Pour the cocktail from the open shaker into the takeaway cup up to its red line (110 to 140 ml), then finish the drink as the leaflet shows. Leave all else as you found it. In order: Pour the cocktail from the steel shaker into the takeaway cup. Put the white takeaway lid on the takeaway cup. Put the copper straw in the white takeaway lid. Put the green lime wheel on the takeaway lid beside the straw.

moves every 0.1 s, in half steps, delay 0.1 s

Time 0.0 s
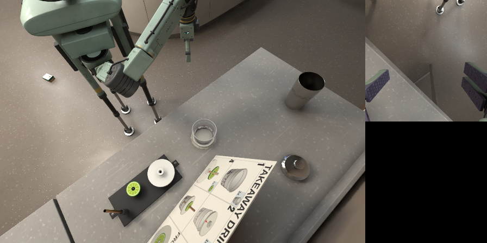C562 R494641416500600499502500600120e436618358

hold
R500496500
R500484500e500484500
R500468500e500468500
R500454500e500456500
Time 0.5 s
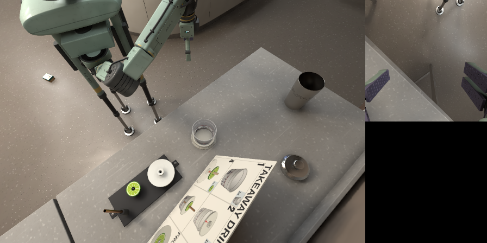C562 R494639416500600500502500600120e436617358

R500446500e500452503
R500448500e500452503
R499456502e500456500
R500458500e500456500
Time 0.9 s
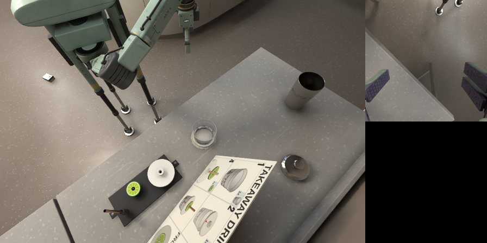C562 R494627417500600500502500600120e436605358

R500458500e500458500
R500458500e500458500
R500456500e500456500
R500460500e500458500
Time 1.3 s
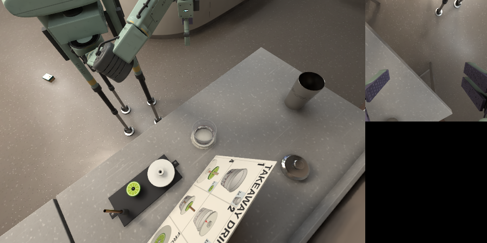C562 R494619417500600500502500600120e436598358

R500468500e500462497
R500484500e501476496
hold
hold
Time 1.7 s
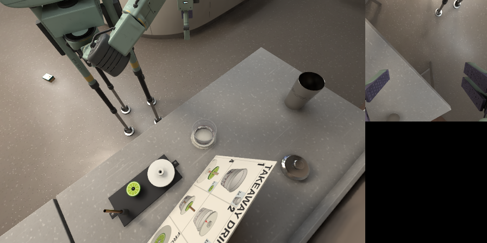C562 R494614417500600499502501600120e436590358

hold
hold
R511508499500492500500
R525520494499482502500
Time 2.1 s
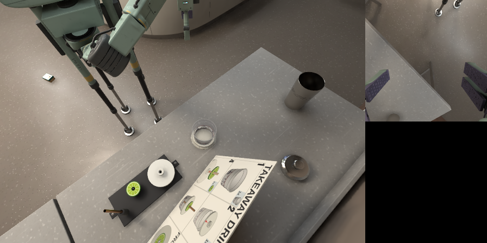C562 R494615416501600499500501600120e437591358

R549538490499468504500
R565550486499456504500
R576556481499448507500e548538523
R577554480497444510500e539514534
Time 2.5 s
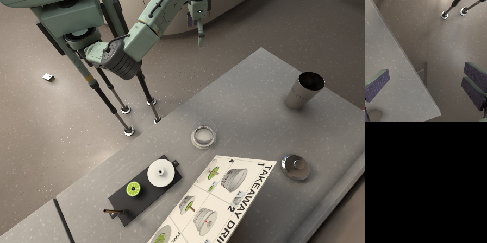C562 R505623414497600499475500597120e443597360

R577546477494442511500e540506542
R580540474493442509500e548514549
R576536471490444510500e550512556
R575532470487444510500e543502562
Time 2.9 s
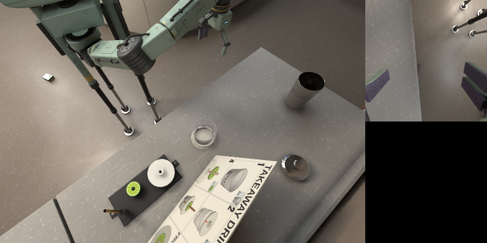C562 R521632409490599493438499579120e453601368

R571524469484444510500e536494567
R569518468483444509500e535496569
R567516467479446507500e531502563
R569514465478446505500e530506562
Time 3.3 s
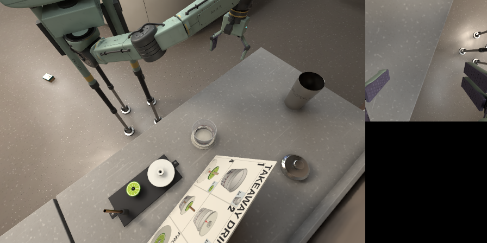C562 R536637402487597478412499548120e462601382

R569510465476446504500
R567508464475444503500
R564506464473446502500
R564502464473446499500
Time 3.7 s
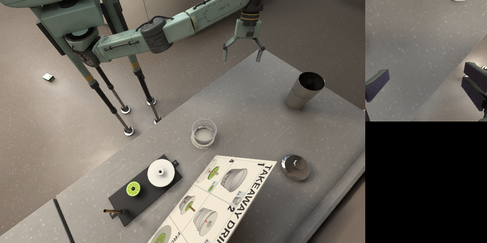C562 R551640394497590456400499506120e468604396

R561500465473448496500
R559498465472448493500
R557498464472448490500
R559496465472446488500
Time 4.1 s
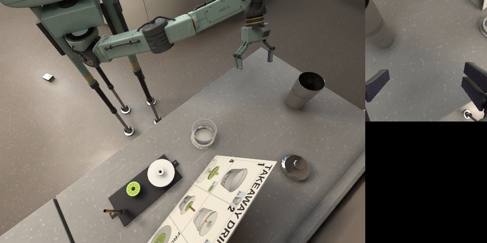C562 R562640388515581444404500474120e468605395

R557496466472448483500
R555496467474448482500
R551496469475448480500
R551496469476448478500e466512424
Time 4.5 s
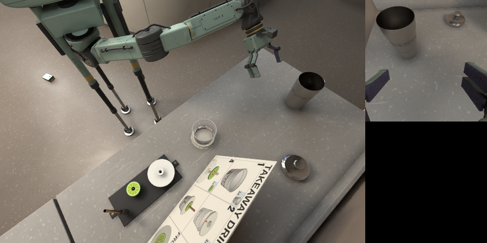C562 R574640381545566440420500440120e464604384

R551496469480450477500e467528423
R551496469483450473500
R548494472482452471500
R542494477485454470500
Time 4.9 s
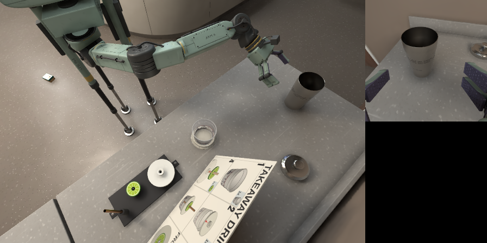C562 R584639374574548453446500416120e457608369

R529498482489464478500
R517498488494476485500
R508498496
hold
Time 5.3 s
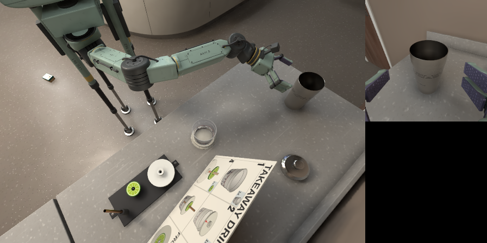C562 R590639371588535467465500406120e451612360

hold
hold
R507508495
R519518489
R533534481
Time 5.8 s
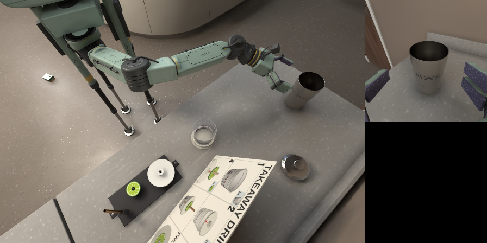C562 R591640370588534468466500406120e451613360

R542542477
R544538477
R543528481
R541520484
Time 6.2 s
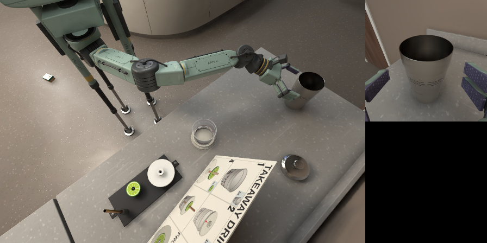C562 R600648365588535468466500406120e457620364

R542516485
R537514489
R527510491
R515504494
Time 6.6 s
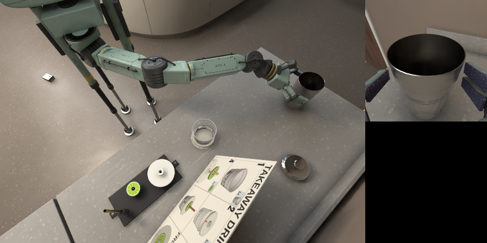C562 R608651362588535468466500406120e463625372

hold
hold
hold
R500500500500500500460
R500500500500500500460
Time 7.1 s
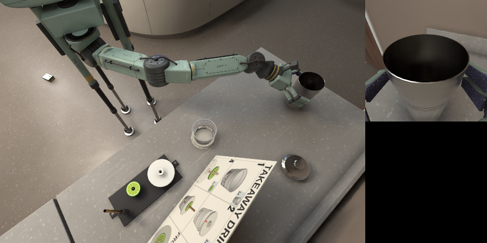C562 R609651362588534468466500406119e465626375

R500500500500500500460
R500500500500500500460
R500500500500500500462
hold
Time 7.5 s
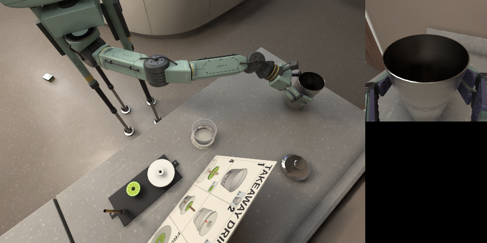C562 R609651362588534468466500406094e465626375

hold
hold
hold
hold
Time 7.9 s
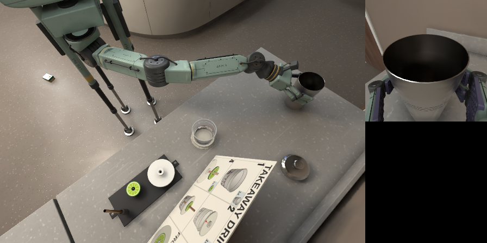C562 R609651362588534468466500406087e465626374

R500492500
R496476502
R486454502
R473434499500502500500e476452476
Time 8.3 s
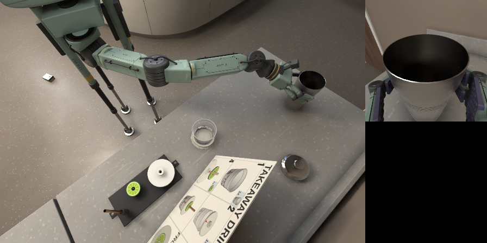C562 R608647362588535468466500406086e463624373

R455428492500504500500
R434430483500510500500
R419440474500514500500
R409446466499516502500
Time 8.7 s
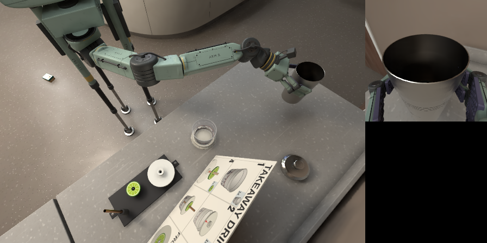C562 R597635360586534463461500408086e457615366

R403452464499516502500
R399458463499518502500e433470446
R399468463500518503500e436492446
R399476460500518503500e436502449
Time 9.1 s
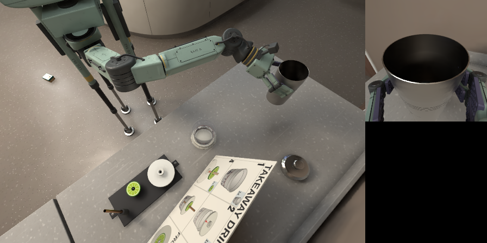C562 R577626353581535453450499413086e443606354

R394484459499518502500e432496454
R394490459499520502500e437512454
R393492461499520502500e436510459
R394498459499520502500e432498466
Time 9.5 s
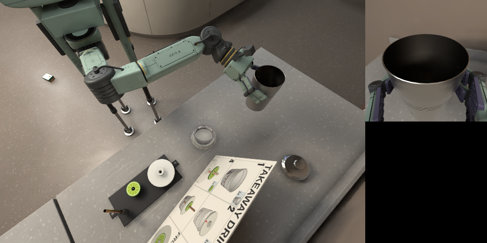C562 R552623344573536442438497421086e425607342

R393498461499520502500
R392498460499520502500
R393498461500520503500
R392500460500520503500e432518474
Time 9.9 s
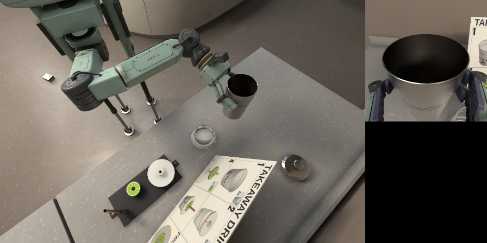C562 R532623337565536433429496429086e414605338

R395498462499520502500e433524475
R394500459499520502500
R395500462498518503500
R393506461497518508500
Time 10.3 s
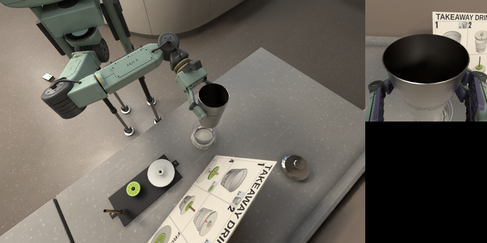C562 R510623329555536425421495439086e398608333

R399514463496516515500
R414526470494512526500
R428536475493508535500
R448538482493504538500
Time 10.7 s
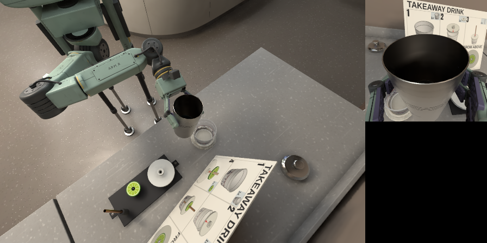C562 R488629322541541418418478448086e382605333

R464536487493502538500
R476534491493500538500
R485528496493500538500
R491524498493500538500
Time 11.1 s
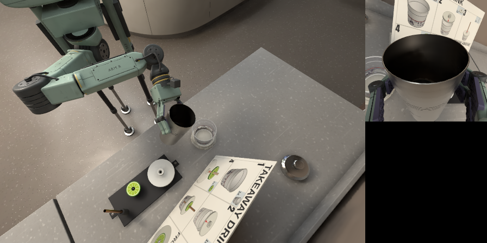C562 R483635320530545416425456450086e382602335

R497524500493500538500e540498501
R502522501491500537500e548510497
R504520501494500533500
R504514501494500526500
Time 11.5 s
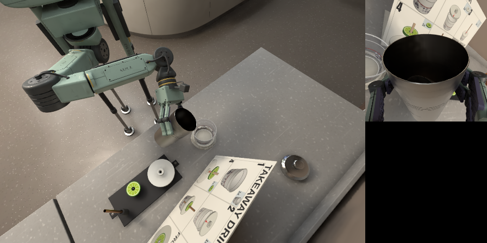C562 R483641319517547413440435453086e389600335

R502508501496500517500
hold
hold
hold
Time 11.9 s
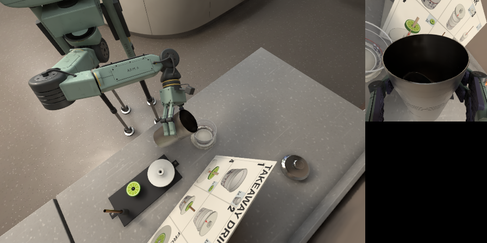C562 R483642320512547412447428454086e394599336

hold
hold
hold
hold
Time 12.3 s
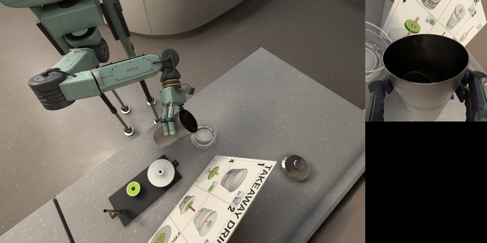C562 R483642320512547413447429454086e394599336

R504506501497500513500
R511514499496500525500
R514516498493500531500
R514514498493500528500
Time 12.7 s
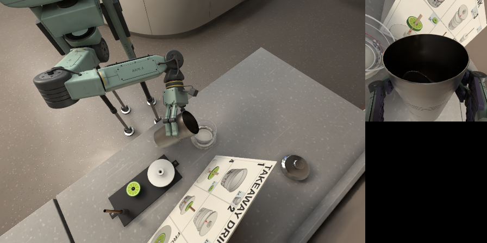C562 R485644319507546412456422456086e398598337

R508510499493500528500
R507506498494500526500
R504500498495500522500
R502496501498500516500
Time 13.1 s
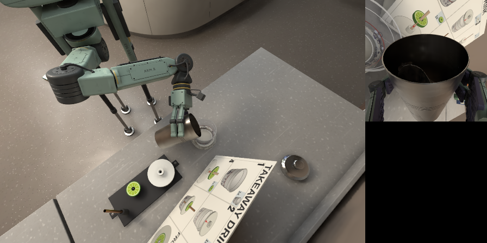C562 R486647319498543410471413460086e407597339

R502494501497500513500
R502494501498500512500
R502494501498500509500
R502494501498500509500
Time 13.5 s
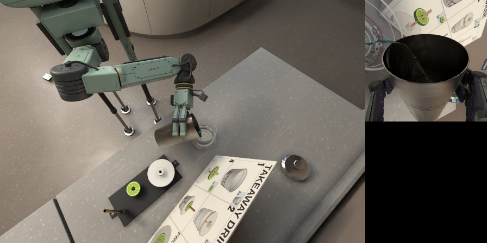C562 R487646319494541409480410461086e410596340

hold
R502496501499500504500
R502496501498500506500
R502496501498500506500
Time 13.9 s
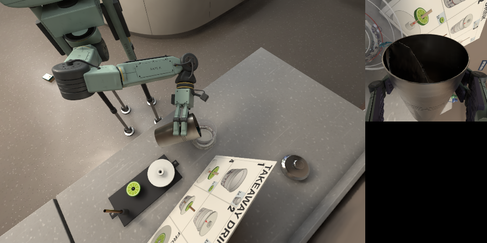C562 R487645319492540409484409462086e412595341

R502496501498500506500
R502496501499500507500
R502494501
R500496500499500504500
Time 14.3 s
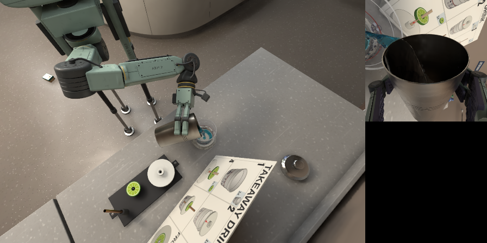C562 R488645319491539408487408462086e413595342

hold
hold
hold
hold
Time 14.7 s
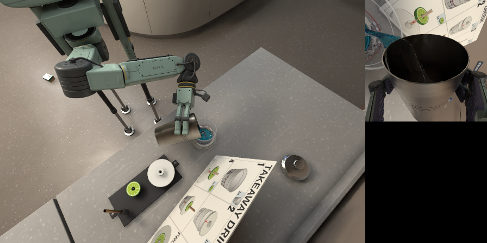C562 R488644319491538408488408463086e413595342

R499496502499500504500
hold
R502496501499500504500
R502496501499500504500
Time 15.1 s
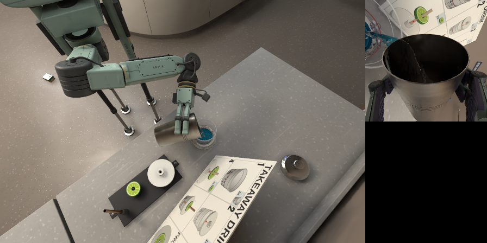C562 R487644319490538408490408463086e414595342

R502496501499500504500
R502496501499500504500
R502496501499500504500
R502496501499500504500
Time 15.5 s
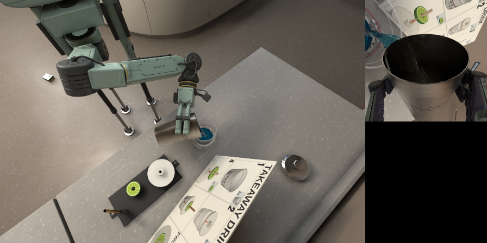C562 R488644319488537408493407464086e415594343

R502496501499500504500
R502496501499500504500
R500496500499500504500
R500496500499500504500
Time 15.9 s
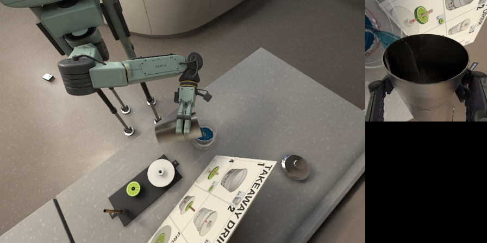C562 R488643319488536408495407464086e416594343

hold
hold
hold
hold
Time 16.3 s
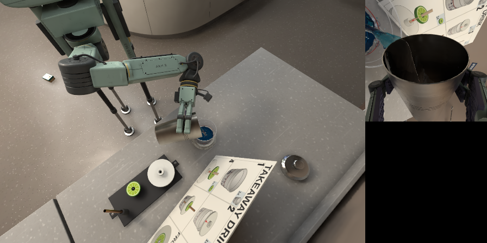C562 R488643319487536408496407464086e416594344

R500498500499500502500
R502498501499500504500
R502496501498500506500
R502496501499500504500
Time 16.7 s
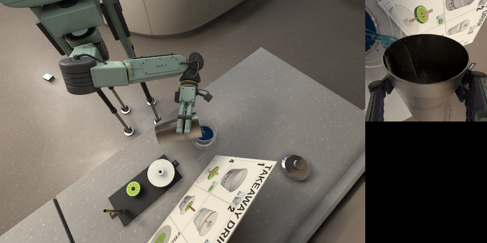C562 R488643319486535407499406465086e417594344

hold
hold
hold
hold
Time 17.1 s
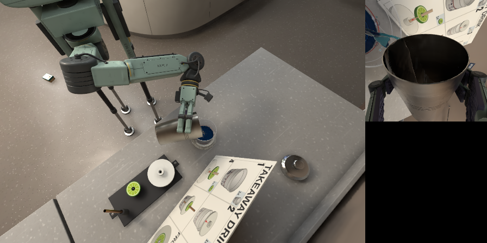C562 R488642319486535407499406465086e417594344

hold
hold
hold
R499500502
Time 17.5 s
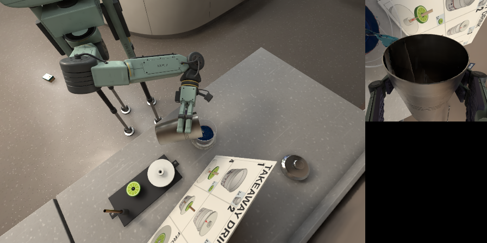C562 R488642319486535407499406465086e417594344

hold
hold
hold
hold
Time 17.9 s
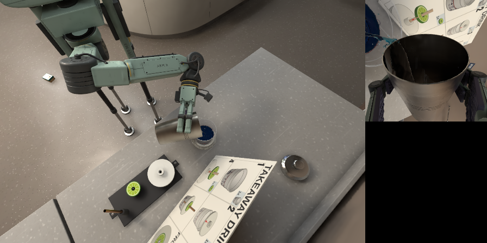C562 R488643319486535407499406465086e417594344

R497502500501500493500
R496508499502500484500
R494510498505500478500
R494510498505500478500e475504490
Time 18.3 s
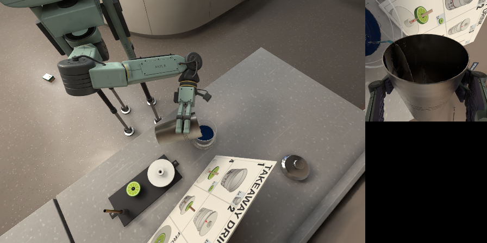C562 R488644319489537408492407464086e415594343

R493512499506500477500e472506488
R493512499507500472500e467510484
R493506499506500467500e462510483
R494498498507500469500
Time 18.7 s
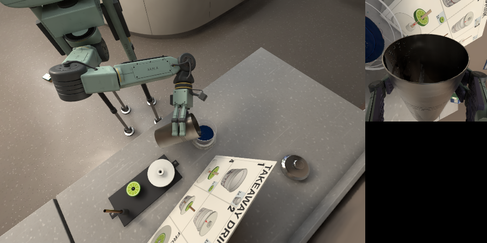C562 R486646319497543410474412460086e409596340

R497496500505500481500
hold
R500500500
hold
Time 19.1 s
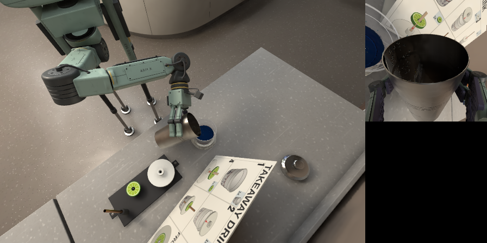C562 R486646319502545411464417458086e404597338

hold
hold
hold
hold
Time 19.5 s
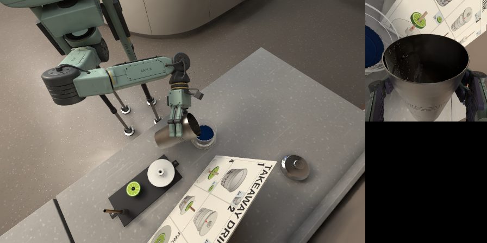C562 R486646319502545411464417458086e404597338

hold
hold
hold
hold
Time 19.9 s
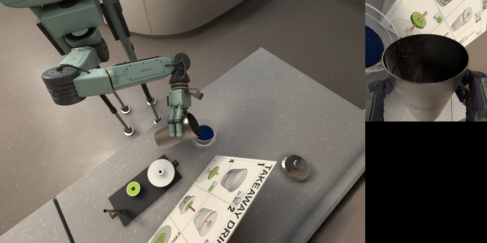C562 R486646319502545411464417458086e404597338

R497494500501500493500
R493488499504500483500
R488482498505500471500
R487480497506500467500
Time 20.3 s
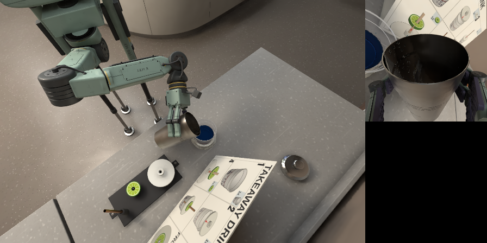C562 R484644318507546412454423456086e399598337

R487478497506500464500
R490476497507500462500
R493476499507500462500
R496474499507500462500
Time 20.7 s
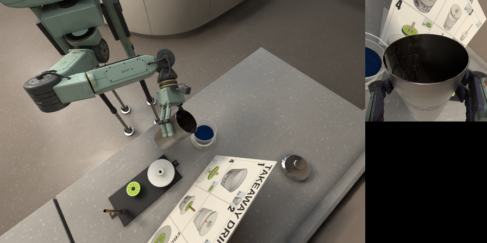C562 R482640318519547414437438453086e390601335

R502474501507500465500
R509470502507500462500
R518466507507500462500
R527464511507500462500
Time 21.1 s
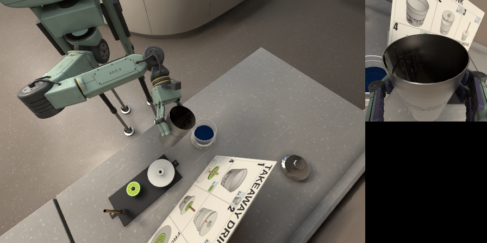C562 R484633319533544417422463450086e381607333

R540460514507500462500
R553460520507498462500
R576464527508492468500
R593474534506488477500
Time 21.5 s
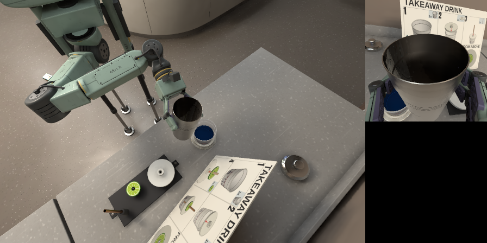C562 R493626322544539419416485448086e384610332

R607484539502484484500e573500505
R606494541501482493500e575500509
R607498542500480497500e577502513
R607500542501480498500
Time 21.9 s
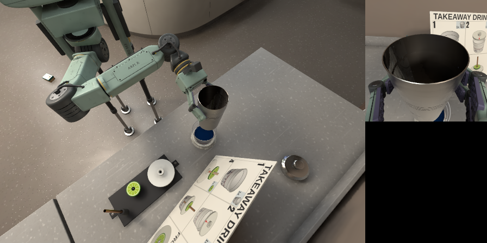C562 R518624330557537427423495437086e404612333

R607500542501480498500
R606500541501480498500
R606500541500480497500
R607500542500480497500
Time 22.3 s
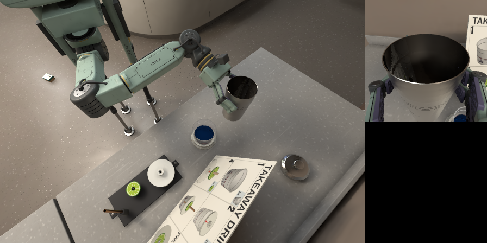C562 R541624339567537436432497427086e420614337

R604500542498480499500
R606500541500480500500
R604504540501480498500e567510538
R604510540500480497500e563512540
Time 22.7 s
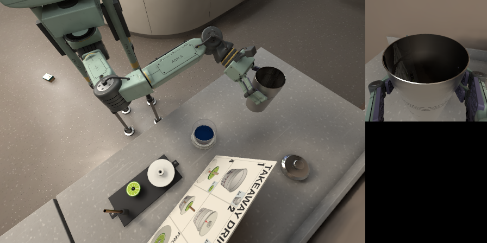C562 R563624347575537445442498418086e435616345

R604518542500480497500e566518545
R603526541500480497500e562522547
R601534540500480497500
R598540537500482497500
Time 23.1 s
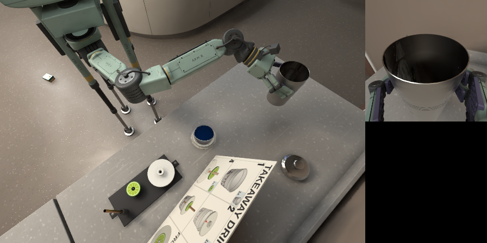C562 R583628354582536455452499412086e446619352

R595546538501482498500
R591550534500482497500
R575558524498486499500
R554562512498492499500
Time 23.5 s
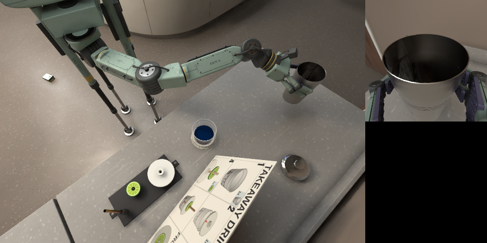C562 R602638361587535466464500407086e459626366

R533556503
R516548500
R505534497
R501524498
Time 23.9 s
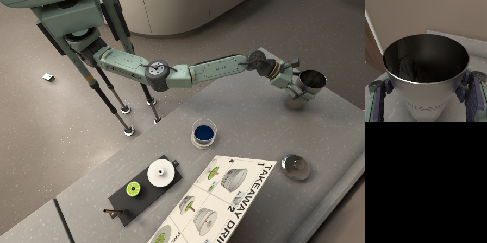C562 R609651362588534468466500406086e465634374

R498510499
hold
hold
hold
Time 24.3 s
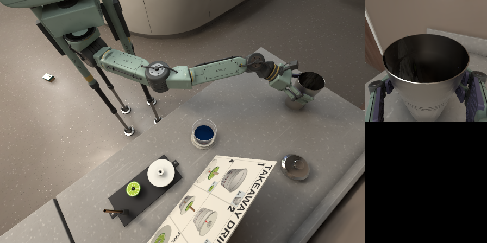C562 R609651362588534468466500406086e465634374

R500500500
hold
hold
hold
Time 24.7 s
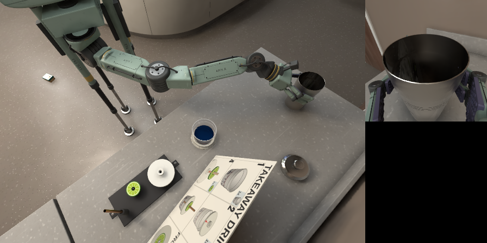C562 R609651362588534468466500406086e465634374

hold
hold
hold
hold
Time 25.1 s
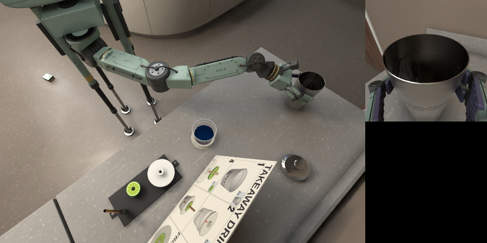C562 R609651362588534468466500406086e465634374

R500500500500500500519
hold
hold
hold
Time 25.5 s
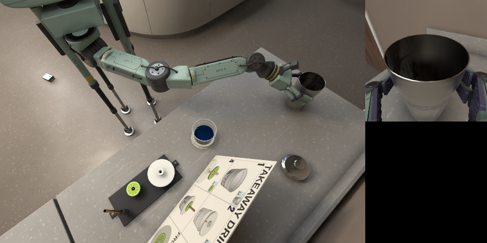C562 R609651362588534468466500406100e465634374

hold
hold
R497498500
R486494504
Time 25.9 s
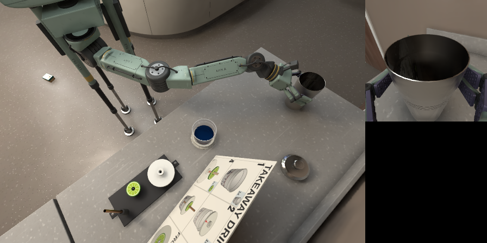C562 R609651362588534468466500406105e465634374

R470488509
R444470519
R426456523502500501460
R412452517503502502460
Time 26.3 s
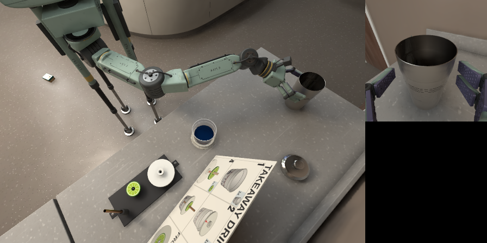C562 R600647365588534468466500406105e460633366

R404458505505504507460
R404476480508508509460
R401488457512512514460
R404500444513514516460e437476450
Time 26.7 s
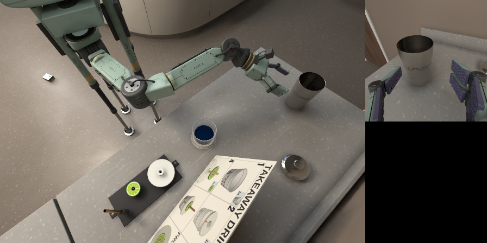C562 R577640362584541465460503408078e443628349

R407500444513516516466
R407500441515516517500
R407502441513514518500
R407502441513516518500
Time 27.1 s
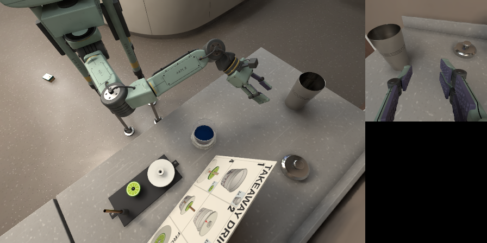C562 R560640352576552461451506413046e433625342

R404502441515516517500
R404500441515516517500
R402502440515516517500e430484475
R404502441513516518500
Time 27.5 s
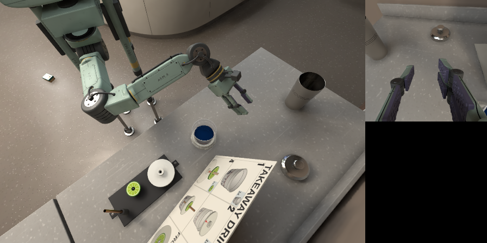C562 R540640340565564459441509420044e419623335

R405500442513516518500
R404500441515516517500
R405502442513514516500
R402504440515516517500
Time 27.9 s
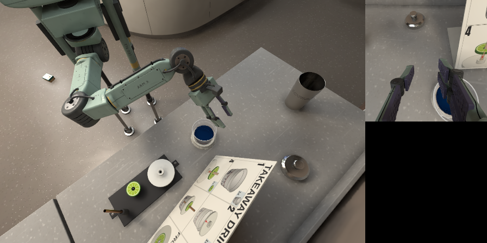C562 R520640328553574459432509427044e405621331

R402504440515516517500e437490493
R405506442515516517500
R402508440513516518500
R407512444515514517500
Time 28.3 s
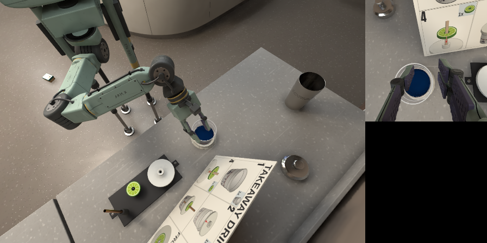C562 R497642314538585462422507437044e389620329

R407516444513514516500e446498500
R406520445513516516500
R406520445513516516500
R410520446513514516500
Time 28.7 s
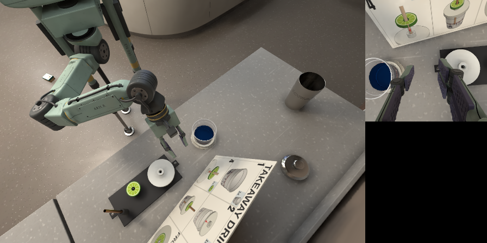C562 R477645303525591468416504447044e377621330

R416518448513514516500
R437512463508510512500
R460508476504506508500e482496503
R483504489502504504500e493492502
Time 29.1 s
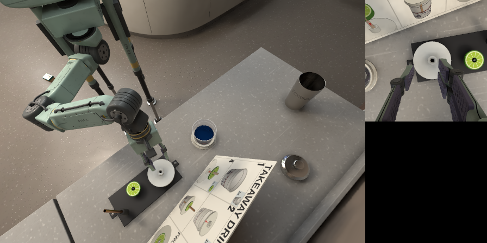C562 R463648295515595473412500453044e371622330

R495500496
R500500500
hold
R500502500
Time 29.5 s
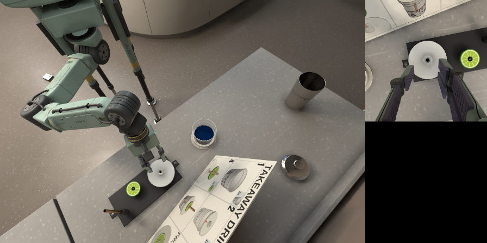C562 R462649294514595473411500454044e371622331

R501508496
R503518490
R505532484
R506542479
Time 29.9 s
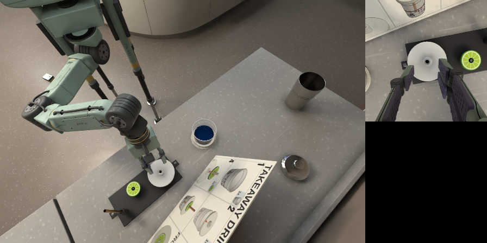C562 R463652292514595473411500454044e371624330

R505546484
R503540490
R501530496
R500522497
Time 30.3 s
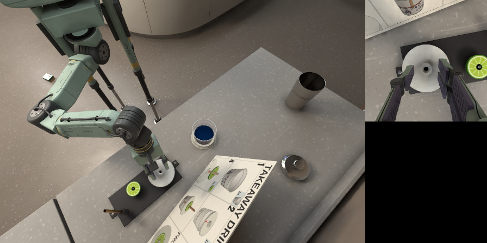C562 R463660290514595473411500454044e372628330

R500512500
hold
hold
R500498500500500500470
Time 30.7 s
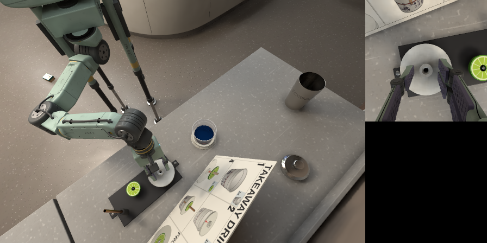C562 R463662290514595473411500454044e371629330

hold
hold
hold
hold
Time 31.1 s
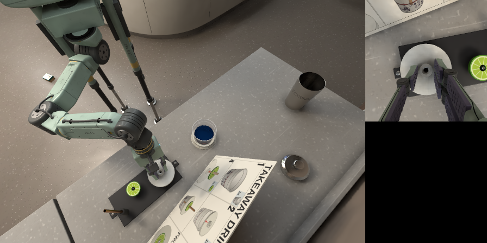C562 R463662290514595473411500454025e371629330

hold
hold
hold
hold
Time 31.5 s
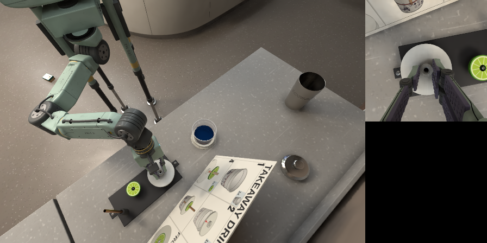C562 R463662290514595473411500454022e371629330

R500492500
R500478500e502480501
R505458504500498500500
R511440512500494500500
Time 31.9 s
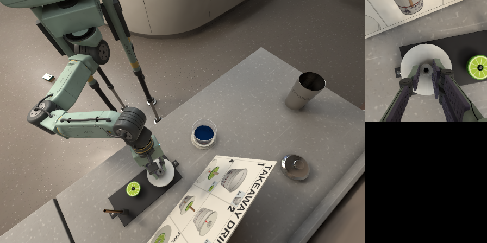C562 R463659290514595473411500454022e371628330

R527436527500484500500
R543442542499472502500
R554454554499466502500
R558460559500466500500e540476501
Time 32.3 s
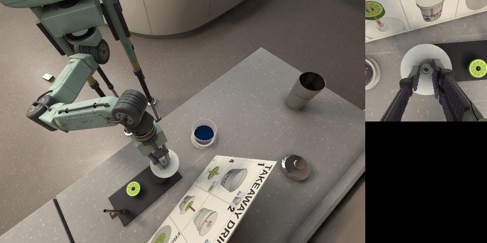C562 R470646296517595475419499441022e376622330

R561462561501464498500e542476502
R558462559501464498500
R548468549500470500500
R532478533500480500500
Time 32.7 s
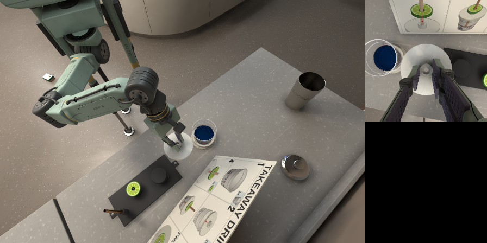C562 R483638309523595480437500423022e385617330

R519488518500488500500
R509496507
R502500501
hold
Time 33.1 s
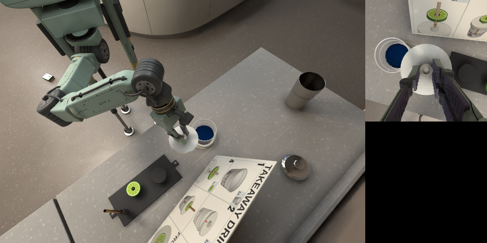C562 R486636312524595482442499418022e389616330

hold
hold
R509502507
R525506517
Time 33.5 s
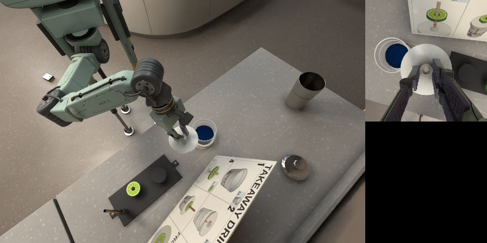C562 R486636312525595482442499418022e389616330

R546514532
R562518544e552496506
R570522551e558496508
R565524550e552502508
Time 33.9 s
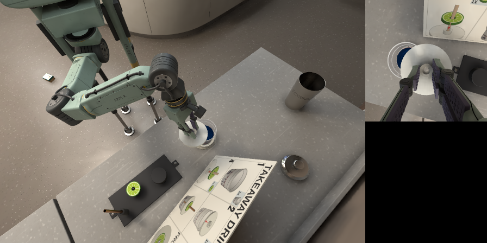C562 R497639320524595482442499418022e397616331

R545532533501500498500e535512505
R523538519
R508534506
R502524501
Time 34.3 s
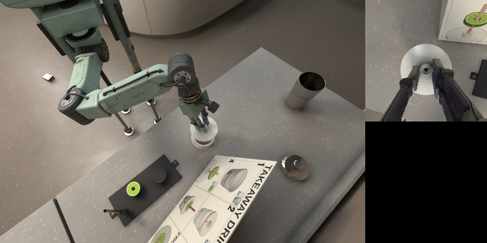C562 R505646326525595482442500418022e405617332

R500518500
R500516500
R500518500
R500522500
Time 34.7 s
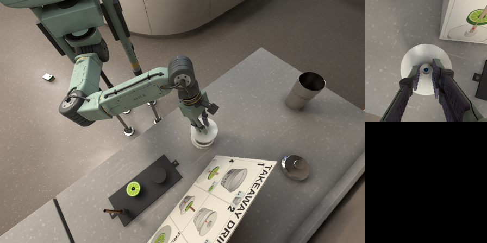C562 R505648326526595482442500418022e404620331

hold
hold
R500516500
R500510500
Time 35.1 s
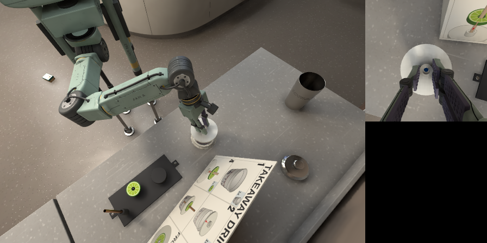C562 R505648326526595481442500418022e404620331

R500504500
R500500500
R500498500
hold
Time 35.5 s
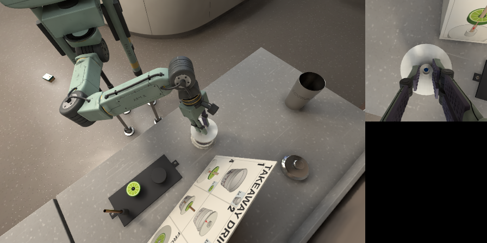C562 R505648326525595482442500418022e404620331

hold
hold
hold
hold
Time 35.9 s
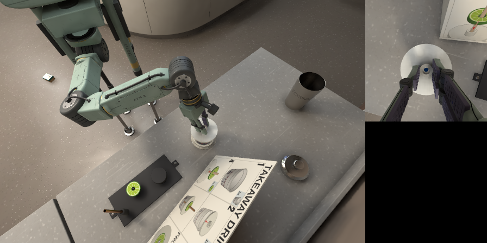C562 R505648326525595482442500418022e405620332

R500498500
hold
hold
hold
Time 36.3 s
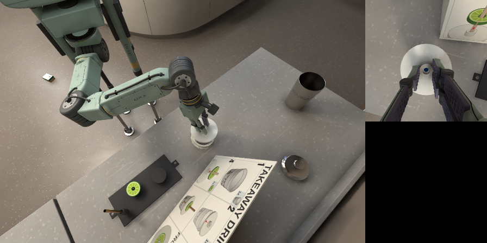C562 R505648326525595482442500418022e405620332

R500502500500500500514
hold
hold
hold
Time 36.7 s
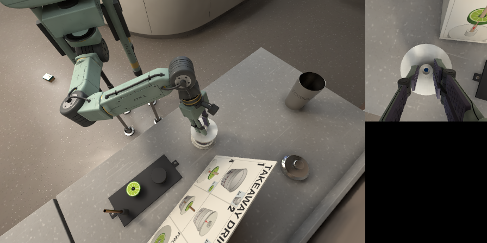C562 R505648326525595482442500418034e405620331

hold
hold
R500498500
R500484500
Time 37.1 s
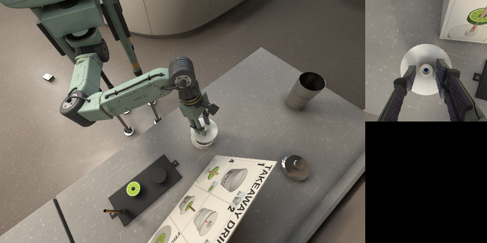C562 R505648326525595482442500418036e405620331

R497464498
R483444486497504498500e489466504
R464436471494510495500e466464501
R438452453489518494500e440476495
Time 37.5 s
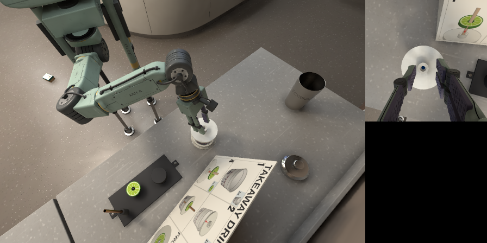C562 R503640324525595480441499420036e404616332

R419480438488524493500e418496491
R409496428486526492500e405506491
R409498428487526490500e407512495
R411496429486526492500e410512500
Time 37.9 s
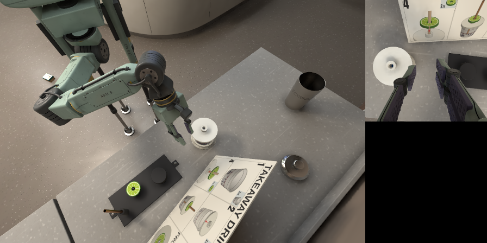C562 R486635311527591468428497431036e388614331

R411498429486526492500e414510505
R408498429486526492500e416510509
R408498429486526492500e418510514
R410496430485524490500
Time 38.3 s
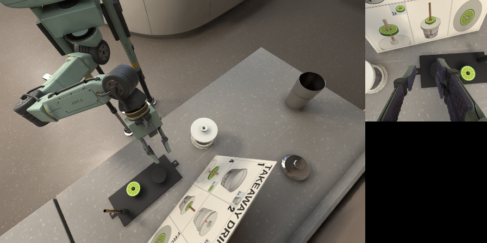C562 R467635296525585454416496446036e370616332

R410496430485524490500
R408496429486526492500
R411496429486526492500
R413498433486524492500e444512522
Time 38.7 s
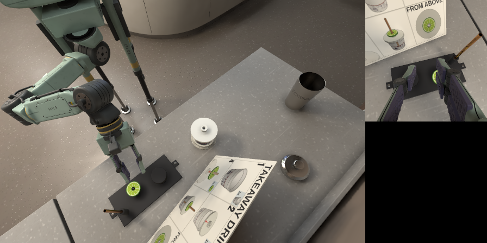C562 R447634281521578441407497462036e354620335

R419498438486524492500
R435496450489518494500
R461498469492512497500
R480500484
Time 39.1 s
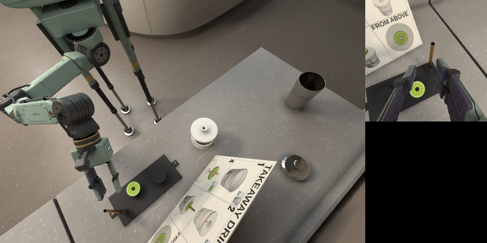C562 R432633270516572432403500476036e344623340

hold
hold
hold
hold
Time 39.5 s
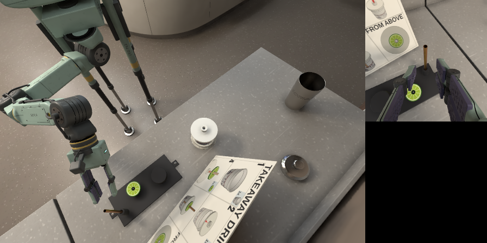C562 R430633269515571431402500478036e343624340

hold
R502502501
hold
hold
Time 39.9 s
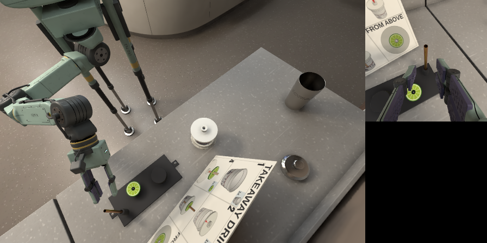C562 R431633269515571431402500478036e343624340

hold
R502504491
R504510483
R507518469
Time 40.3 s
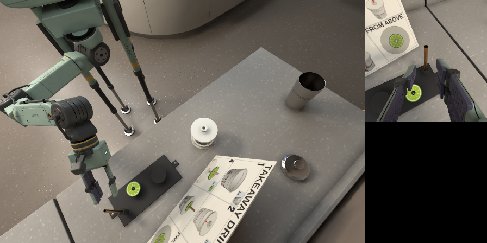C562 R431634267515571431402499478036e343624340

R510522459
R511520458
R510518462
R508512468
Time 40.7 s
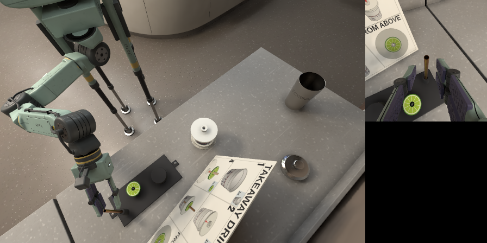C562 R433638259515571431402499478036e346626338

R505508478498500499500
R502504488
hold
hold
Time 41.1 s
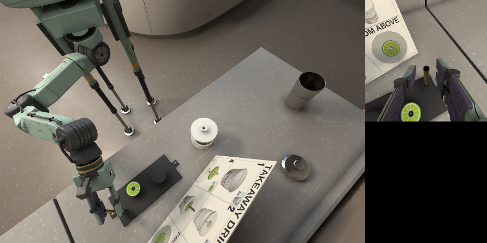C562 R434640255515571431402500478036e349627337

R500498500
hold
R501502498
R502506497
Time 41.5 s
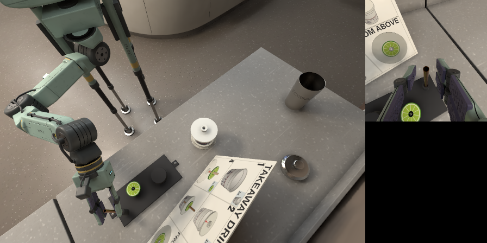C562 R434640255515571431402500478036e349627337

R502510494
R501508496
R500504497
hold
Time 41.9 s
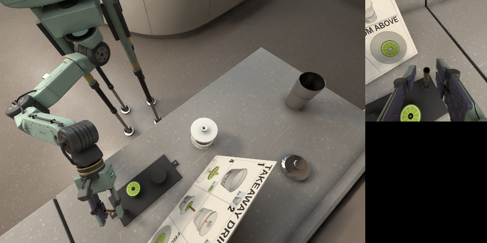C562 R434641254515571431402500478036e349628336

hold
hold
R500500500500500500464
hold
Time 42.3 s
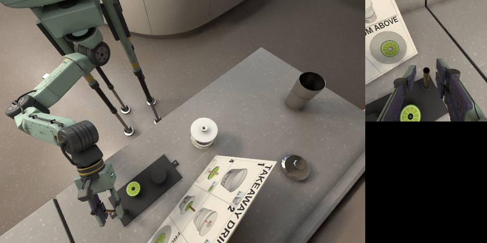C562 R434641254515571431402500478036e349628336

hold
hold
hold
hold
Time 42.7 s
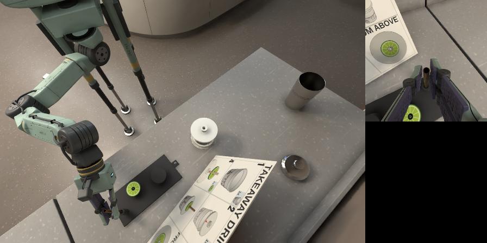C562 R434641254515571431402500478010e349628336

hold
hold
hold
hold
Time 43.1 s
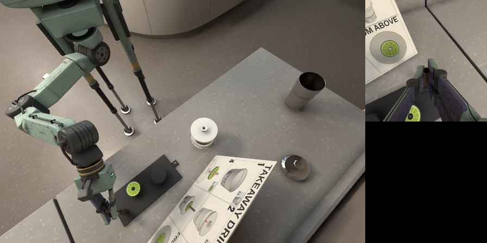C562 R434641254515571431402500478006e349628336

R500492500
R500478500
R502454501
R502430501e513456500
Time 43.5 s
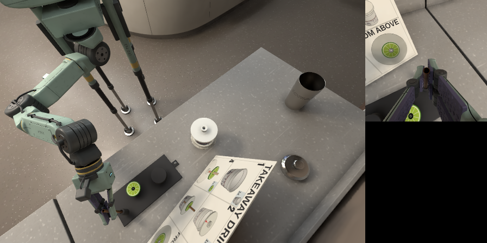C562 R434637254515571431402500478006e350626336

R503412502e517446501
R508406506e522444502
R524420524500494500500
R551446548500484500500
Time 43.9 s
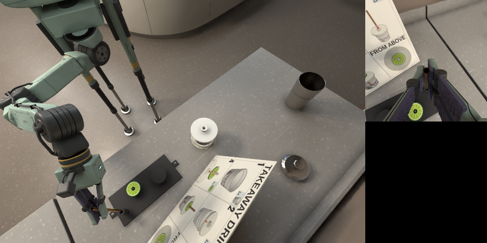C562 R435620255516571431403500478006e353617336

R570472569500478500500
R580486576500476500500
R581490578500476500500e522492495
R578492575500476500500e525490494
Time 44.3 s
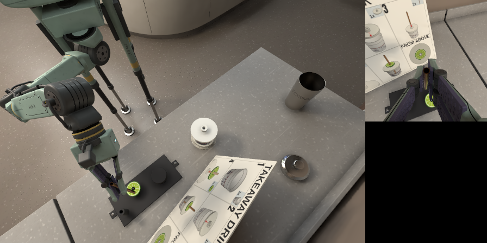C562 R450615270526570434407500463006e357614336

R578490578500474500500e532494492
R577492577500476500500e535496492
R580492576500476500500e539490493
R581490578500476500500e541488494
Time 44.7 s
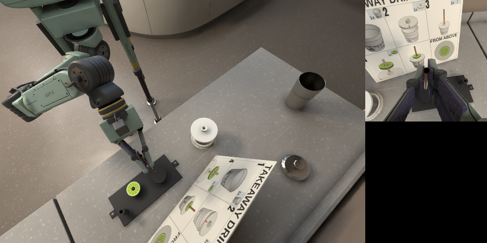C562 R466613286537570439415499447006e363612334

R578490575500476500500e543492494
R578492575500476500500e548492495
R579492578500474500500e552490496
R579490578500476500500e554490497
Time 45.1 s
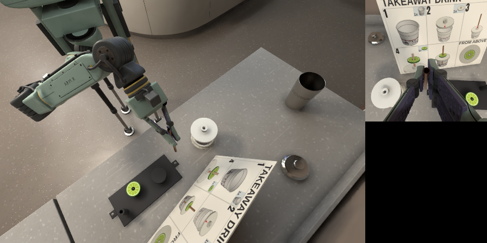C562 R483611302547570446425499433006e373609333

R579492578501476498500e557490499
R575494573500476500500
R564502564500480500500
R551512551500486500500
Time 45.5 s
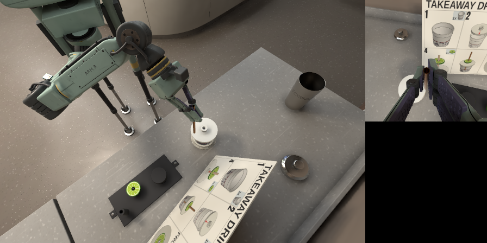C562 R500609318555571455438498421006e385607333

R535522533500492500500
R522528520
R511522512
R505512507
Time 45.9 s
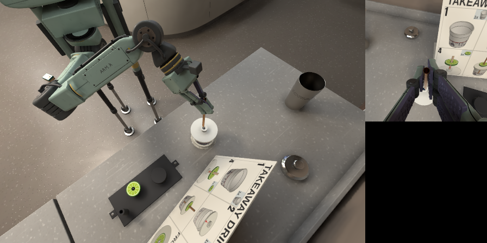C562 R507614324557571458442498419006e391609332

hold
hold
hold
hold
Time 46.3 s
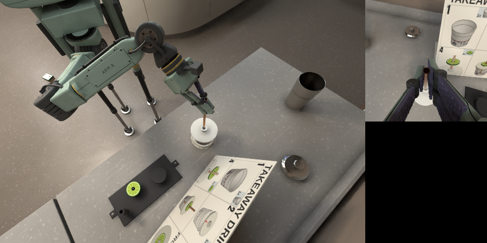C562 R507615325557571458442498419006e392609332

hold
R498500499
hold
hold
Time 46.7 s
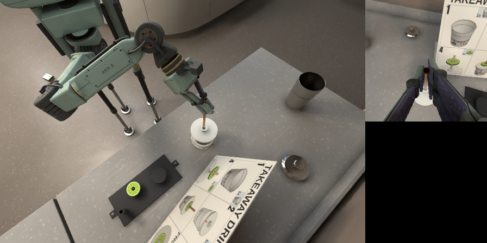C562 R507615325557571458442498419006e392609332

hold
R498504499502500501500
R497510500503500502500
R497516500503500502500
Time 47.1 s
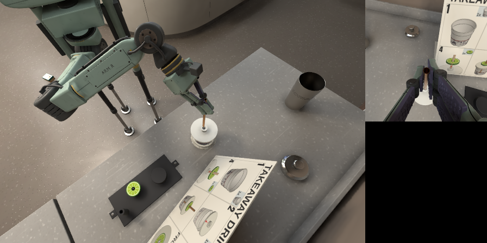C562 R506615324557571459442499419006e392609332

R500520500
R500522500
R500524500e492508497
R500536500e491514495
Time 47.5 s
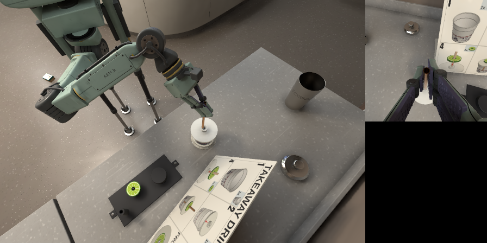C562 R506619325556572459442499419006e391611332

R500558500e489522494
R502584497
R505594497
R505590497
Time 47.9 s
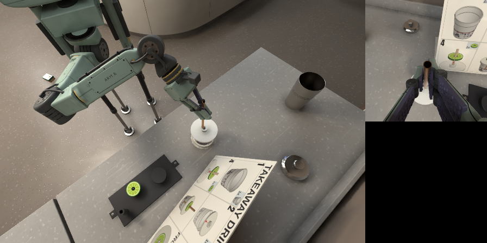C562 R506625325557571458442499419007e389614331

R507578495
R504560498
R503548500
hold
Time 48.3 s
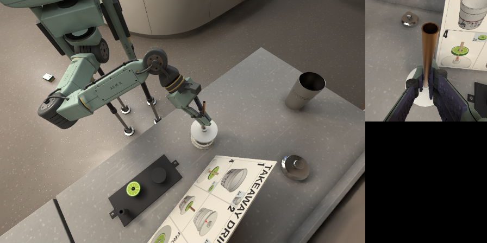C562 R506635325557571458442498419006e388619330

hold
R502528497
hold
R502522497
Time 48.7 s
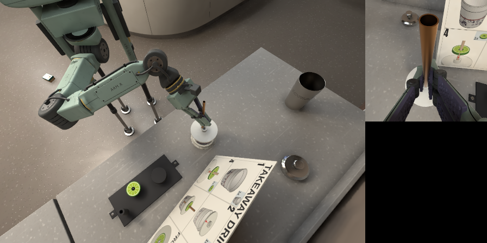C562 R506635325557571458442499419005e388620329

R501498498502500501500
R498472496500500500500
R482456481498506499500
R460460463498512499500
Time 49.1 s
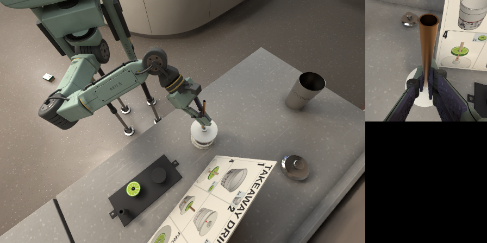C562 R505631323556571458441499419005e387618330

R441484443500518500500e452490503
R429502428500522500500e442500502
R425508425500524500500e439508503
R423508423500524500500e441512504
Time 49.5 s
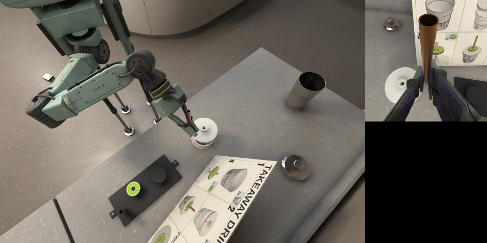C562 R491629310550571450430499429005e376618330

R423510423500524500500e447510506
R424510422500524500500e447504509
R425510425500524500500e451504510
R425508425497524500500
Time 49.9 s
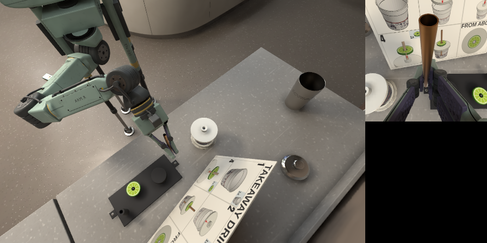C562 R477631296542571443420500440005e367619332

R422510422497526500500
R425510425500524500500
R423510423500524500500
R422508425500524500500
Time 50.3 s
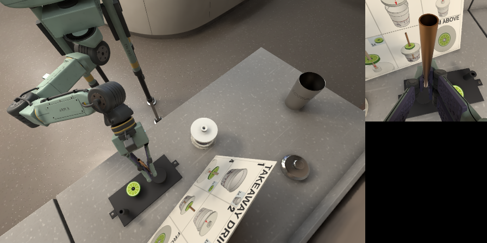C562 R458633277530570436410500457005e357622334

R422508425499524502500
R423510426499524502500e478500508
R430514431500522500500e478502508
R439518441498518499500e482506506
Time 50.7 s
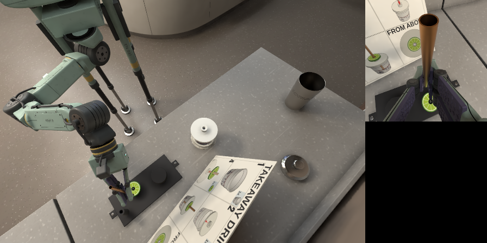C562 R442636262519571432404499473005e352623336

R455526457498512499500
R468534469
R481534479
R487528487
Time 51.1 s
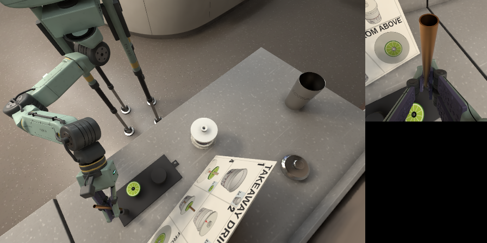C562 R435641255516570430402500478005e349626337

R492516494
hold
R500500500
hold
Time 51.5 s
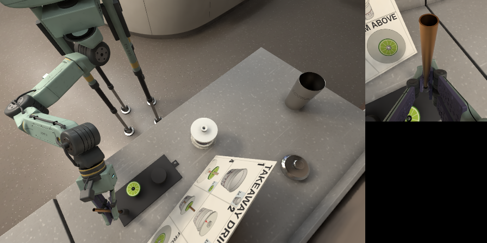C562 R434644254516570430402500478005e348628337

hold
R502504501
R502508501499502502500
R500512500
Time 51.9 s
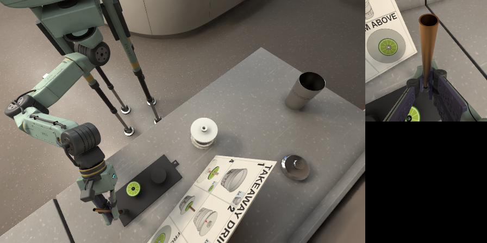C562 R434645254515570430402499479005e348629337

R500512500500500500500
R500510500
R500510500
R500512500
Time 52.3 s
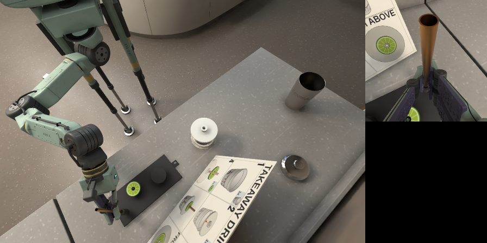C562 R434647254515570430402499479005e348629337

R500512500
R500512500
R500510500
R500510500
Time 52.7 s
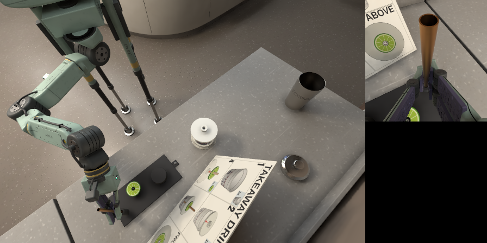C562 R434649254515570430402499479005e348631337

R500512500
R500512500
R500512500
R500510500
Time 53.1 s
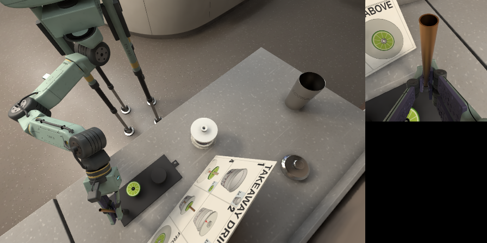C562 R434652254515570430402499479005e347632337

R500510500
R500510500
R500510500
hold
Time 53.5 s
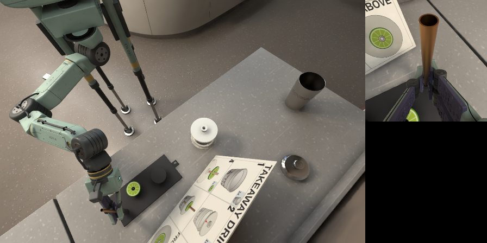C562 R434654254515570430402499479005e347634337

hold
hold
R500500500500500500520
hold
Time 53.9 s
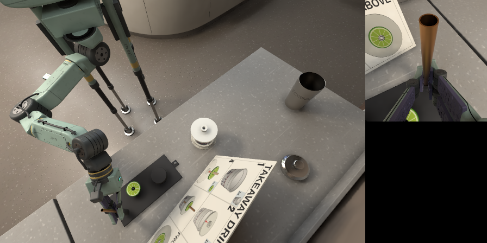C562 R434654254515570430402499479007e347634337

hold
hold
hold
hold
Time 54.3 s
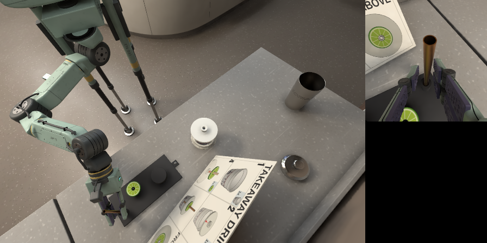C562 R434654254515570430402499479026e347634337

R502494501
R502482501
R500462503
R499444504503500500500
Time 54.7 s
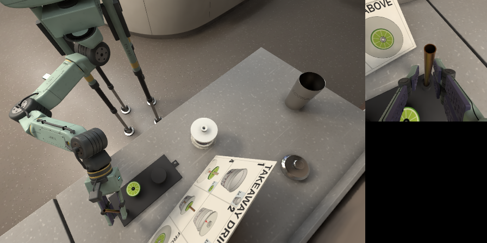C562 R434652254515570430402499479026e347633337

R499442504
R499452502e504466501
R500472500
hold
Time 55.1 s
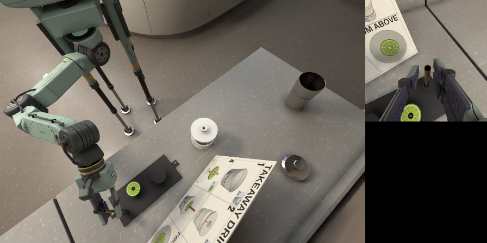C562 R434640255515571431402500479026e349626337

R500498500
hold
hold
R498500499
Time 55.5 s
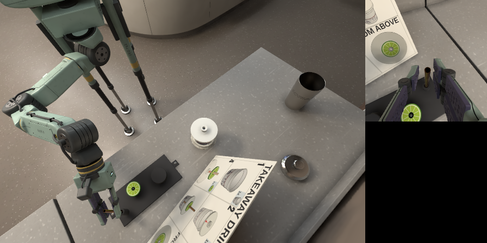C562 R434640255515571431402500479026e349626337

R496500499500500500474
hold
hold
hold
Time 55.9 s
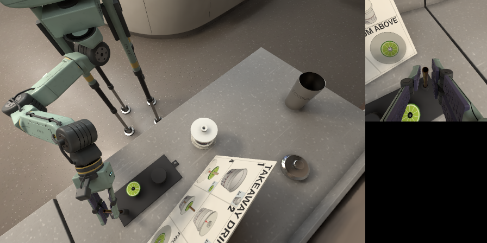C562 R433640255515571431402500479016e348626337

hold
hold
hold
hold
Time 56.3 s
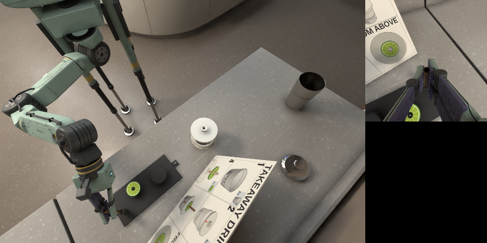C562 R433640255515571431402500479006e348626337

R500498500
R500486500
R500468500
R500440500
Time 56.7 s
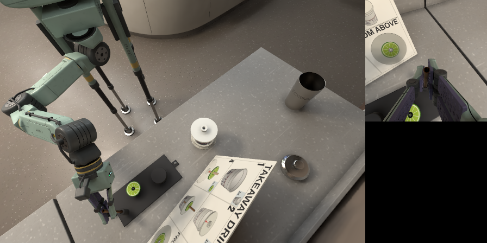C562 R433638255515571431402500479006e348625337

R502422501
R505408504
R514410511500496500500
R538432536500488500500e523460500
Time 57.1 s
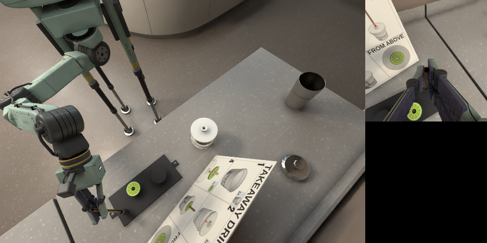C562 R435619256516571431403500477006e353615337

R564462561500480500500e518474499
R575484573499478502500e514488498
R578490575500476500500
R578494575500476500500
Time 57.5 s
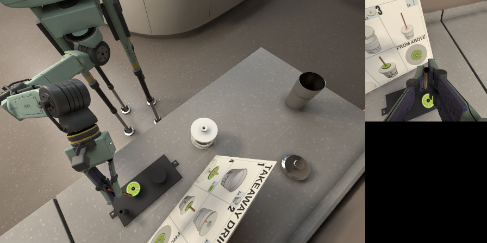C562 R447614268524570433406499465006e356611337

R580494576500476500500
R581492575500476500500
R581492578500474500500e533490493
R580494576500474500500e535488495
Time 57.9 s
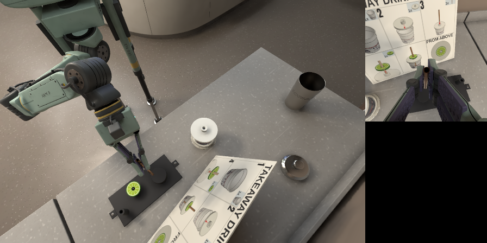C562 R464612284536570438414499449006e362611335

R578492575500476500500
R578492575501476498500
R580492579501476498500
R580494579500476500500e551488497
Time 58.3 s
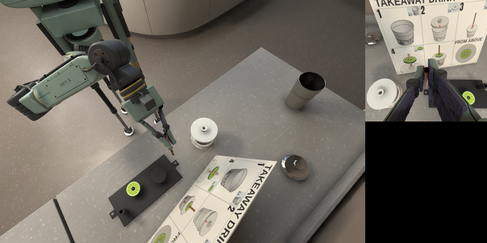C562 R481611300546570446424499435006e371609333

R578494575500476500500
R577494574500476500500
R572496570500478500500
R559508557498482499500
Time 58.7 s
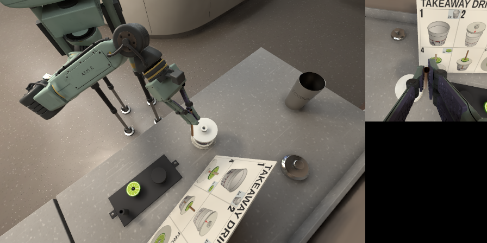C562 R497610316554571454436499423006e383607333

R545520543498488499500
R526526526e514506498
R518526517e508504499
R508516506
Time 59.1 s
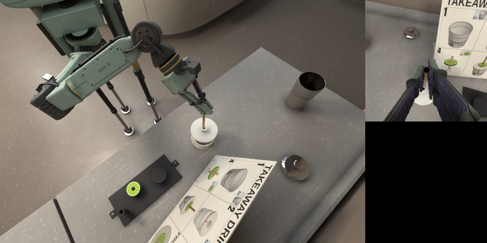C562 R506614324557570457442498419006e390608333

hold
hold
hold
R499506502502498501500
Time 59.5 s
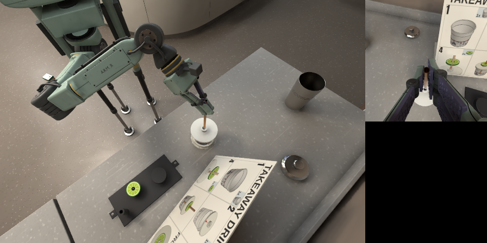C562 R507615324557570458442498419006e390608332

R499512502
R500516500
R500518500
R500520500
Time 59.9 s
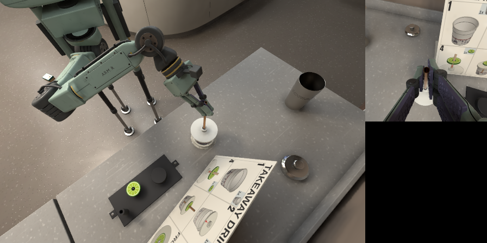C562 R507618325557571459443498418006e390609332

R498524499
R498536499
R500548500
R500558500
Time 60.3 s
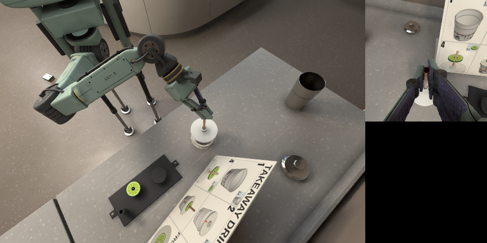C562 R506624325558570458443499418006e389613331

R502560501e489526494
R500556500
R500542500
R500528500
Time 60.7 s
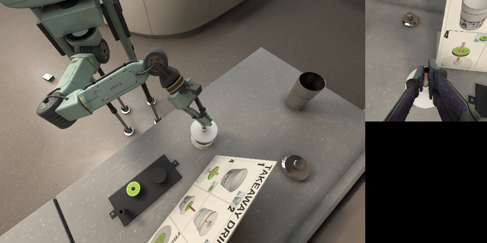C562 R507636325557570458443498418006e387618330

R500520500
hold
hold
hold
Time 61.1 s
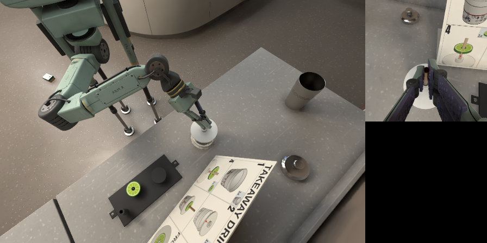C562 R507639325557571459443499418006e387621329

R500500500500500500530
hold
hold
hold
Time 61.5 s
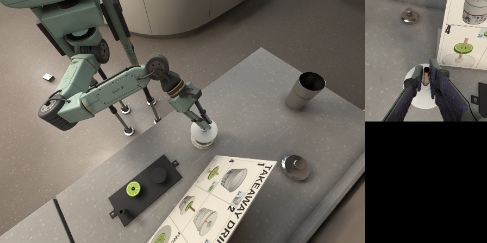C562 R507639324557571459443498418016e387621329

hold
hold
hold
hold
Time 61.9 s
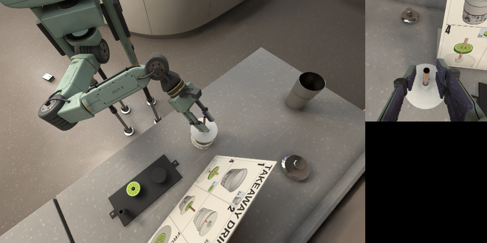C562 R507639325557571459443499418036e387621329

R495494503
R487484510
R471466520
R454444532
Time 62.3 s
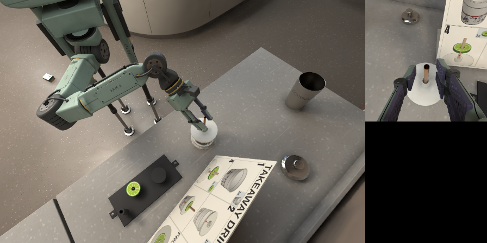C562 R505637326558570459443499418036e386620329

R437446521502506501536
R422472492508514503500e445482508
R417504460512520507500e441496507
R419524438515522510500e444508506
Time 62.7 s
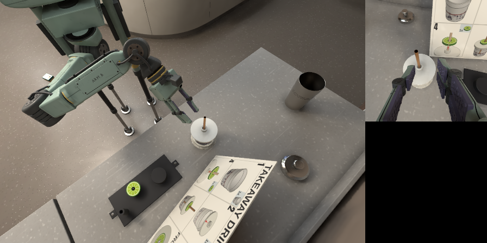C562 R491629327554572457437500422043e377616331

R421536429514524511500
R425538427514526511500
R425538427514526511500
R422538428514526511500
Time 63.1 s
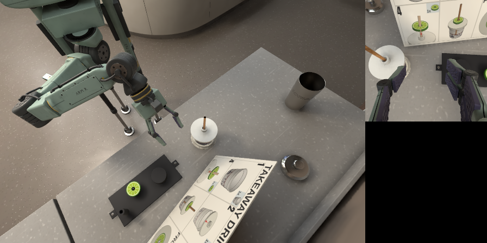C562 R472637311539581457423503436072e364620332

R422538428513526510500e460512509
R424538429513526510500e464506510
R425536430513526510500e470504509
R424538429515526510500
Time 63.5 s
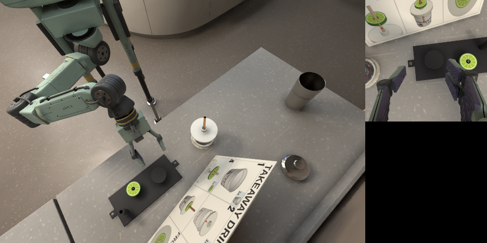C562 R458644298527587459414503450072e358622334

R425536430515524510500
R428536433513524510500
R438530443508520509500
R457520461506514505500
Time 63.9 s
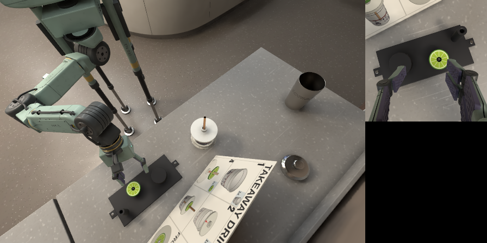C562 R442652283514592465406502466072e354624335

R476510478505510504500
R491504493
R498500499
hold
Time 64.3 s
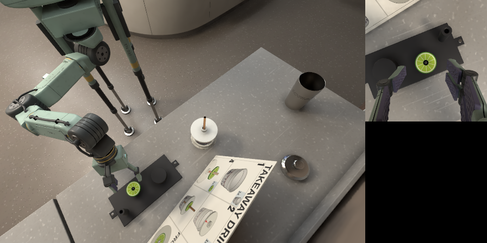C562 R437654279510594467404501472072e353625335

hold
hold
hold
hold
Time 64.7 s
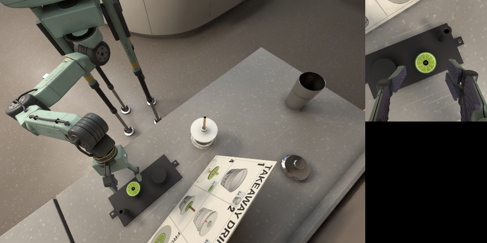C562 R437654279510594467404500472072e353625335

R502500501
Re499492502
hold
hold
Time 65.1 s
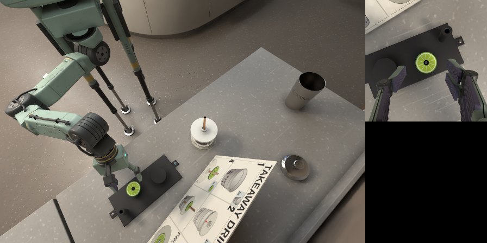C562 R438654279510594466404500472072e353624335

R502512494
R504526488
R505544484
R505552484
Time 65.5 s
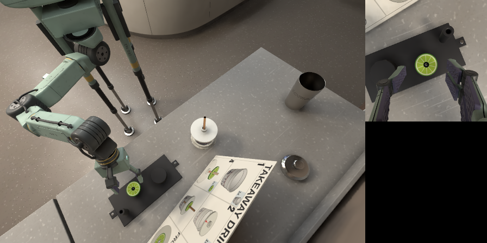C562 R438657278510594467404500472072e353625335

R503546490
R501536496
R500518500
hold
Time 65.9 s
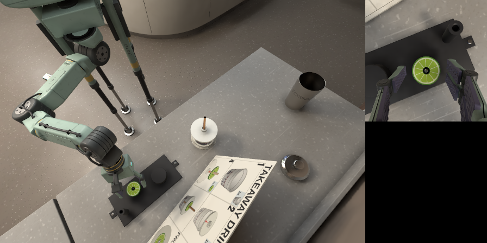C562 R439666276510594467404500472072e354631334

hold
hold
hold
R500500500500500500474
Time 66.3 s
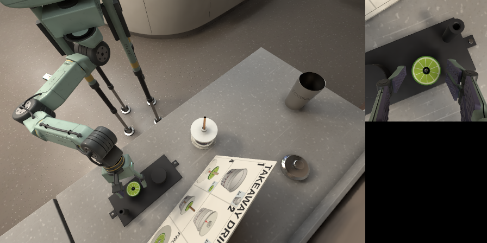C562 R439666276510594467404500472072e353631334

hold
hold
hold
hold
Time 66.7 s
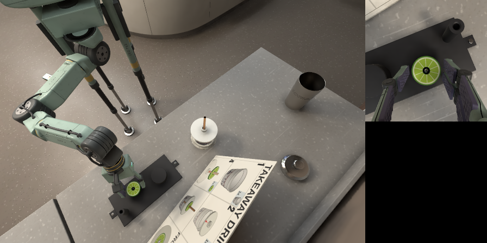C562 R439666276510594467404500472057e353631334

hold
hold
hold
R500490500500500500494
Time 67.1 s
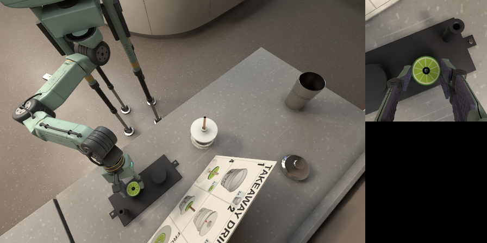C562 R439666276510594467404500472050e353631334

R500474500
R501450498e504468501
R503424500500498500500e510456500
R517410514499494502500e522452497
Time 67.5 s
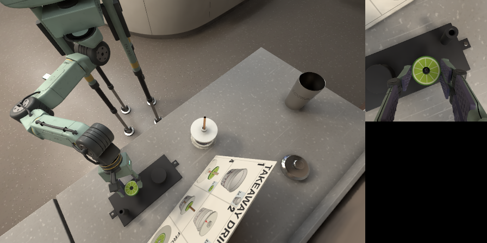C562 R439659276510594466404500471050e354628334

R542416534500486500500e531454497
R567430551500480500500e543456494
R578444560500476500500
R583454563500472500500
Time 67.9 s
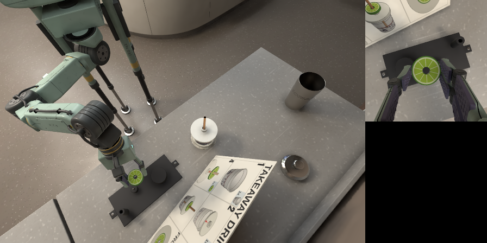C562 R449642284514594467408500461050e360618334

R586458566500472500500
R586456566500472500500e559472496
R586456566500472500500e562470499
R584456565501472498500e564474500
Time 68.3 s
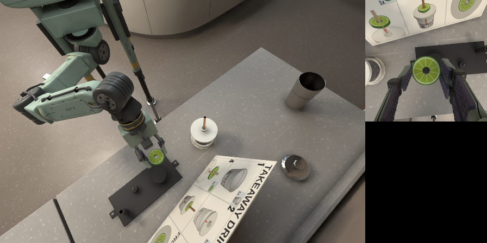C562 R469632299520594471419500441050e376611332

R584458565501474498500e567474502
R584456565500474500500e571472508
R584456565500474500500e574474510
R580464564501474498500e570478512
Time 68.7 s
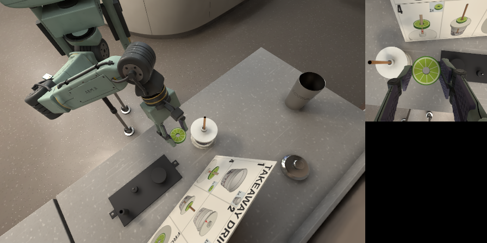C562 R485624311525594476430500428050e387607333

R573476559501478498500
R562494547498484499500
R550512537498490499500
R534526527
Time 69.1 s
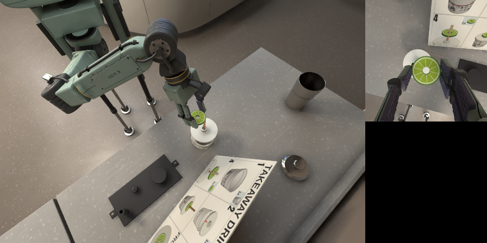C562 R500620322528594479442500419050e401604335

R525530520
R516522512
R508510506
hold
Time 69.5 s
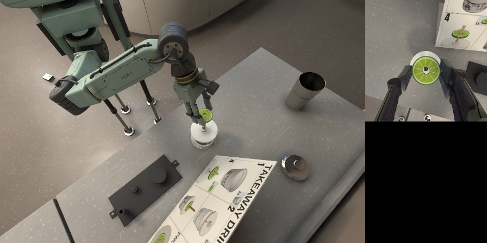C562 R504625326529594480442500419050e405606335

hold
hold
hold
R501506498
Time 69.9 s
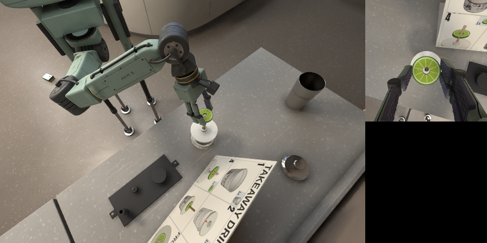C562 R505625326529594480442500418050e405606335

R501514498
R501520498502498501500e494504498
R498522499
R500526500
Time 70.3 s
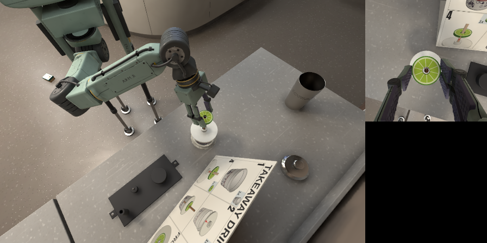C562 R505628326529594480443500418050e405607335

R500536500
R500552500
R498562499
R500562500
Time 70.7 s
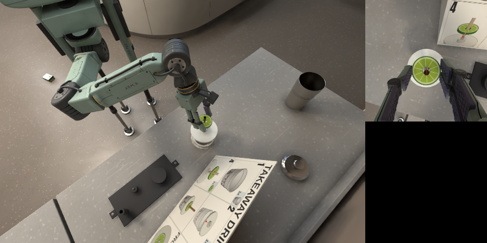C562 R505637326529594481443500418050e403611333

R500552500e488522493
R500538503
R498522499
R500510500
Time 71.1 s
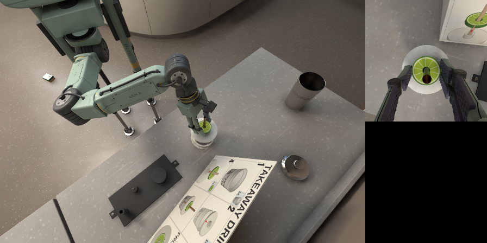C562 R505647326529594481443500418050e401617331

hold
R500502500
hold
R500502500500500500530
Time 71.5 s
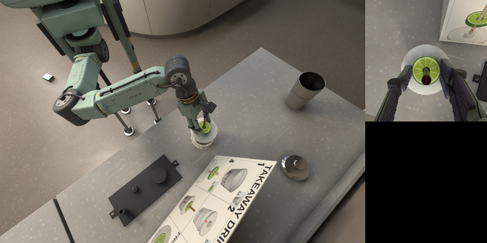C562 R505647326529594480443500418050e401617331

hold
hold
hold
hold
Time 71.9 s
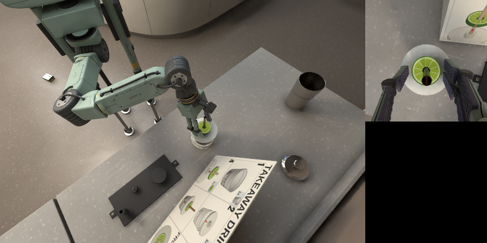C562 R505648326529594480443500418071e401617331

hold
R499498502
R495488503
R488472508
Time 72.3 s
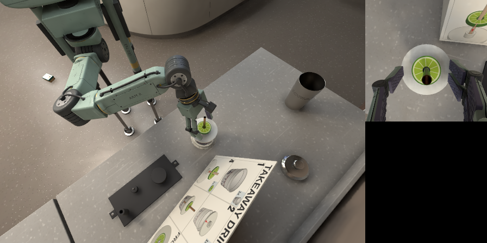C562 R504647326529594480443500418080e401617331

R476450517
R464432525
R454422532e472460506
R450422534e468456508
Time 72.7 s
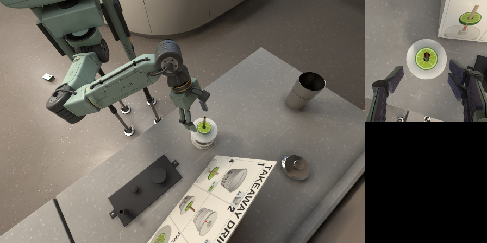C562 R499636330529594480443500418080e398613332

R449426536e470460509
R451430533e474464510
R464448525
R478468515
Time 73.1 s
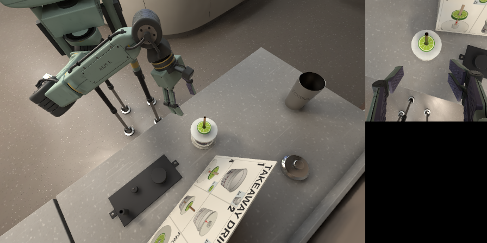C562 R488621337529593480443500418080e392605334

R488484508
hold
hold
hold
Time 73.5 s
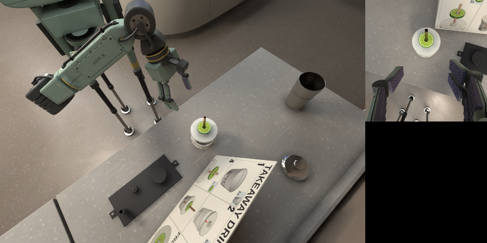C562 R486618339529594480443500418080e390603334

hold
hold
hold
hold
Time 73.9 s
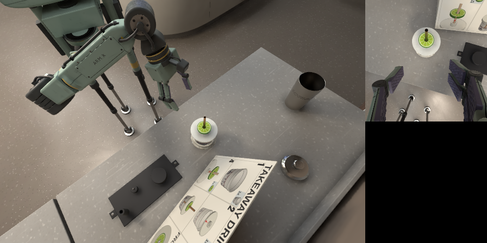C562 R486618339529594480443500418080e390603334

hold
hold
hold
hold
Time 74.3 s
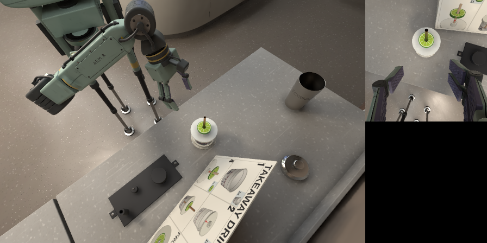C562 R486618339529594480443500418080e390603334

hold
hold
hold
hold
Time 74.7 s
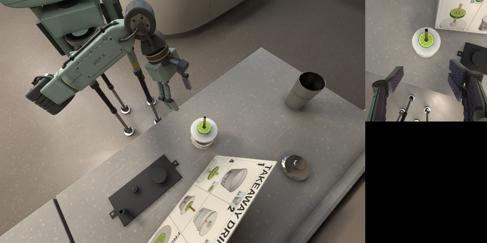C562 R486618339529594480443500418080e390603334

done
